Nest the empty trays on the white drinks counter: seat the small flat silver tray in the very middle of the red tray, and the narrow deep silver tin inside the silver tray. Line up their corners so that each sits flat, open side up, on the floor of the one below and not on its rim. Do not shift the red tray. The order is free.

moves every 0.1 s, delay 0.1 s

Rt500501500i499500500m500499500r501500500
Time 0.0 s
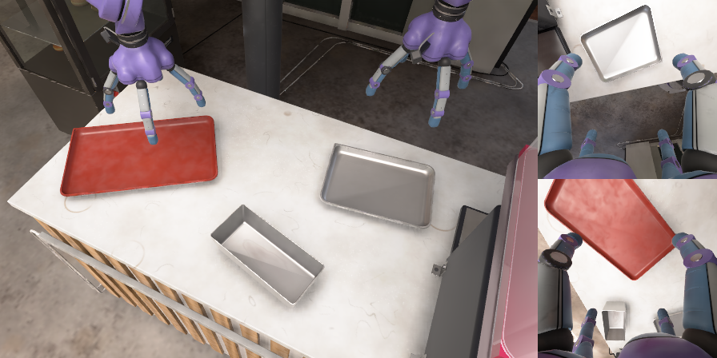C555 R430665421500600500599500510196t500390679i609500679m500609679r391500679 L586651421500600500401500490195t500610679i610500679m500390679r390500679

R503502495500500496500t500512500i488500500m500488500r512500500
R509506487500501490500
R513510481499502485500t500510500i489500500m500489500r511500500
R515510478499503482500t500506499i490500499m500490499r510500499
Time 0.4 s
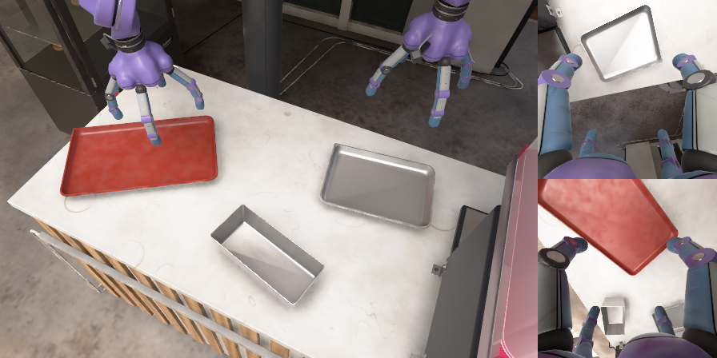C555 R434668416516599500598484509174t500403679i596500679m500596679r404500679 L586651421500600500401500490195t500610679i610500679m500390679r390500679

R516509477498503481500t500505500i489500500m500489500r511500500
R516509477497503481500t500505500i489500500m500489500r511500500
R515509477497504480500t500507500i488500500m500488500r512500500
R515509478497504480500t500508500i489500500m500489500r511500500
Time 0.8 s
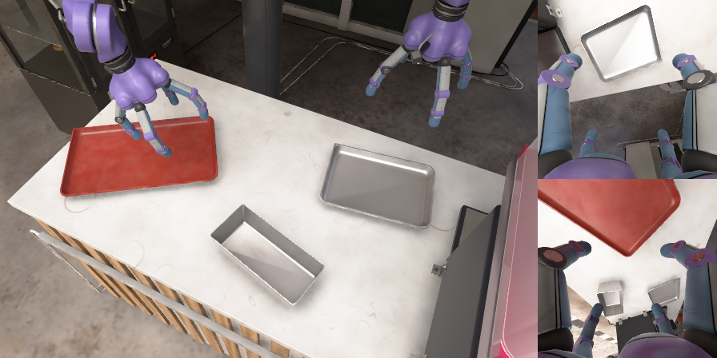C555 R442671406543590496590457505152t500411679i582500679m500582679r418500679 L586651421500600500401500490195t500610679i610500679m500390679r390500679

R515508479497504480500t500509500i489500500m500489500r511500500
R515508481497505481500t500509500i488500500m500488500r512500500
R514509482496505481500t500509500i488500500m500488500r512500500
R513509484496506481500t500509500i488500500m500488500r512500500
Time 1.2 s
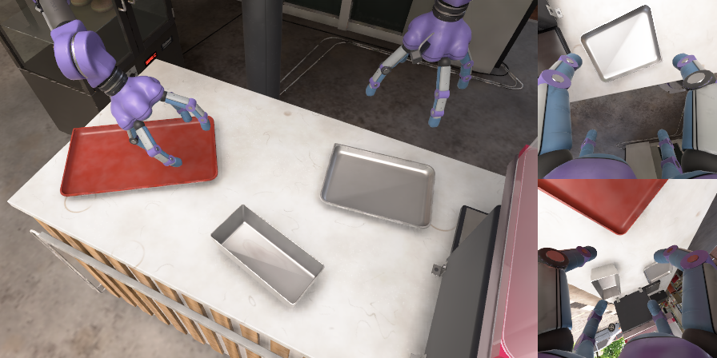C555 R449674399566575489575434502127t500422679i568500679m500568679r432500679 L586651421500600500401500490195t500610679i610500679m500390679r390500679

R513509486496506481500t500509500i488500500m500488500r512500500
R512508487496507481500t500509500i488500500m500488500r512500500
R511508490496507482500t500511500i488500500m500488500r512500500
R510507491496508482500t500512500i488500500m500488500r512500500
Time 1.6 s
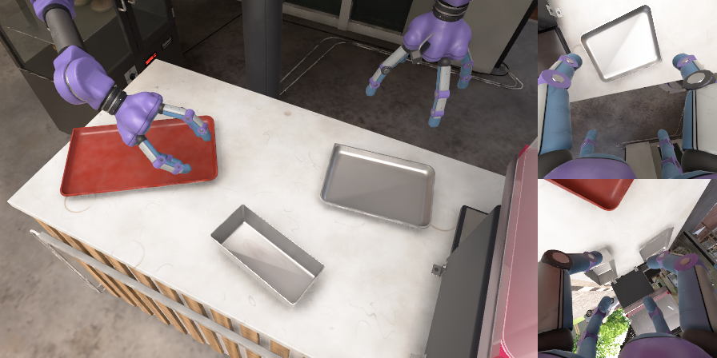C555 R454677394580557480558418499105t500432679i556500679m500556679r444500679 L586651421500600500401500490195t500610679i610500679m500390679r390500679

R511506493496509482500t500512500i487500500m500487500r513500500
R511507494496509483500t500512500i487500500m500487500r513500500
R512506495496510483500t500512500i487500500m500487500r513500500
R513506495496512484500t500512500i487500500m500487500r513500500
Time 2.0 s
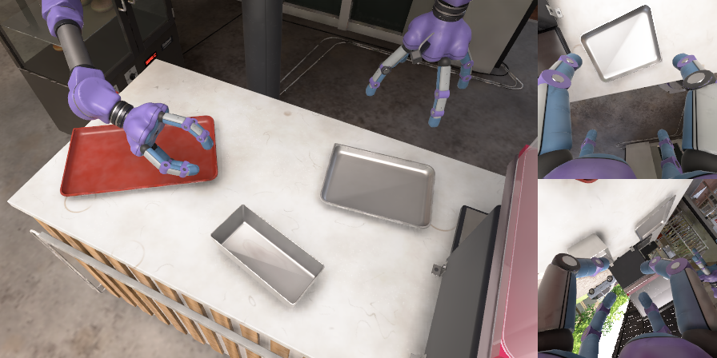C555 R459678391588534467535406498074t500448679i541500679m500541679r459500679 L586651421500600500401500490195t500610679i610500679m500390679r390500679

R515506495496513485500t500512500i494500500m500494500r506500500
R518507495496514486500t500513500i494500500m500494500r506500500
R523506496496515487500t500513500i496500500m500496500r504500500
R527504497497516489500t500502499i494500498m500494498r506500498
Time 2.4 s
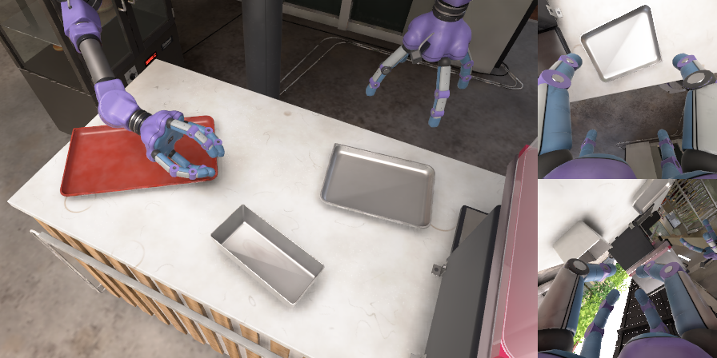C555 R466680388584513448514401498050t500464679i533500679m500533679r467500679 L586651421500600500401500490195t500610679i610500679m500390679r390500679

R529502497497517491500t500508496i485500493m500485493r515500493
R530500498497518492500t500504499i495500498m500495498r505500498
R529498499498519493500t500510497i490500496m500490496r510500496
R528495499499519493500t500512496i487500494m500487494r513500494
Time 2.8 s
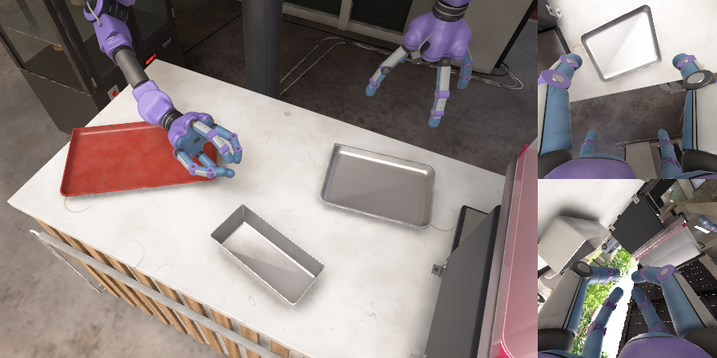C555 R478680386569501428502400500034t500471677i523500676m500523676r477500676 L586651421500600500401500490195t500610679i610500679m500390679r390500679

R525494499499519494500t500497502i507500503m500507503r493500503
R524496500501519495500t500495504i512500505
R522499500503519495500m500514506r486500506
R523501499505519496500t500498501
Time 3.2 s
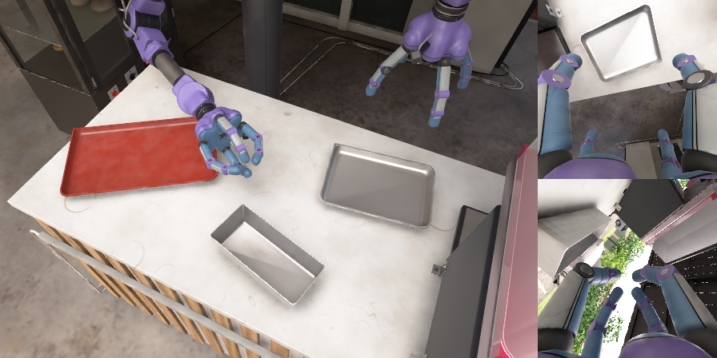C555 R487679385546497411494400500039t500470679i529500678m500528678r472500678 L586651421500600500401500490195t500610679i610500679m500390679r390500679

R523503498507518498500
R523506497509517499500
R523508496512515499500
R523508494514513500500
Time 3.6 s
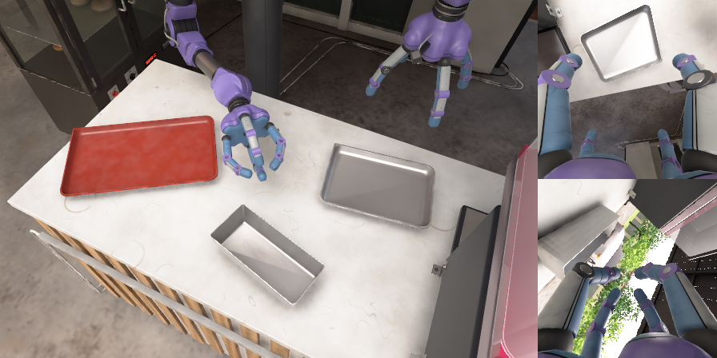C555 R496682384523509403490401489042t500469679i531500679m500530678r470500679 L586651421500600500401500490195t500610679i610500679m500390679r390500679

R522509492517509500500
R521510492519505500500
R520510494520501501500
R521512497520498501500
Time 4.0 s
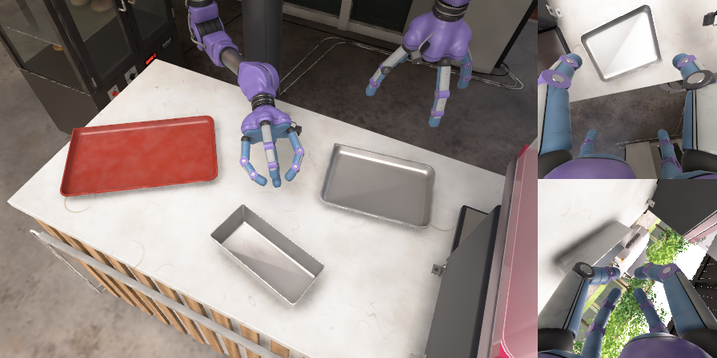C555 R505687381515534407489407464042t500469679i531500679m500530679r470500679 L586651421500600500401500490195t500610679i610500679m500390679r390500679

R522513500520496501500
R523513503519495501500
R523512505519494501500
R523511507519493501500
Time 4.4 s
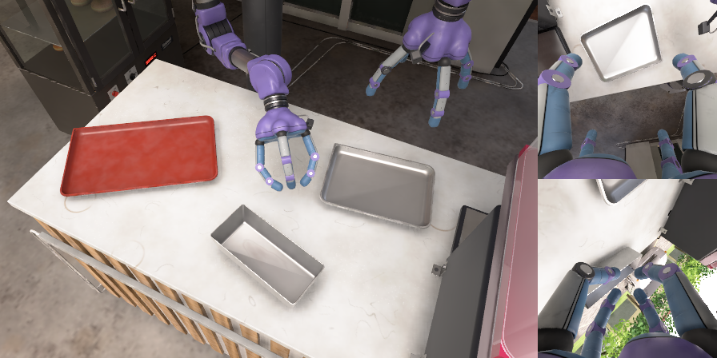C555 R515693383520558421494420440042t500469679i531500679m500530679r470500679 L586651421500600500401500490195t500610679i610500679m500390679r390500679

R521511508519492501500
R520511509518491502500
R519510509518491502500
R518509510518491502500
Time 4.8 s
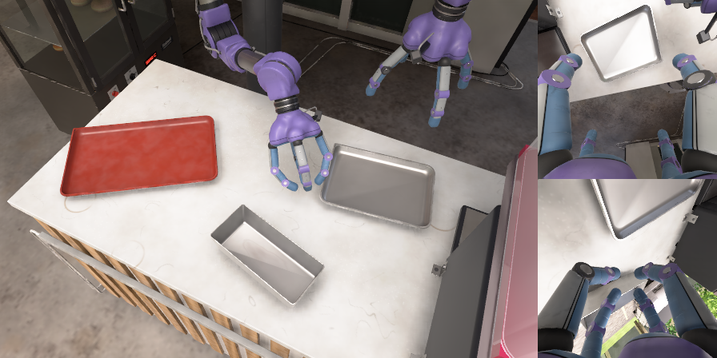C555 R525699388527579445506441419042t500469679i531500679m500530679r470500679 L586651421500600500401500490195t500610679i610500679m500390679r390500679

R517508512518490502500
R516509513518490502500
R516508514517490502500
R515508515517489502500
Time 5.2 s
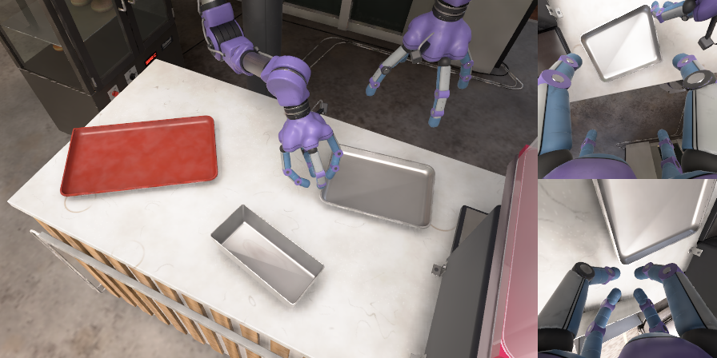C555 R532703394530589467519460410042t500469679i531500679m500530679r470500679 L586651421500600500401500490195t500610679i610500679m500390679r390500679

R514507517517489502500
R512507517517489502500
R512506518517489502500
R511506519517489502500
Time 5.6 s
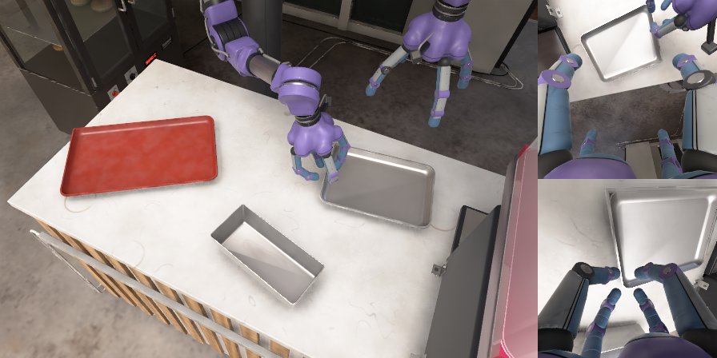C555 R538706403531595495535483408042t500469679i531500679m500530679r470500679 L586651421500600500401500490195t500610679i610500679m500390679r390500679

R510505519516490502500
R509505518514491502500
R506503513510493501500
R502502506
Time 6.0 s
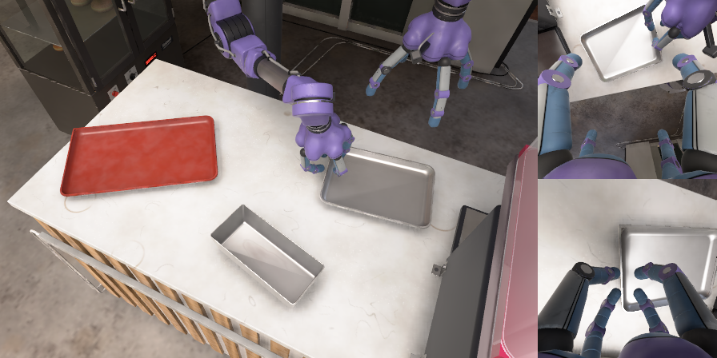C555 R541707411527595518548503413042t500469679i531500679m500530679r470500679 L586651421500600500401500490195t500610679i610500679m500390679r390500679

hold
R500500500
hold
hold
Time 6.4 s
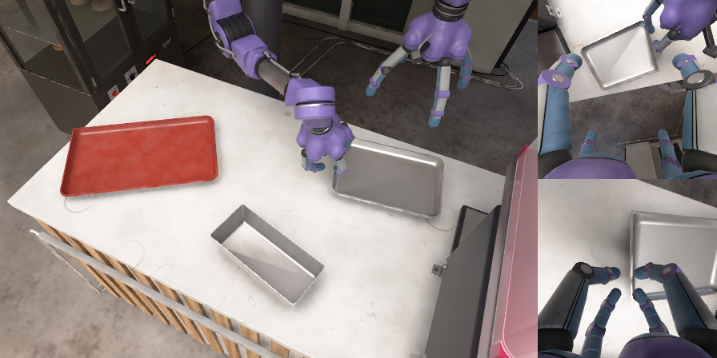C555 R541707411527594518548503413042t500469679i531500679m500530679r470500679 L586651421500600500401500490195t500610679i610500679m500390679r390500679

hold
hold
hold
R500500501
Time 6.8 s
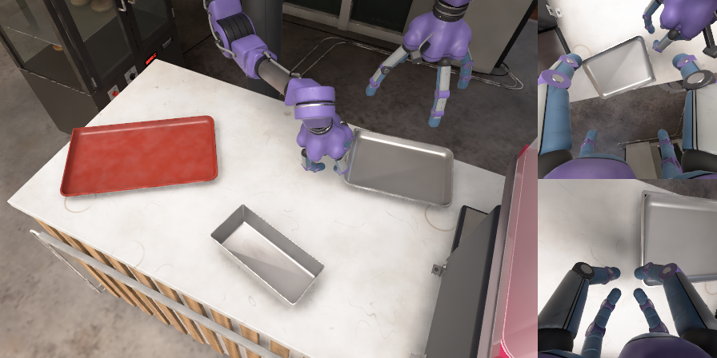C555 R541707411527594518548503412042t500469679i531500679m500530679r470500679 L586651421500600500401500490195t500610679i610500679m500390679r390500679

R500499508500501500500
R500498515
R500500518501501500500
R500503516501501501500
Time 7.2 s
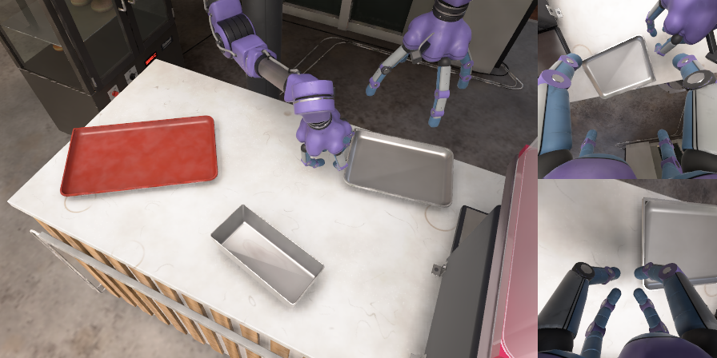C555 R541707417528594518547503412042t500469679i531500679m500530679r470500679 L586651421500600500401500490195t500610679i610500679m500390679r390500679

R500503510
R500501504500500500500
hold
R500500500
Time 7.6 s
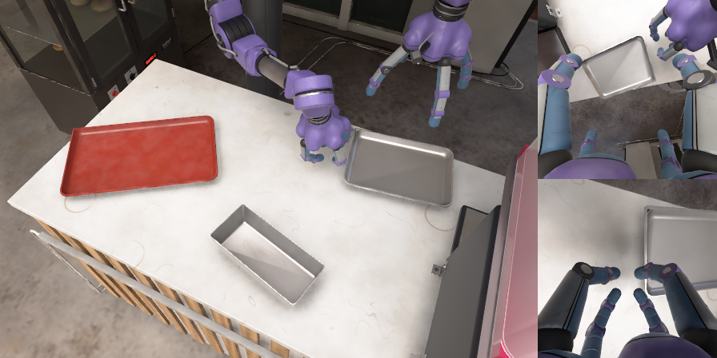C555 R541708419528595518547503412042t500469679i531500679m500530679r470500679 L586651421500600500401500490195t500610679i610500679m500390679r390500679

R502499500 L502499500
R507499503500499500500 L510496502
R513499506 L522492504
R520498509500498500500 L538491506
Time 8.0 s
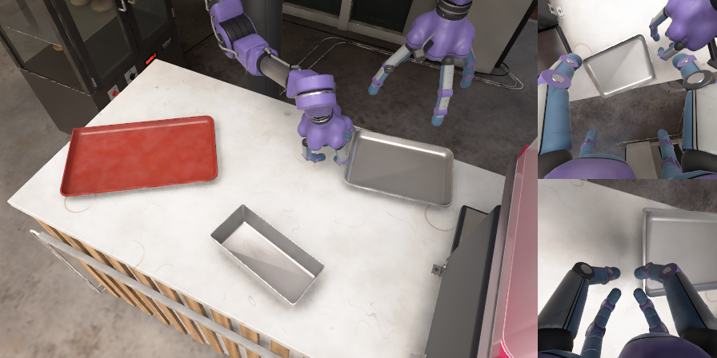C555 R544707421528594518547503412042t500469679i531500679m500530679r470500679 L590649422500600500401500490195t500610679i610500679m500390679r390500679

R525498510500498500500 L549492507
R526499511500498500500 L555495509
R524501510 L556497509
R519502508 L555498509
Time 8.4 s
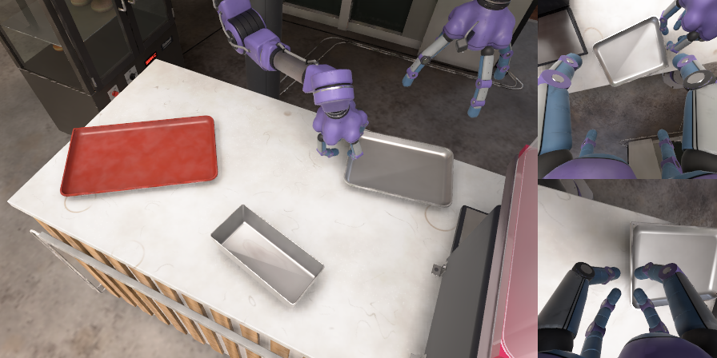C555 R556707425527594519550503413042t500469679i531500679m500530679r470500679 L615647426500600500401500490195t500610679i610500679m500390679r390500679

R514502507 L554497508
R507501504 L544498507
L531498505
L516499502
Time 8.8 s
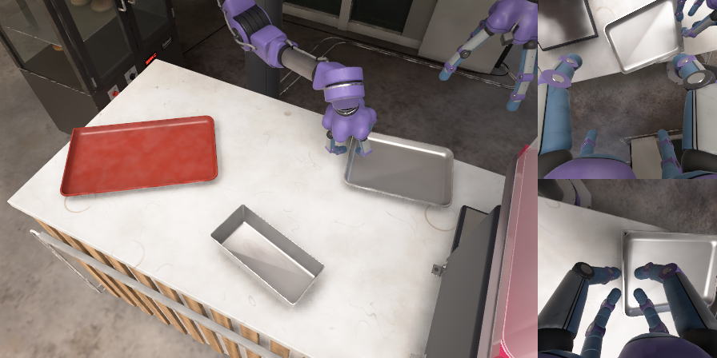C555 R558708427527594519550503413042t500469679i531500679m500530679r470500679 L631646429499600500401499490195t500610679i610500679m500390679r390500679

hold
hold
hold
hold
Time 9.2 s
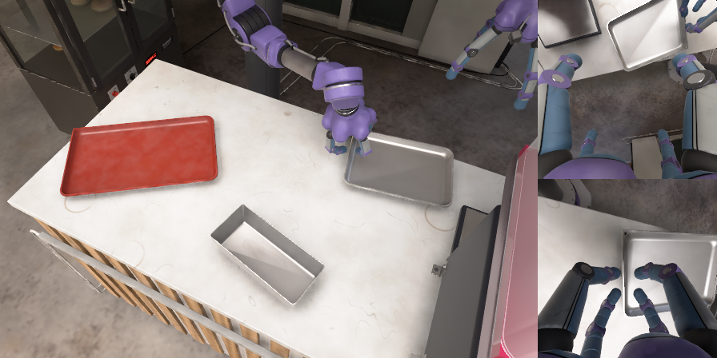C555 R558708427527594519550503413042t500469679i531500679m500530679r470500679 L633646429500600500401500490195t500610679i610500679m500390679r390500679

R500509500
R500518500
R499523500
R499522500
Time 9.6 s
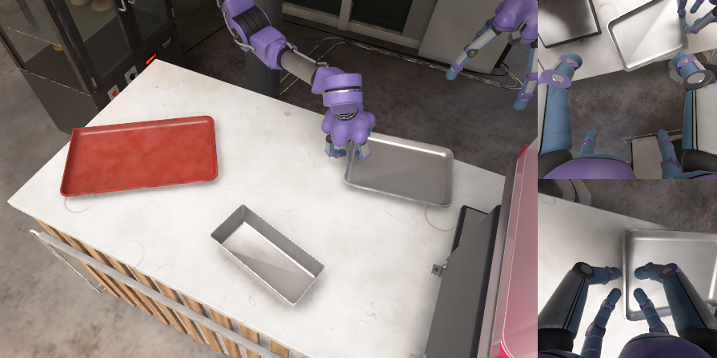C555 R558715427527594519550504413042t500469679i531500679m500530679r470500679 L633646429500600500401500490195t500610679i610500679m500390679r390500679

R499517500
R500510500
R500504500
hold
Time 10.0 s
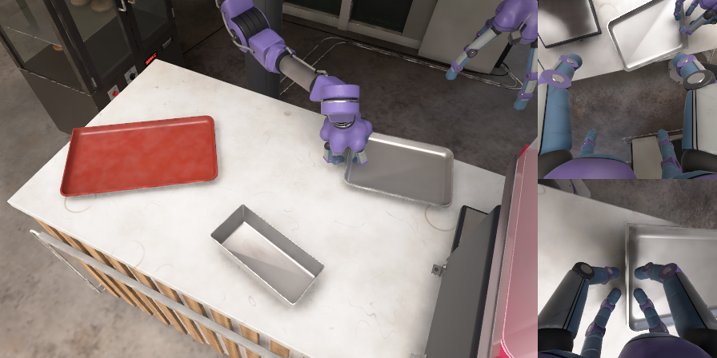C555 R558719427527594519550503413042t500469679i531500679m500530679r470500679 L633646429500600500401500490195t500610679i610500679m500390679r390500679

hold
R501501500t500505500i496500500m500496500r504500500
R501502500
R502503499t500505500i495500500m500495500r504500500
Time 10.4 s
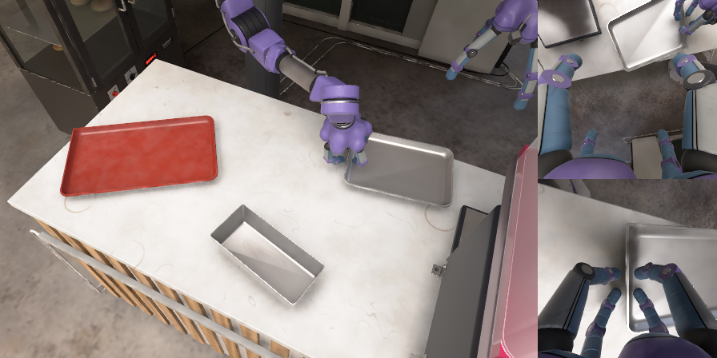C555 R559719427527594519550503413036t500473679i528500679m500528679r472500679 L633646429500600500401500490195t500610679i610500679m500390679r390500679

R502503499t500505500i495500500m500495500r505500500
R501502499t500505500i495500500m500495500r504500500
R501502500t500505500i495500500m500495500r504500501
Rt500505500i495500500m500495500r504500501
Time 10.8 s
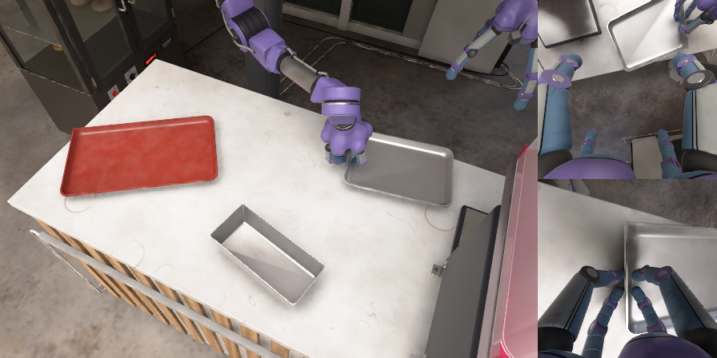C555 R559720426527594519550503413024t500479679i522500679m500522679r479500678 L633646429500600500401500490195t500610679i610500679m500390679r390500679

Rt500505500i495500500m500495500r503500501
Rt500505500i495500500m500495500r504500501
Rt500505500i495500500m500495500r505500500
Rt500499500i494500500m500495500r505500500
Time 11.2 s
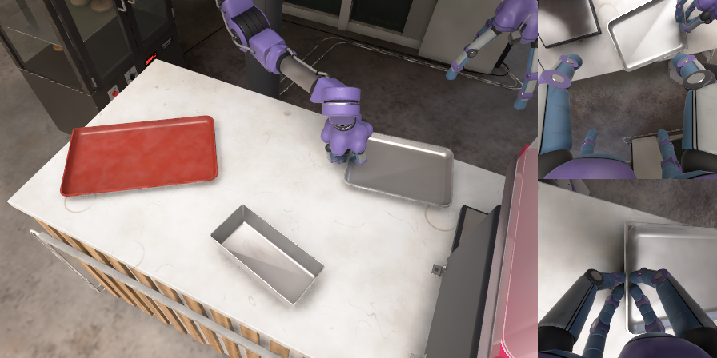C555 R559720427527594519550503413015t500483680i518500679m500518679r483500679 L633646429500600500401500490195t500610679i610500679m500390679r390500679

Ri494500500m499500500r506500500
Rt500499499i499500499r503500500
Rt500511495i489500493m499489493r511501493
Rt500519490i479499485m499477486r521501485
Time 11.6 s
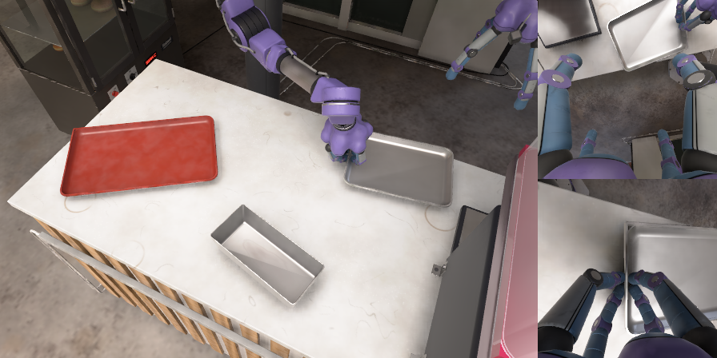C555 R559721427527594519550503413011t500485678i514501678m501515678r487499678 L633646429500600500401500490195t500610679i610500679m500390679r390500679

Rt500523487i471498480m499469480r528501479
Rm498472481
Rt500519488m496473482r525502482
hold
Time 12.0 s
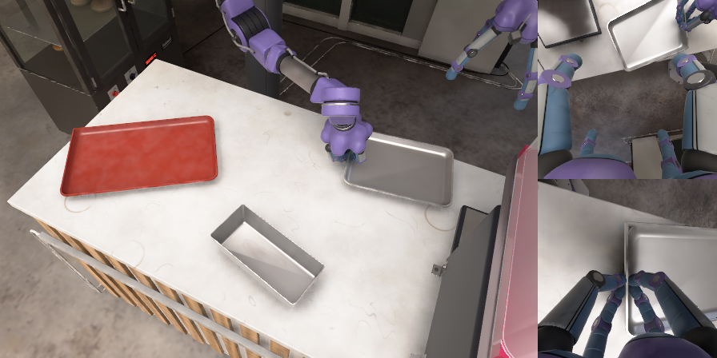C555 R559721427527594519550503413007t500487678i513502677m503513677r489499677 L633646429500600500401500490195t500610679i610500679m500390679r390500679

R499497500499500497500i473496481
R499493500498500493500
R498489500496501489500
R498485500495500485500
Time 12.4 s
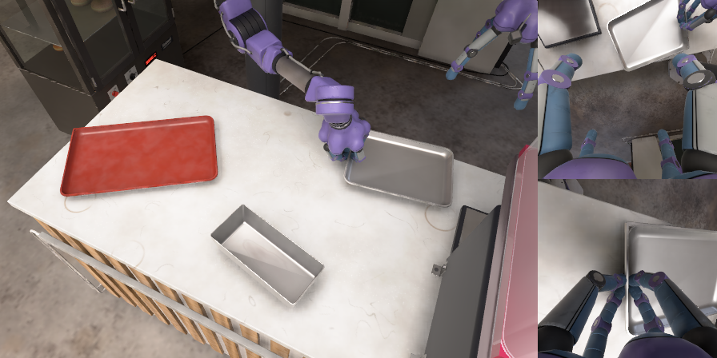C555 R559718426537592515549495413005t500487677i513502677m502512677r489499677 L633646429500600500401500490195t500610679i610500679m500390679r390500679

R497482501495500483500
R496480501495500482500i473495481m495474482r525504483
R489480501495499483500
R479480500496498485500
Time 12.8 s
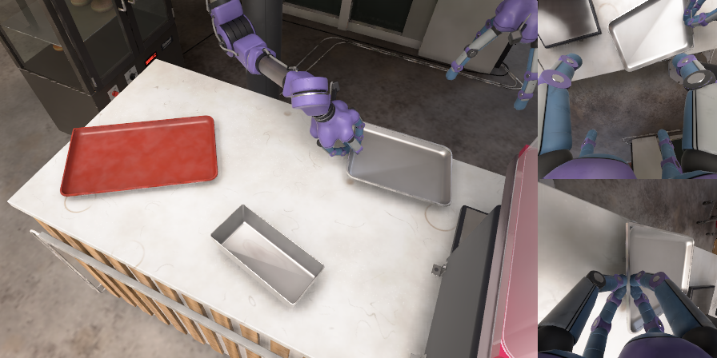C555 R557710427558581509546476415005t500488677i514503678m503513678r489498677 L633646429500600500401500490195t500610679i610500679m500390679r390500679

R463481499497498489500i472492480r524506483
R451485499498497492500
R445491500500496495500m493472480
R443496499501495497500r524506483
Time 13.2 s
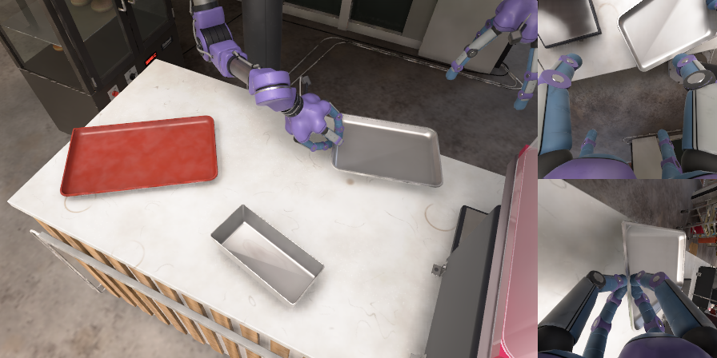C555 R539703427566575509546469417006t500489677i514502678m503514678r489498677 L633646429500600500401500490195t500610679i610500679m500390679r390500679

R443499499501496499500
R443500499500496499500t500518489i471491480r524507484
R442500499500496499500
R442500499501496498500
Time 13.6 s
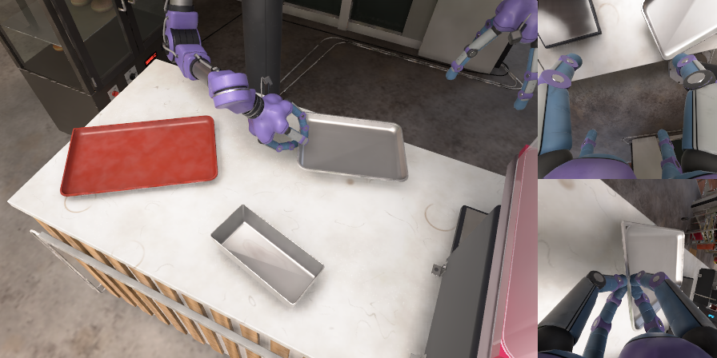C555 R514703426565575512551469420006t500489677i514503678m503514678r489498677 L633646429500600500401500490195t500610679i610500679m500390679r390500679

R442500499501496498500t501518488i471490479m492472480r523508484
R443499499500496499500
R443499499500496499500
R443500499501496499500t501518488i471489479m491472480r523509484
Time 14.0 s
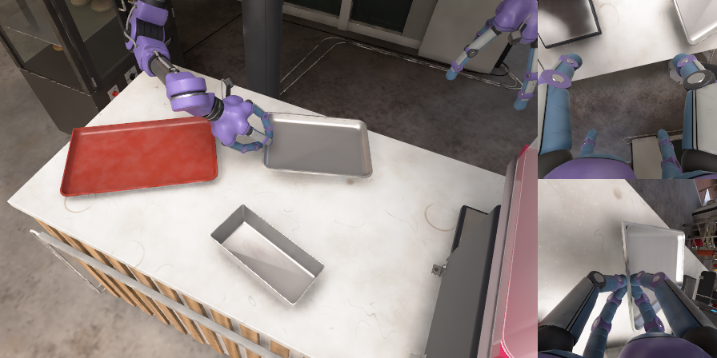C555 R490703426564575516556469423005t500489677i514503678m503514678r489498677 L633646429500600500401500490195t500610679i610500679m500390679r390500679

R442500498501496499500
R443500499500496498500
R443500499500496498500t501518487i471488479r523510484
R443499499500496499500t501518487i471487479
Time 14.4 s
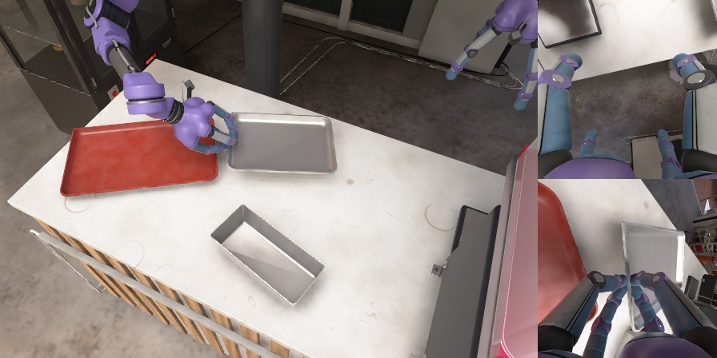C555 R462703426563575520560469426005t500489677i514502678m503514678r489498677 L633646429500600500401500490195t500610679i610500679m500390679r390500679

R443499499500496499500t501518487m490472480r522511484
R443500500501496499500t501518488r522511485
R443500500501496499500t501519488i471487479r522512485
R444499499500496499500t501519488i471486479
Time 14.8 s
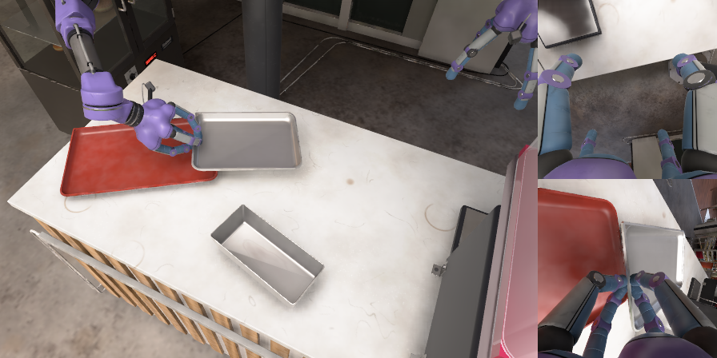C555 R441703426562575524564469430005t500489676i514502678m503514678r489498677 L633646428500600500401500490195t500610679i610500679m500390679r390500679

R443499499500496499500t501519488
R443500500500496499500t502519487m489472480r522513485
R443500500501496499500t502519487
R443499500501496499500t502519487i471485479
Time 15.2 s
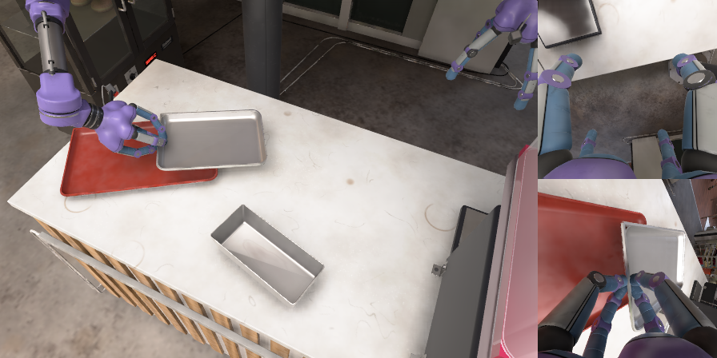C555 R413703425561575528568469434005t500489677i514502678m503514678r489499677 L633646429500600500401500490195t500610679i610500679m500390679r390500679

R444499500500496499500t502519487
R444500501500496499500t502519487r521514485
R444500501501496499500t502519487m488472480
R446502500501496499500t502519487i471484479
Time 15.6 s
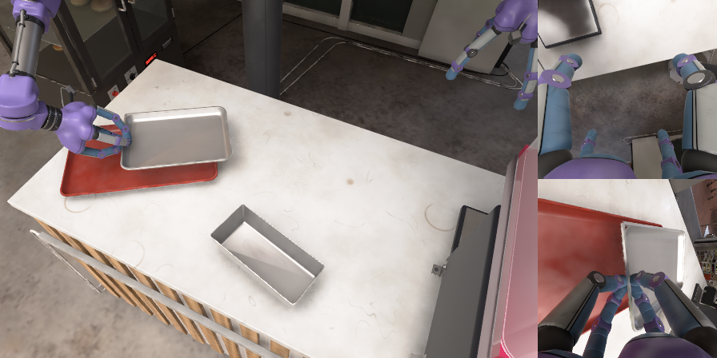C555 R391703425559575530571469437005t500489677i514502678m503514678r489499677 L633646429500600500401500490195t500610679i610500679m500390679r390500679

R454504500t502519487
R461507501501497500500t502519487i471484478r521515486
R467507501501497500500t502519487m487472480
R475507501t502519486i471483478
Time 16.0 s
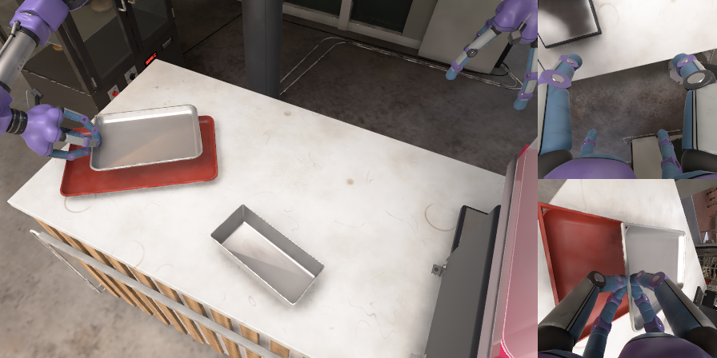C555 R373704425559574532573468440005t500489677i514502678m503514678r489499677 L633646429500600500401500490195t500610679i610500679m500390679r390500679

R484505501501498500500t502519487
Rt502519486
Rt502520487
R502501501t503520487
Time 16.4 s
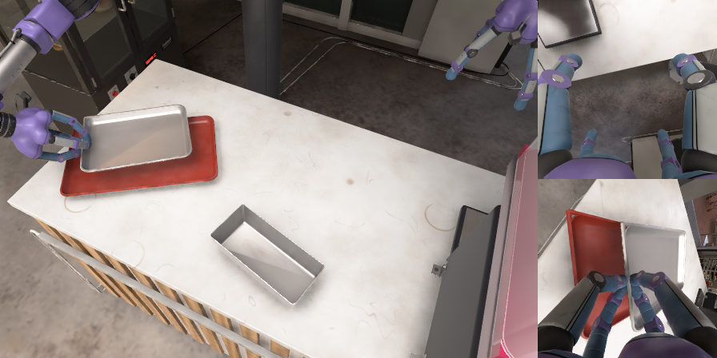C555 R368706425557575534575469441005t500489677i514502678m503514678r489499677 L633646429500600500401500490195t500610679i610500679m500390679r390500679

R501501501500500499500t503520487m486472480
R501500500500500498500t503520486
Rt503520486
Rt503520486
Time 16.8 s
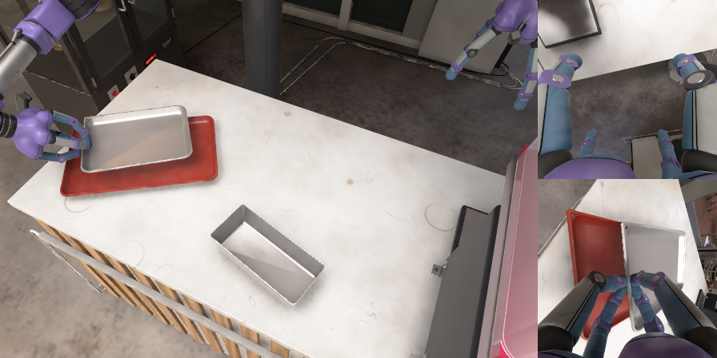C555 R368706425558574534574469441005t500489677i514502678m503514678r489499677 L633646429500600500401500490195t500610679i610500679m500390679r390500679

Rt503520486
Rt503520486
R501499501501500498500t503520486
Rt503520486m485472480
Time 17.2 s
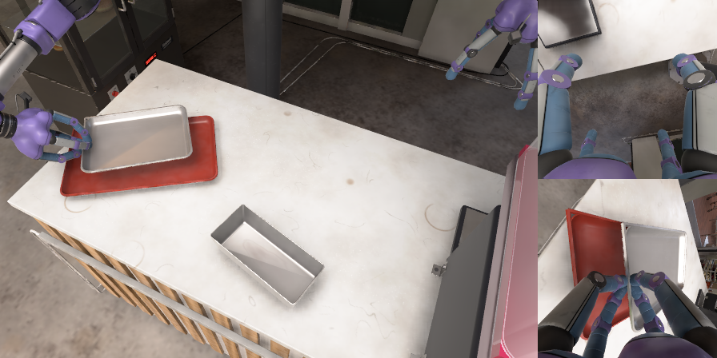C555 R369706425558574534574469441005t500489677i514502678m503514678r489499677 L633646429500600500401500490195t500610679i610500679m500390679r390500679

R501499501t503520485
Rt503520485
Rt503520485
R501499501t503520486
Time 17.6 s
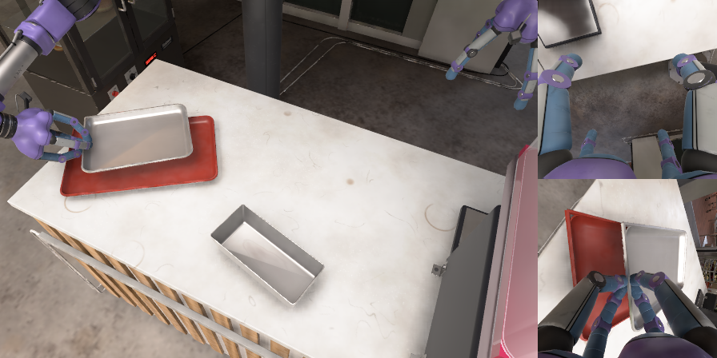C555 R369706425558574534574469441005t500489676i514502678m502514678r489499677 L633646429500600500401500490195t500610679i610500679m500390679r390500679

R501501501500501499500t503520486
R500508502500503501500t503520485m485472479
R498516502500504504500t503520485
R499520502499504508500t504520485m484472479
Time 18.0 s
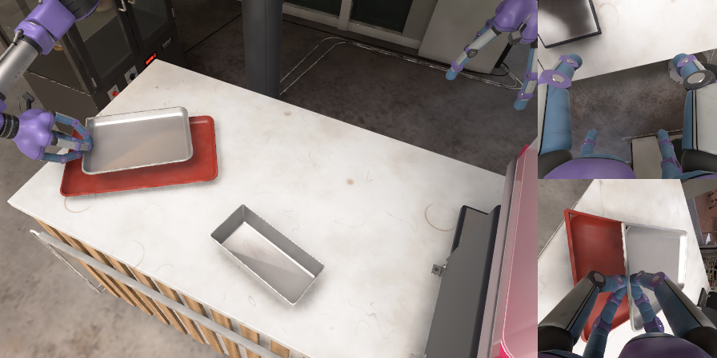C555 R368710425556576532573472438005t500489676i514502678m502514678r489499677 L633646429500600500401500490195t500610679i610500679m500390679r390500679

R500519501498503511500t504521485
R500514502499502512500t504521486
R501510501499501511500t504521486
R501508500499500509500t504521485i472484479
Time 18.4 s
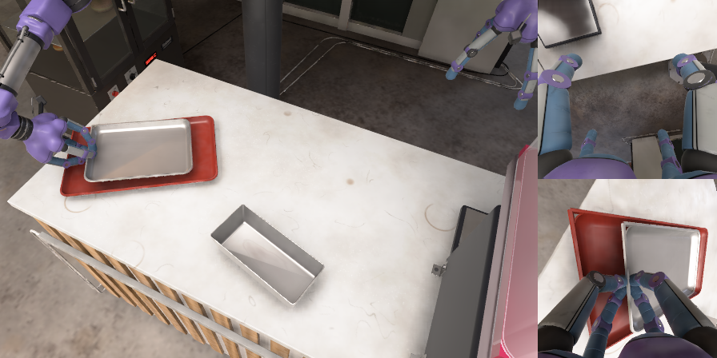C555 R368717426543585529576484437005t500489677i513501678m502513678r489500677 L633646429500600500401500490195t500610679i610500679m500390679r390500679

R500506500499500507500t504521485m484473480r520513486
R500504499500501505500t504522484
R500502499500501503500t504522484
R500501500500501502500t504522484
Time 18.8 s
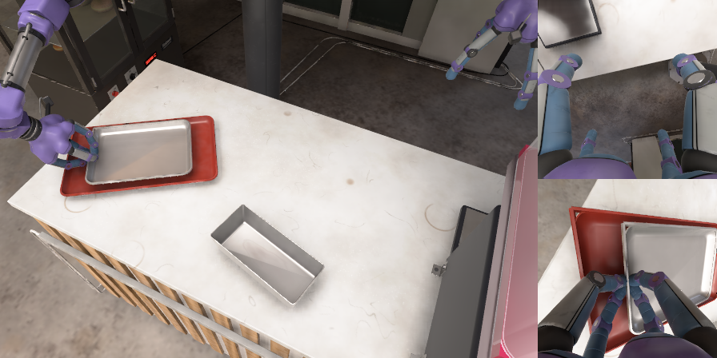C555 R368719426536589529577489437005t500488677i513501678m502513677r489500677 L633646429500600500401500490195t500610679i610500679m500390679r390500679

R500500500500501502500t504522484m483474481
Rt504522484
Rt504522484i473485480
R500500500500500501500t504522484
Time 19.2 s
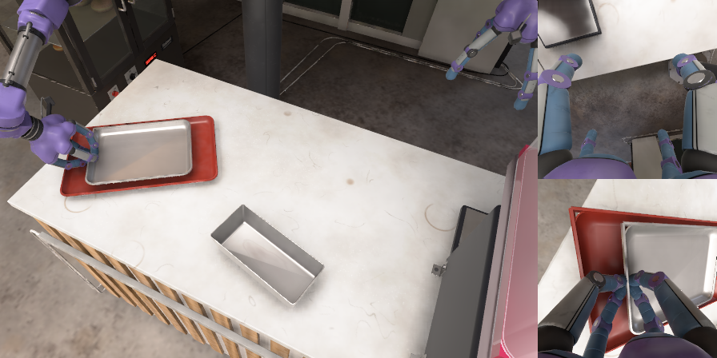C555 R368719426535589528577490437005t500488677i513501678m502513677r489500677 L633646429500600500401500490195t500610679i610500679m500390679r390500679

Rt504522484
Rt502512493i485495491m493485491r510504494
Rt500501500i499500500m500499500r501500500
R500499500t500498500i502500500m500502500r498500500
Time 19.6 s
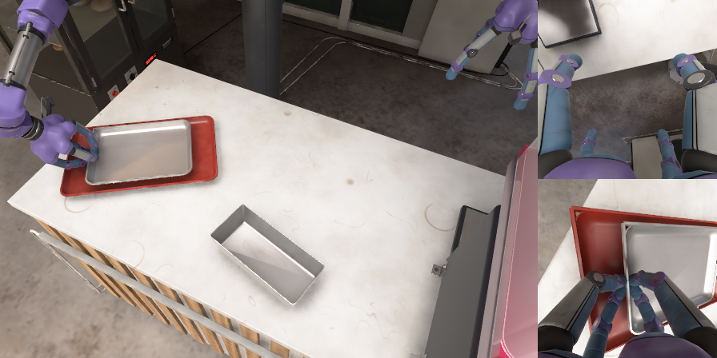C555 R368719426535589528577490437006t500487678i514501678m503513678r489499677 L633646429500600500401500490195t500610679i610500679m500390679r390500679

R500498500t500496500i503500500m499504500r496501500
Rt500489499i510499499m498511499r487501499
Rt500484500i516498499m497517500r481501500
R500499500t500484501i513499501m497514501r482501501
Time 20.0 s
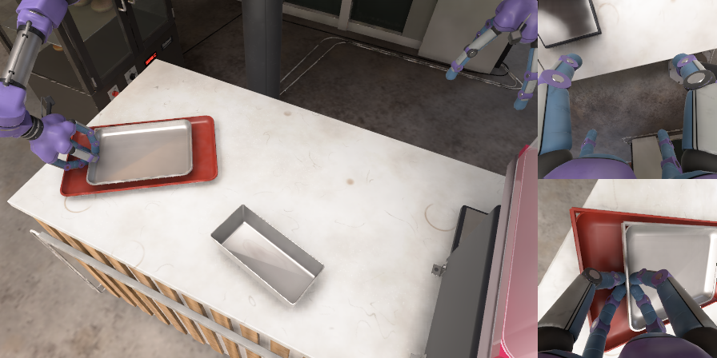C555 R368719426534590528577491437027t500477677i523501677m502522677r479500677 L633646429500600500401500490195t500610679i610500679m500390679r390500679

R500498500t500493501m498508502r491500502
Rt500499501i502500501m499502501
R500499500r499500502
Rm500499500
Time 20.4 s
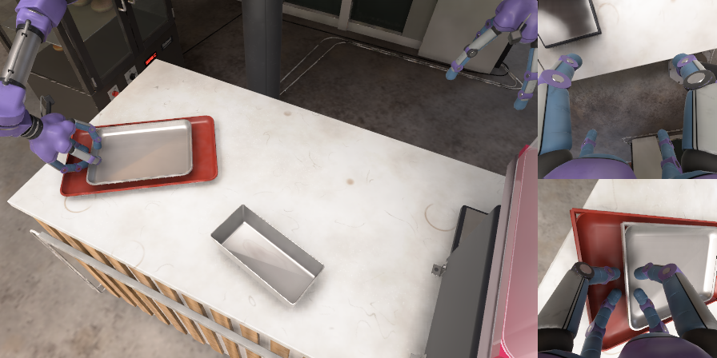C555 R368718426534590528577491437042t500470679i530500679m500530679r470500678 L633646429500600500401500490195t500610679i610500679m500390679r390500679

R500499501t500501500
R500497500
R500494500
R500488500
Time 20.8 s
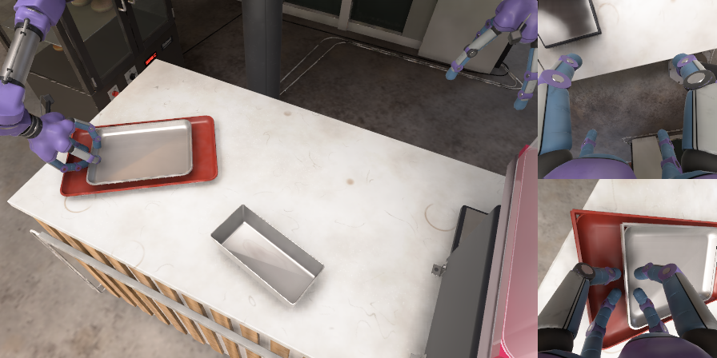C555 R368717426534590528577491437040t500470679i530500679m500530679r470500679 L633646429500600500401500490195t500610679i610500679m500390679r390500679

R499481501r501500500
R499478500
R500481500
R501487500
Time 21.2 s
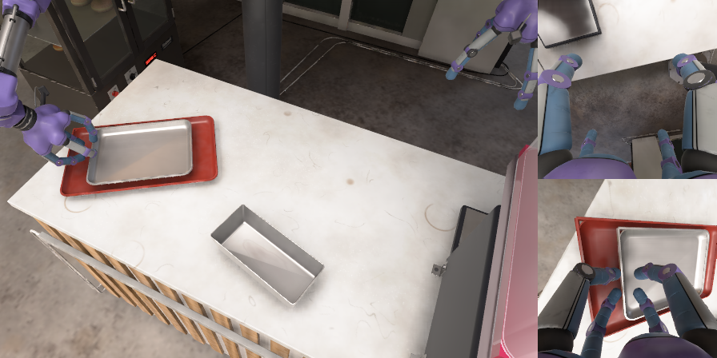C555 R368708426534590528577491437040t500470679i530500679m500530679r470500679 L633646429500600500401500490195t500610679i610500679m500390679r390500679

hold
hold
hold
hold
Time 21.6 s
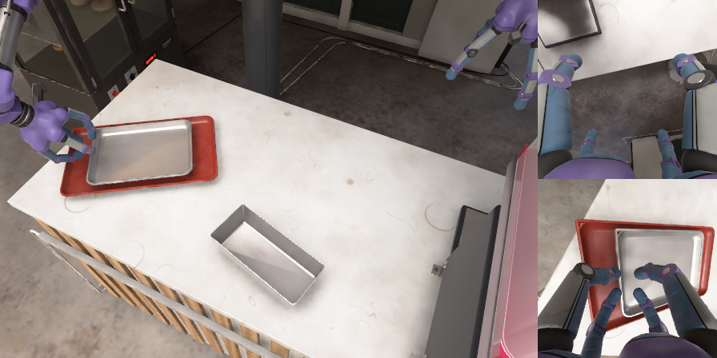C555 R368707426534590528577491437040t500470679i530500679m500530679r470500679 L633646429500600500401500490195t500610679i610500679m500390679r390500679

hold
R499500500
hold
hold
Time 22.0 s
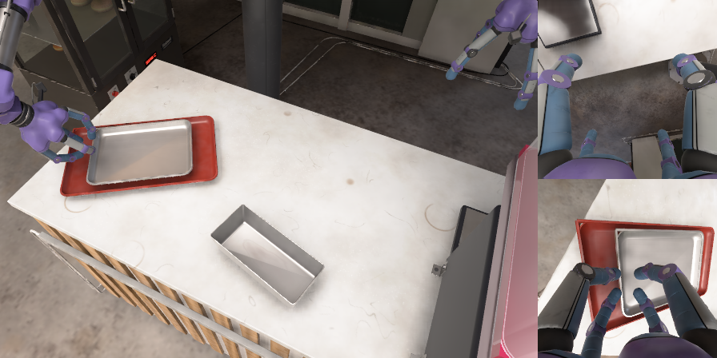C555 R368707426534590528577491437040t500470679i530500679m500530679r470500679 L633646429500600500401500490195t500610679i610500679m500390679r390500679

hold
R508497494500502500500t500499500i501500500m500501500r499500500
R519494489501504500500
R531490482501507499500
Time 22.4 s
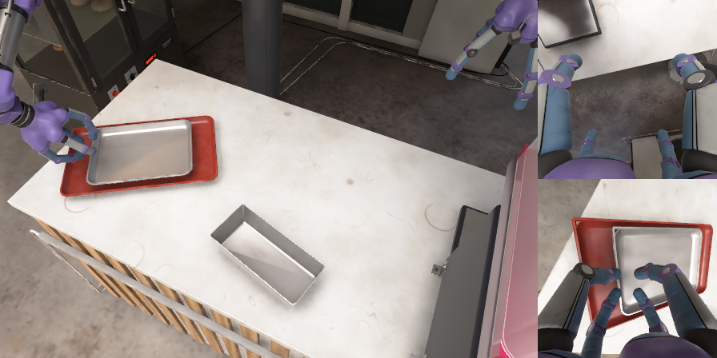C555 R373705422536589528574491433041t500470679i531500679m500530679r470500679 L633646429500600500401500490195t500610679i610500679m500390679r390500679

R539487478501509499500
R543486475502510499500
R544487474502510499500
R545489474501511499500
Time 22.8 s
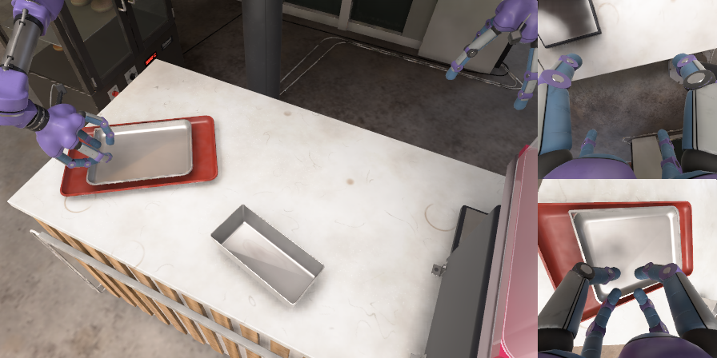C555 R392699412541588524563492423042t500470679i531500679m500531679r470500679 L633646429500600500401500490195t500610679i610500679m500390679r390500679

R545492474501511499500
R546494474502511499500
R547496473502510499500
R546496474501510499500
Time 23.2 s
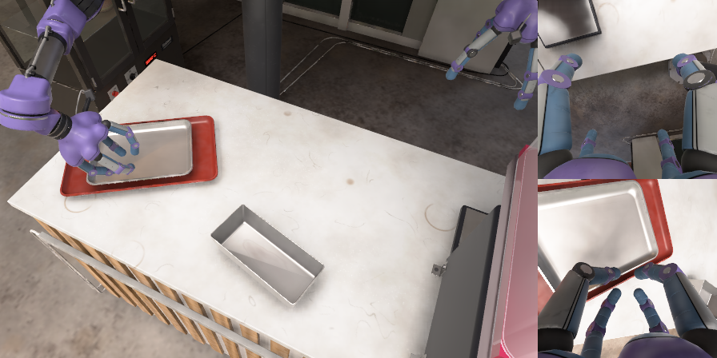C555 R409697402545587520551493415042t500470679i531500679m500531679r470500679 L633646429500600500401500490195t500610679i610500679m500390679r390500679

R545496474501511499500
R545496474501511499500
R546496474501511499500
R546496474501511499500
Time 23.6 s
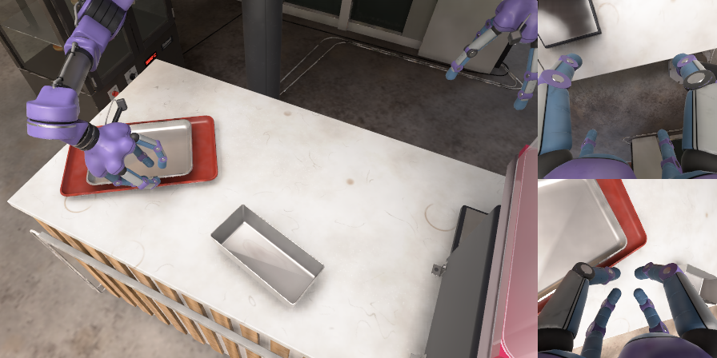C555 R429695390549586515537495407042t500470679i531500679m500531679r470500679 L633646429500600500401500490195t500610679i610500679m500390679r390500679

R546496474501511499500
R546496474501511500500
R545498474501511500500
R545501474501511499500
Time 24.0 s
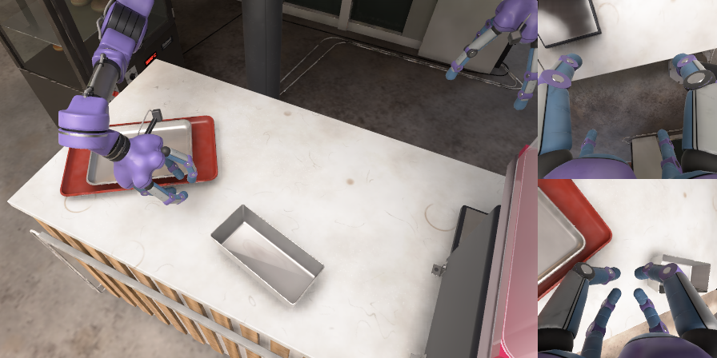C555 R449694379551585509522497402042t500470679i531500679m500531679r470500679 L633646429500600500401500490195t500610679i610500679m500390679r390500679

R545504474501511499500
R543506475500510500500
R539508477500509500500
R530507483500508500500
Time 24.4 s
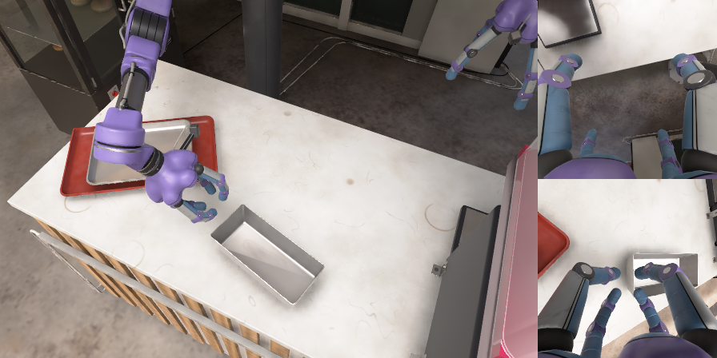C555 R468696368553585504507500400042t500469679i531500679m500531679r470500679 L633646429500600500401500490195t500610679i610500679m500390679r390500679

R519505488499506500500
R508503494499503500500
hold
hold
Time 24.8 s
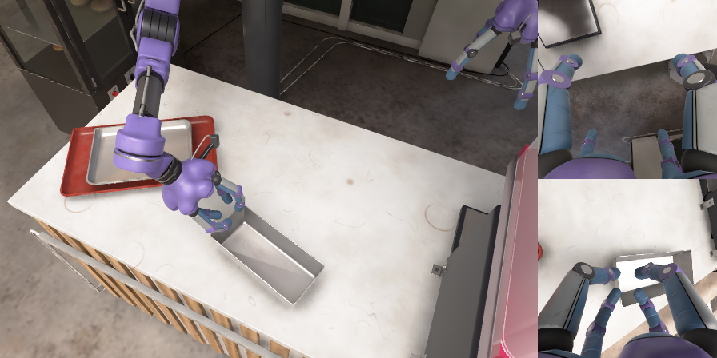C555 R473697365553585501502500400042t500469679i531500679m500531679r470500679 L633646428500600500401500490195t500610679i610500679m500390679r390500679

hold
hold
R500509500
R500518500
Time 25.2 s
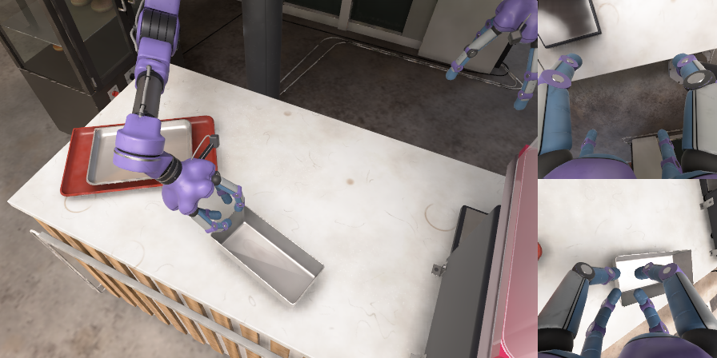C555 R473698365553585501502499400042t500469679i531500679m500531679r470500679 L633646429500600500401500490195t500610679i610500679m500390679r390500679

R501524500
R501525500t500505500i495500500m500495500r506500500
R500525500
R500522500m500495500
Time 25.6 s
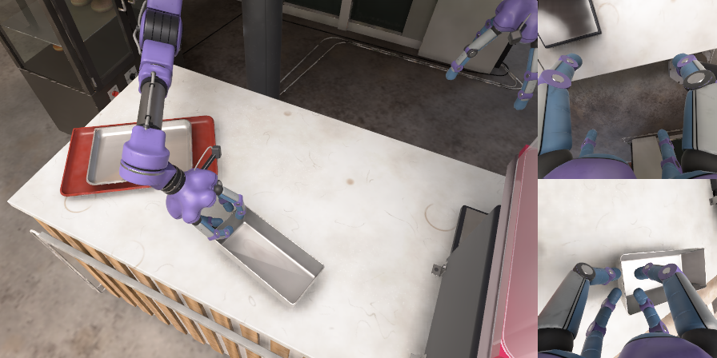C555 R473710365554584501502500400034t500474679i527500679m500527679r474500679 L633646429500600500401500490195t500610679i610500679m500390679r390500679

R500515500t500501500i499500500m500499500r502500499
R500509500t500504498i494500497m500494497r507500496
Rt500502500i497500500m500498500r501500500
R499502500t500503499i494500498m499495498r506500498
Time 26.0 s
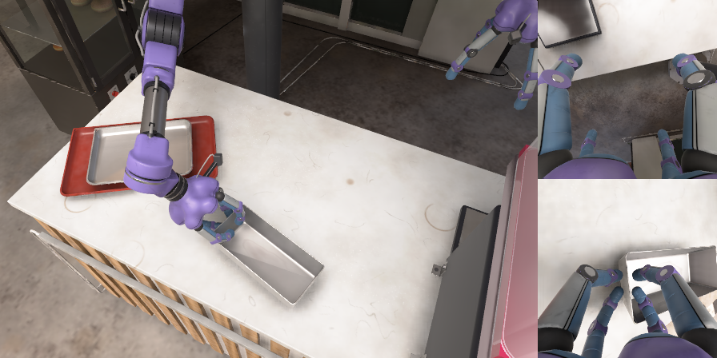C555 R473713365553584501502499400027t500477678i523500678m501523678r478500678 L633646429500600500401500490195t500610679i610500679m500390679r390500679

Rt500506497i490500495m499490495r510500495
Rt500510495i486500492m499485492r515500492
Rr512500494
Rt500510495i486500492m500485492r516500491
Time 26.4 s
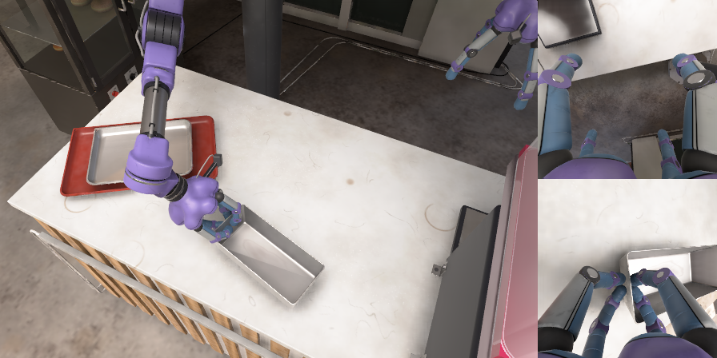C555 R473714365553585501502499400009t500485674i514501673m501514673r486498674 L633646428500600500401500490195t500610679i610500679m500390679r390500679

Rm499486492r516502491
Ri487499492
Rt500506496i487499491m498487491r515504490
Ri486499491m498486491
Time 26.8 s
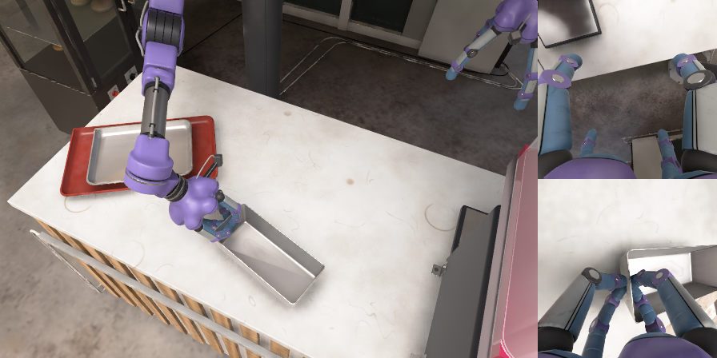C555 R473714365553585501502500400006t500487673i513501673m501512673r488497674 L633646429500600500401500490195t500610679i610500679m500390679r390500679

Rm498486490r516504489
Rt500508496i484499490m498484489r518504488
Rr518505488
hold
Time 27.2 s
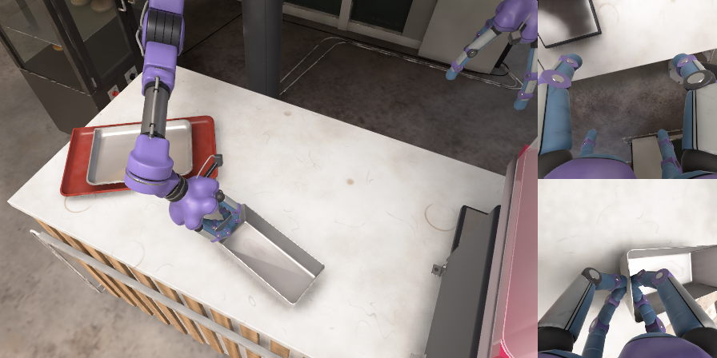C555 R473714365553585501502500400005t500487673i513501673m501512673r488497674 L633646429500600500401500490195t500610679i610500679m500390679r390500679

Rt500507495i484499489
Rm498483489
R500499499
hold
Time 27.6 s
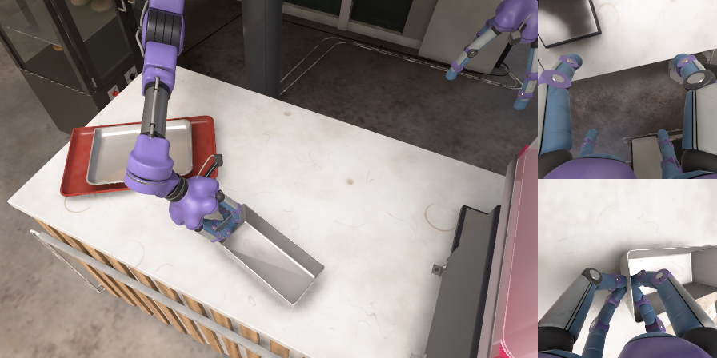C555 R473714365553585501502500400005t500487673i513501673m501512673r488497674 L633646429500600500401500490195t500610679i610500679m500390679r390500679

Rr518506488
hold
Rt500506496
R500496500i483498489
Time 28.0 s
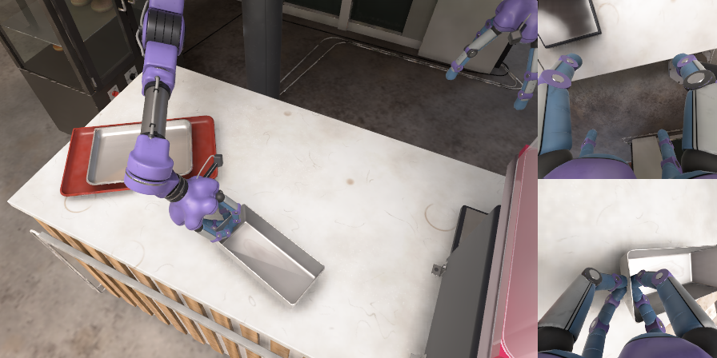C555 R473714365553585501502500400005t500487673i513501673m501512673r488497674 L633646429500600500401500490195t500610679i610500679m500390679r390500679

R500491500499501498500r518507487
R499483500498501497500m497483488
R499473500497501497500t500508495
R500467500497501496500r518508488
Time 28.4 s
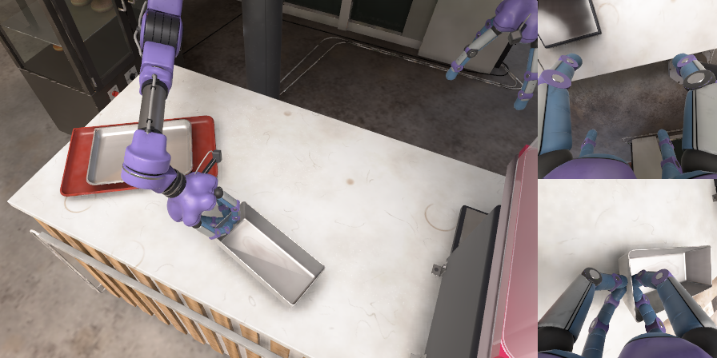C555 R473705365555584498500497400006t500488673i514502673m502513674r487496673 L633646428500600500401500490195t500610679i610500679m500390679r390500679

R500470501498501496500i483496488r519509488
R499480501498501497500i482496488
R500491500r518509488
Rr518510488
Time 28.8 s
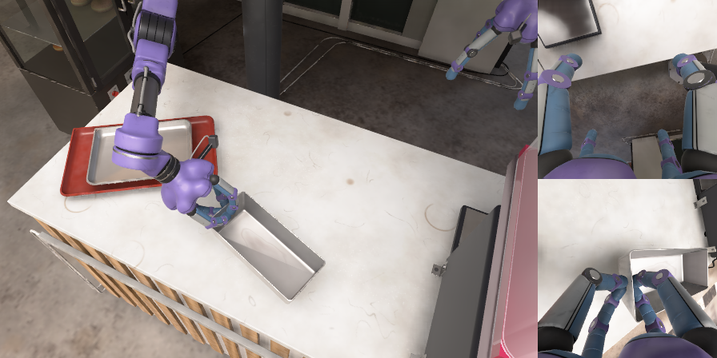C555 R473698365557582496499495400005t500488673i513502673m502513674r487496674 L633646429500600500401500490195t500610679i610500679m500390679r390500679

Ri482495488
hold
R500499500499500498500r518511488
R499499500
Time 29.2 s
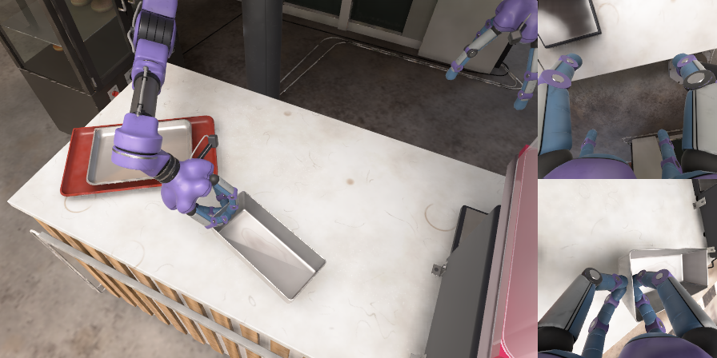C555 R473698365557582496499496400005t500488673i513502673m502513674r487497674 L633646429500600500401500490195t500610679i610500679m500390679r390500679

R494498503498499498500i482494488
R487496508497498496500
R475495515496496495500r518512488
R464493521496494494500
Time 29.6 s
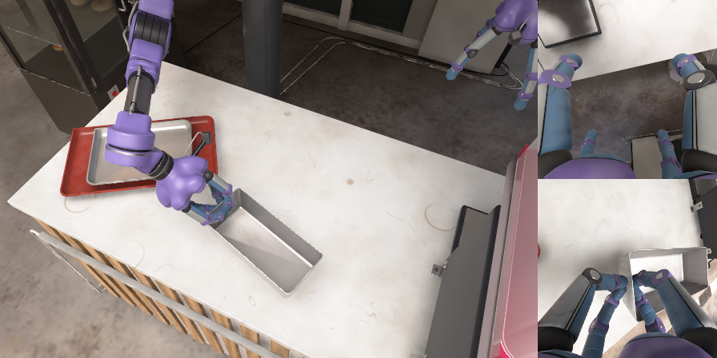C555 R466696369561579495503492400005t500488673i513502673m502512673r487497674 L633646428500600500401500490195t500610679i610500679m500390679r390500679

R457494526496491494500
R454496528497490495500i482493487
R454498528499489497500r518512488
R453498528500488498500
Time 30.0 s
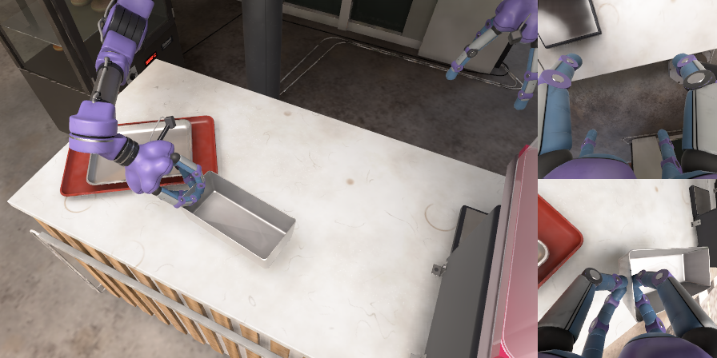C555 R449695380564577501515489402005t500488673i513501673m502512673r487497674 L633646429500600500401500490195t500610679i610500679m500390679r390500679

R453499528500488499500r518513488
R453499528500488499500
R453499527500488499500m496483487
R453499527500488498500
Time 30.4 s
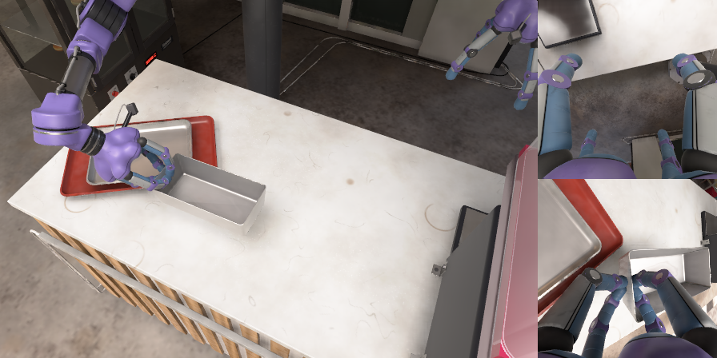C555 R429695392563577512531489406005t500488673i513501673m502512673r487497674 L633646429500600500401500490195t500610679i610500679m500390679r390500679

R453500528500488498500i482492487r518513488
R452500528500488499500m496483488r518514488
R452499528500488499500
R453499529501488499500
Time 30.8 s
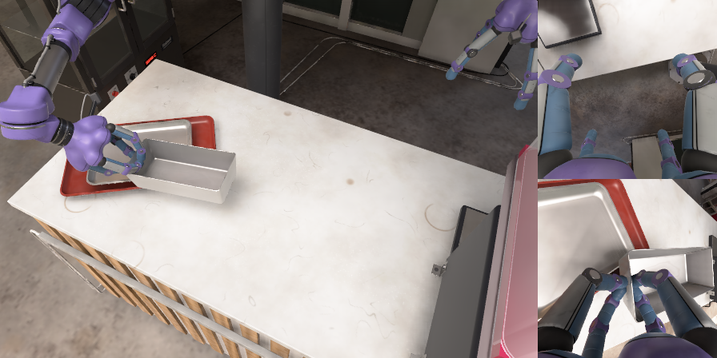C555 R409695404560577522547488412005t500488673i513501673m502512673r487497674 L633646428500600500401500490195t500610679i610500679m500390679r390500679

R453500529501488499500
R454500528500488499500r517514488
R454501527500488499500i482492487m495483488
R457503527500489499500
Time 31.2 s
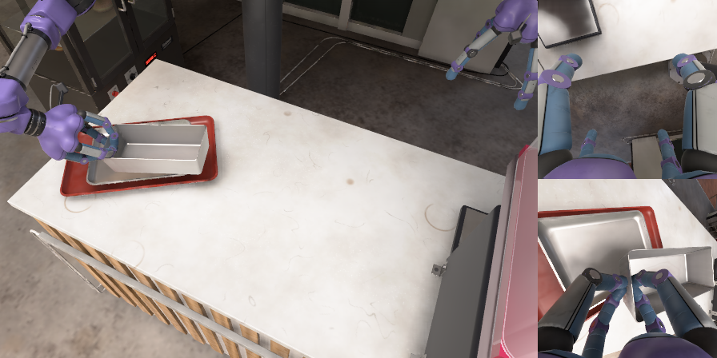C555 R389695416555577532561489422005t500488672i513501673m502512673r487497673 L633646429500600500401500490195t500610679i610500679m500390679r390500679

R462506524501491499500
R467506521501492499500
R477505514500494499500i482491487
R485503509500496500500r517515489
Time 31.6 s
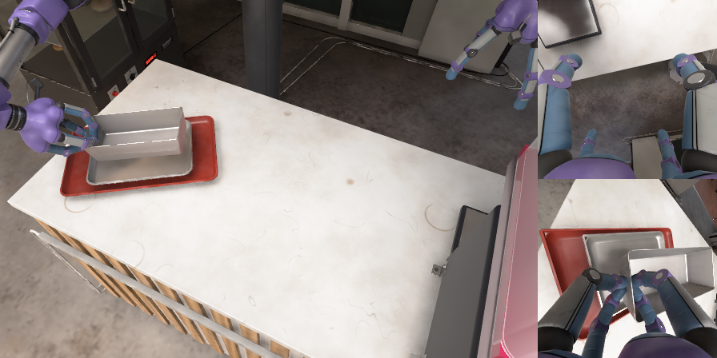C555 R375698425552577538570488429005t500488672i513501673m502512673r487498673 L633646428500600500401500490195t500610679i610500679m500390679r390500679

R493501505
R498500502
hold
hold
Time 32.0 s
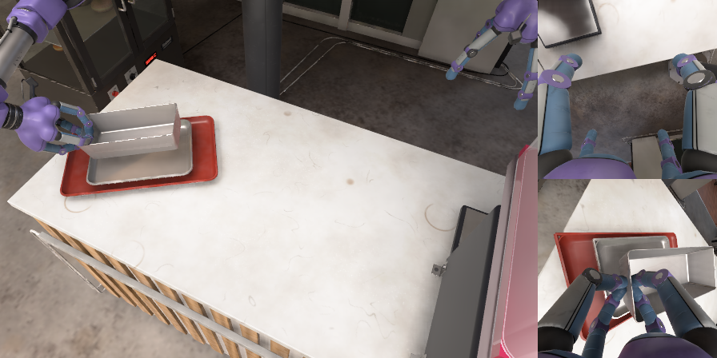C555 R373698426550577539571489430005t500488672i513501673m502512673r487498674 L633646429500600500401500490195t500610679i610500679m500390679r390500679

R501499501501500498500
R500500501501499499500
R500504500500498501500
R501509499500496504500
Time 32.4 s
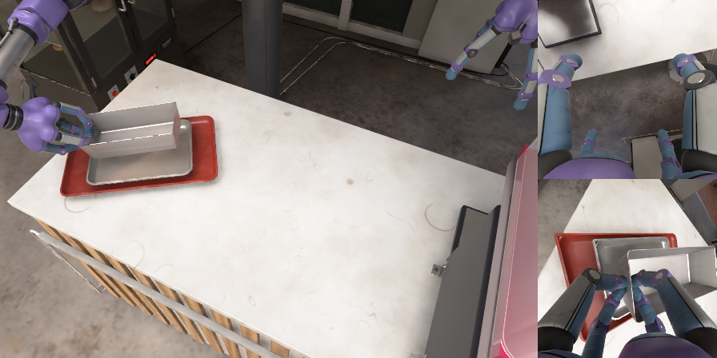C555 R373699426549577540572490431005t500488672i513501673m502512673r487498674 L633646429500600500401500490195t500610679i610500679m500390679r390500679

R502515498500495506500m494483488r517516488
R502519498500495507500
R501521499500496505500i482490487
R501521500
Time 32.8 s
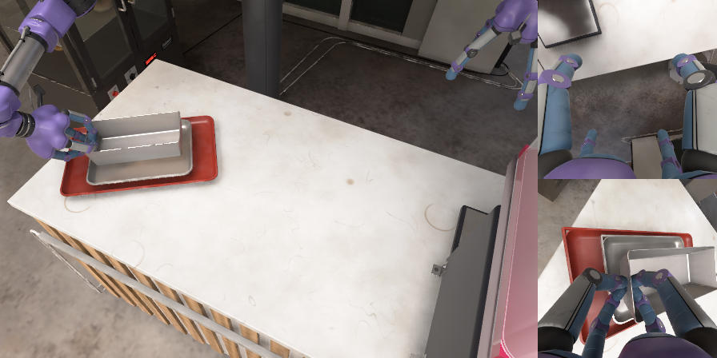C555 R373707426538582544577498436005t500488672i513501673m502512673r487498674 L633646429500600500401500490195t500610679i610500679m500390679r390500679

R501516500500499501500
R500510500499499502500
R500504500
R499502500500499500500t500506496
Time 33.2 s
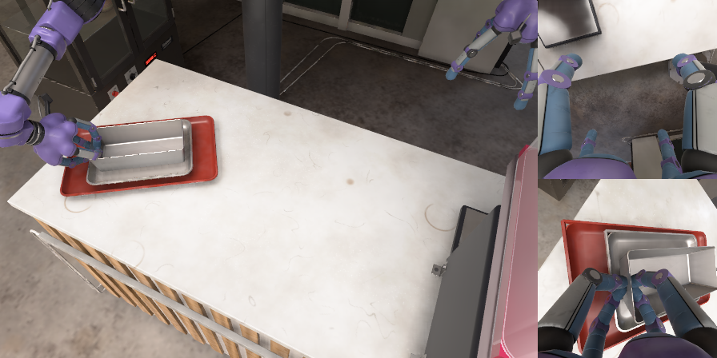C555 R373712425535583543578500438005t500488672i513501673m502512673r487498674 L633646429500600500401500490195t500610679i610500679m500390679r390500679

R499500500500499500500
hold
R500500501
hold
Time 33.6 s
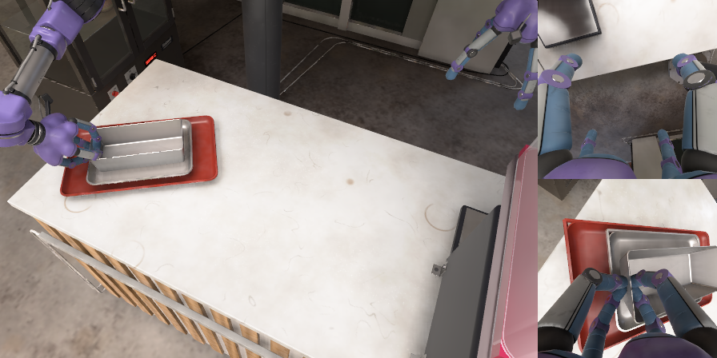C555 R373712425534584543579500438005t500488672i513501673m502512673r487498674 L633646429500600500401500490195t500610679i610500679m500390679r390500679

R500501501500500500500t500505497i486496491m496487492r514508492
Rt500502499i495497497m498495497r504504498
R500500501t500499500i501500500m500501500r499500500
R500499500t500497500i503500500m500503500r496500500
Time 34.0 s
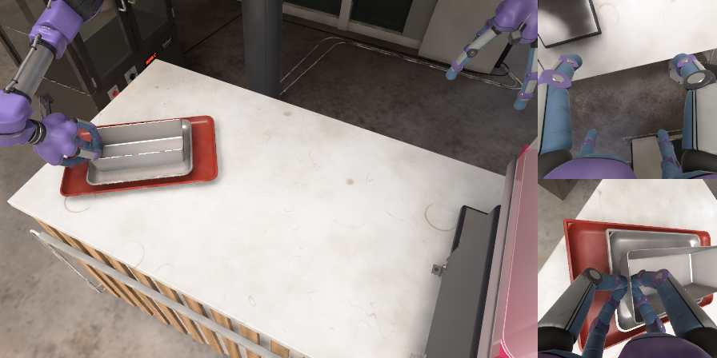C555 R373712425533584543579501438006t500488673i514501674m502513674r487498674 L633646429500600500401500490195t500610679i610500679m500390679r390500679

Rt500495500i505500500m500505500r494500500
R501498500t500487504i512499503m499513503r488501503
R501497500t500486505i515499505m498517505r488501504
R500497500i511499504m497518505r489501504
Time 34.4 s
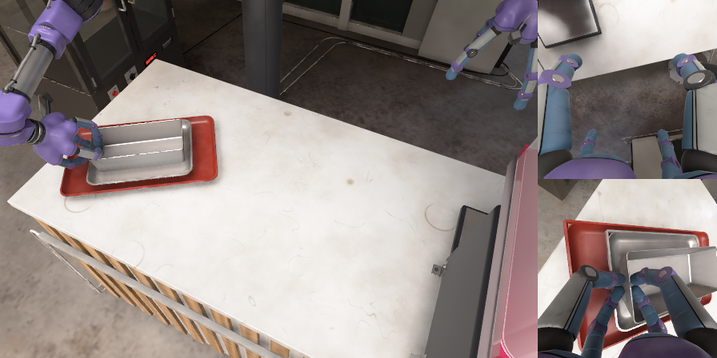C555 R373711426533584543579500438028t500476676i524501676m502524676r477499676 L633646429500600500401500490195t500610679i610500679m500390679r390500679

R500497500t500494503m497515505r493501503
R500494500i502499501m498511503
R500488500t500498501
R499478500501501500500i501500501m500499500
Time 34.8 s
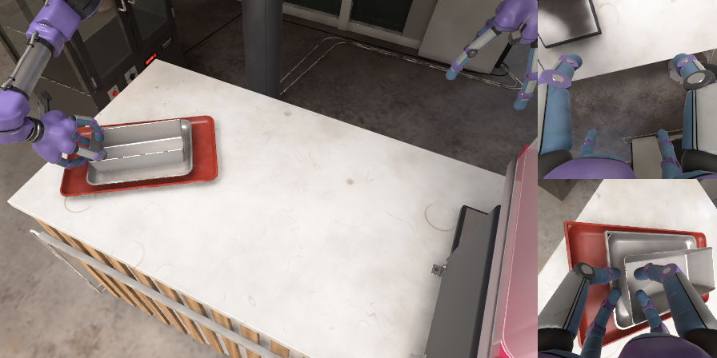C555 R374708425534584543579500438049t500470679i530500678m499539680r470500679 L633646429500600500401500490195t500610679i610500679m500390679r390500679

R499469499m501494499r499500500
R498465495500505500500m501492498
R498466492500509500500m501494499
R496469488500513499500
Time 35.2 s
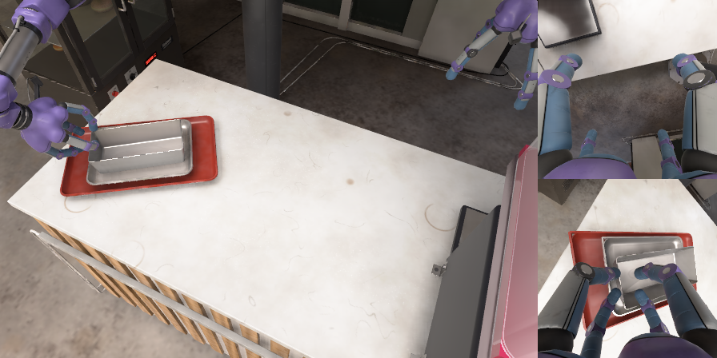C555 R373694423536584541574501433043t500469679i531500679m500532679r470500679 L633646429500600500401500490195t500610679i610500679m500390679r390500679

R496471485500516499500
R496472483500517499500
R496472483500517500500
R496473483500517500500
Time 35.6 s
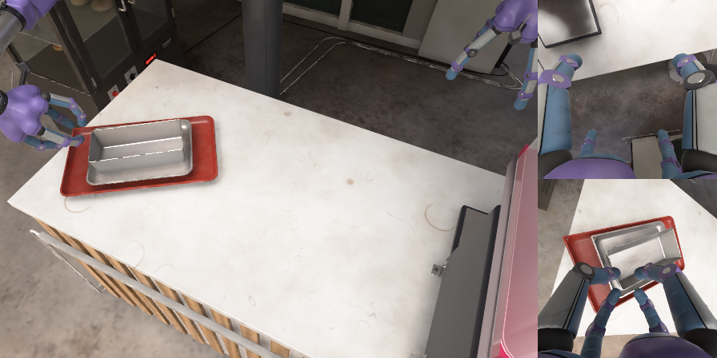C555 R371681415546584529553501415042t500469679i531500679m500531679r470500679 L633646429500600500401500490195t500610679i610500679m500390679r390500679

R495474484500516499500
R496480487500513499500
R498486491500509500500
R499493496500505500500
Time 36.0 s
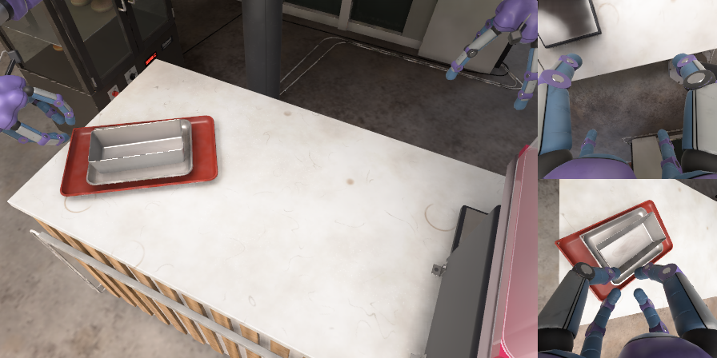C555 R370673410551584521537501407042t500469679i531500679m500531679r470500679 L633646429500600500401500490195t500610679i610500679m500390679r390500679

hold
hold
R500500500
hold
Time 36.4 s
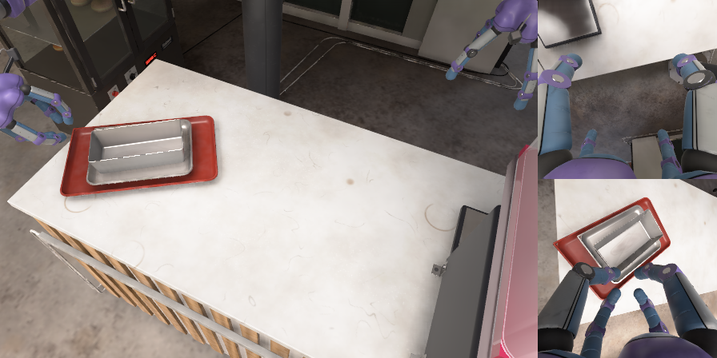C555 R370672410551583521537501407042t500469679i531500679m500531679r470500679 L633646429500600500401500490195t500610679i610500679m500390679r390500679

hold
R500501500
hold
hold
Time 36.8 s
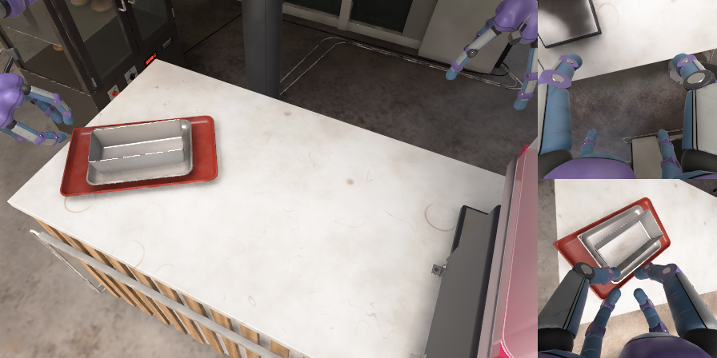C555 R370673410551583521537501407042t500469679i531500679m500531679r470500679 L633646429500600500401500490195t500610679i610500679m500390679r390500679

hold
hold
hold
hold
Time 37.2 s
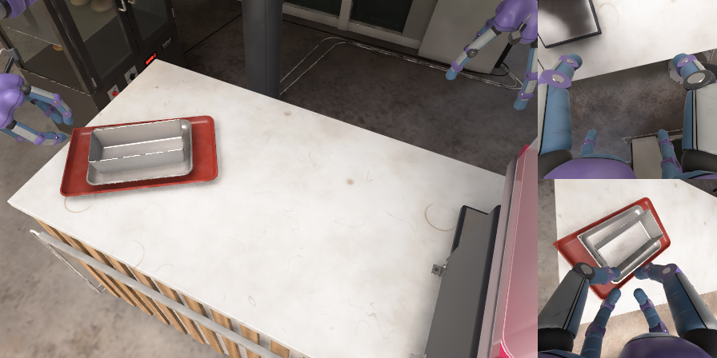C555 R370673410551583521537501407042t500469679i531500679m500531679r469500679 L633646429500600500401500490195t500610679i610500679m500390679r390500679

hold
hold
hold
hold
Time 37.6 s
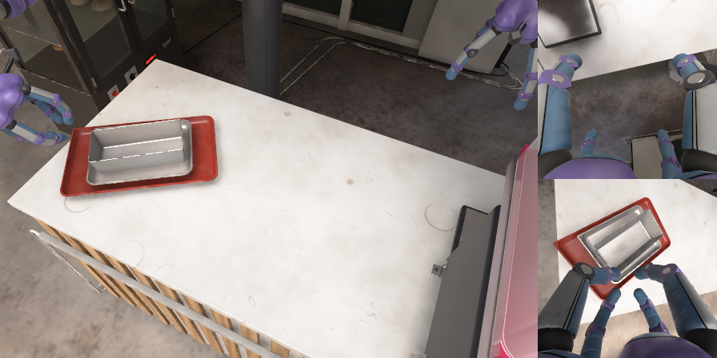C555 R370673410551583521537501407042t500469679i531500679m500531679r470500679 L633646429500600500401500490195t500610679i610500679m500390679r390500679

hold
hold
hold
hold
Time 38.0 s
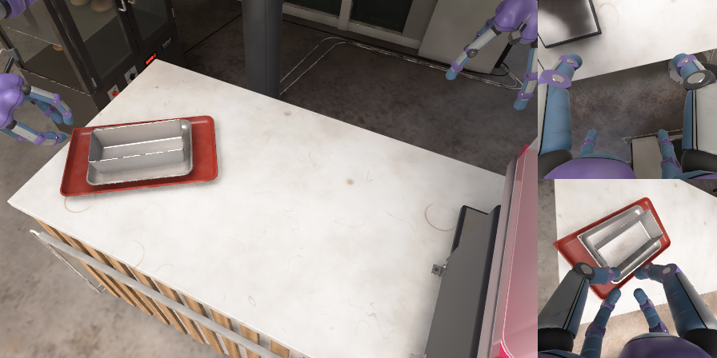C555 R370673410551583521537501407042t500469679i531500679m500531679r469500679 L633646429500600500401500490195t500610679i610500679m500390679r390500679

hold
hold
hold
hold
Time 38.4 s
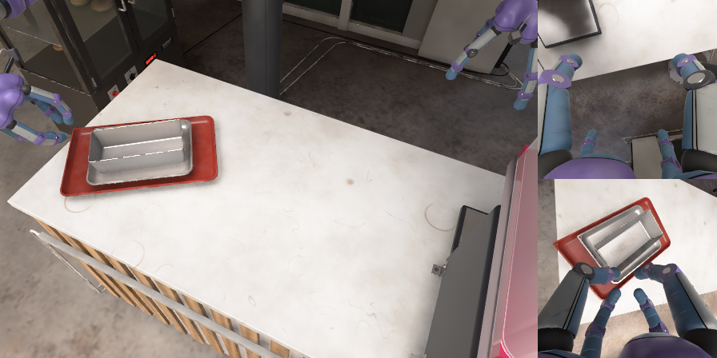C555 R370673410551583521537501407042t500469679i531500679m500531679r470500679 L633646429500600500401500490195t500610679i610500679m500390679r390500679

done
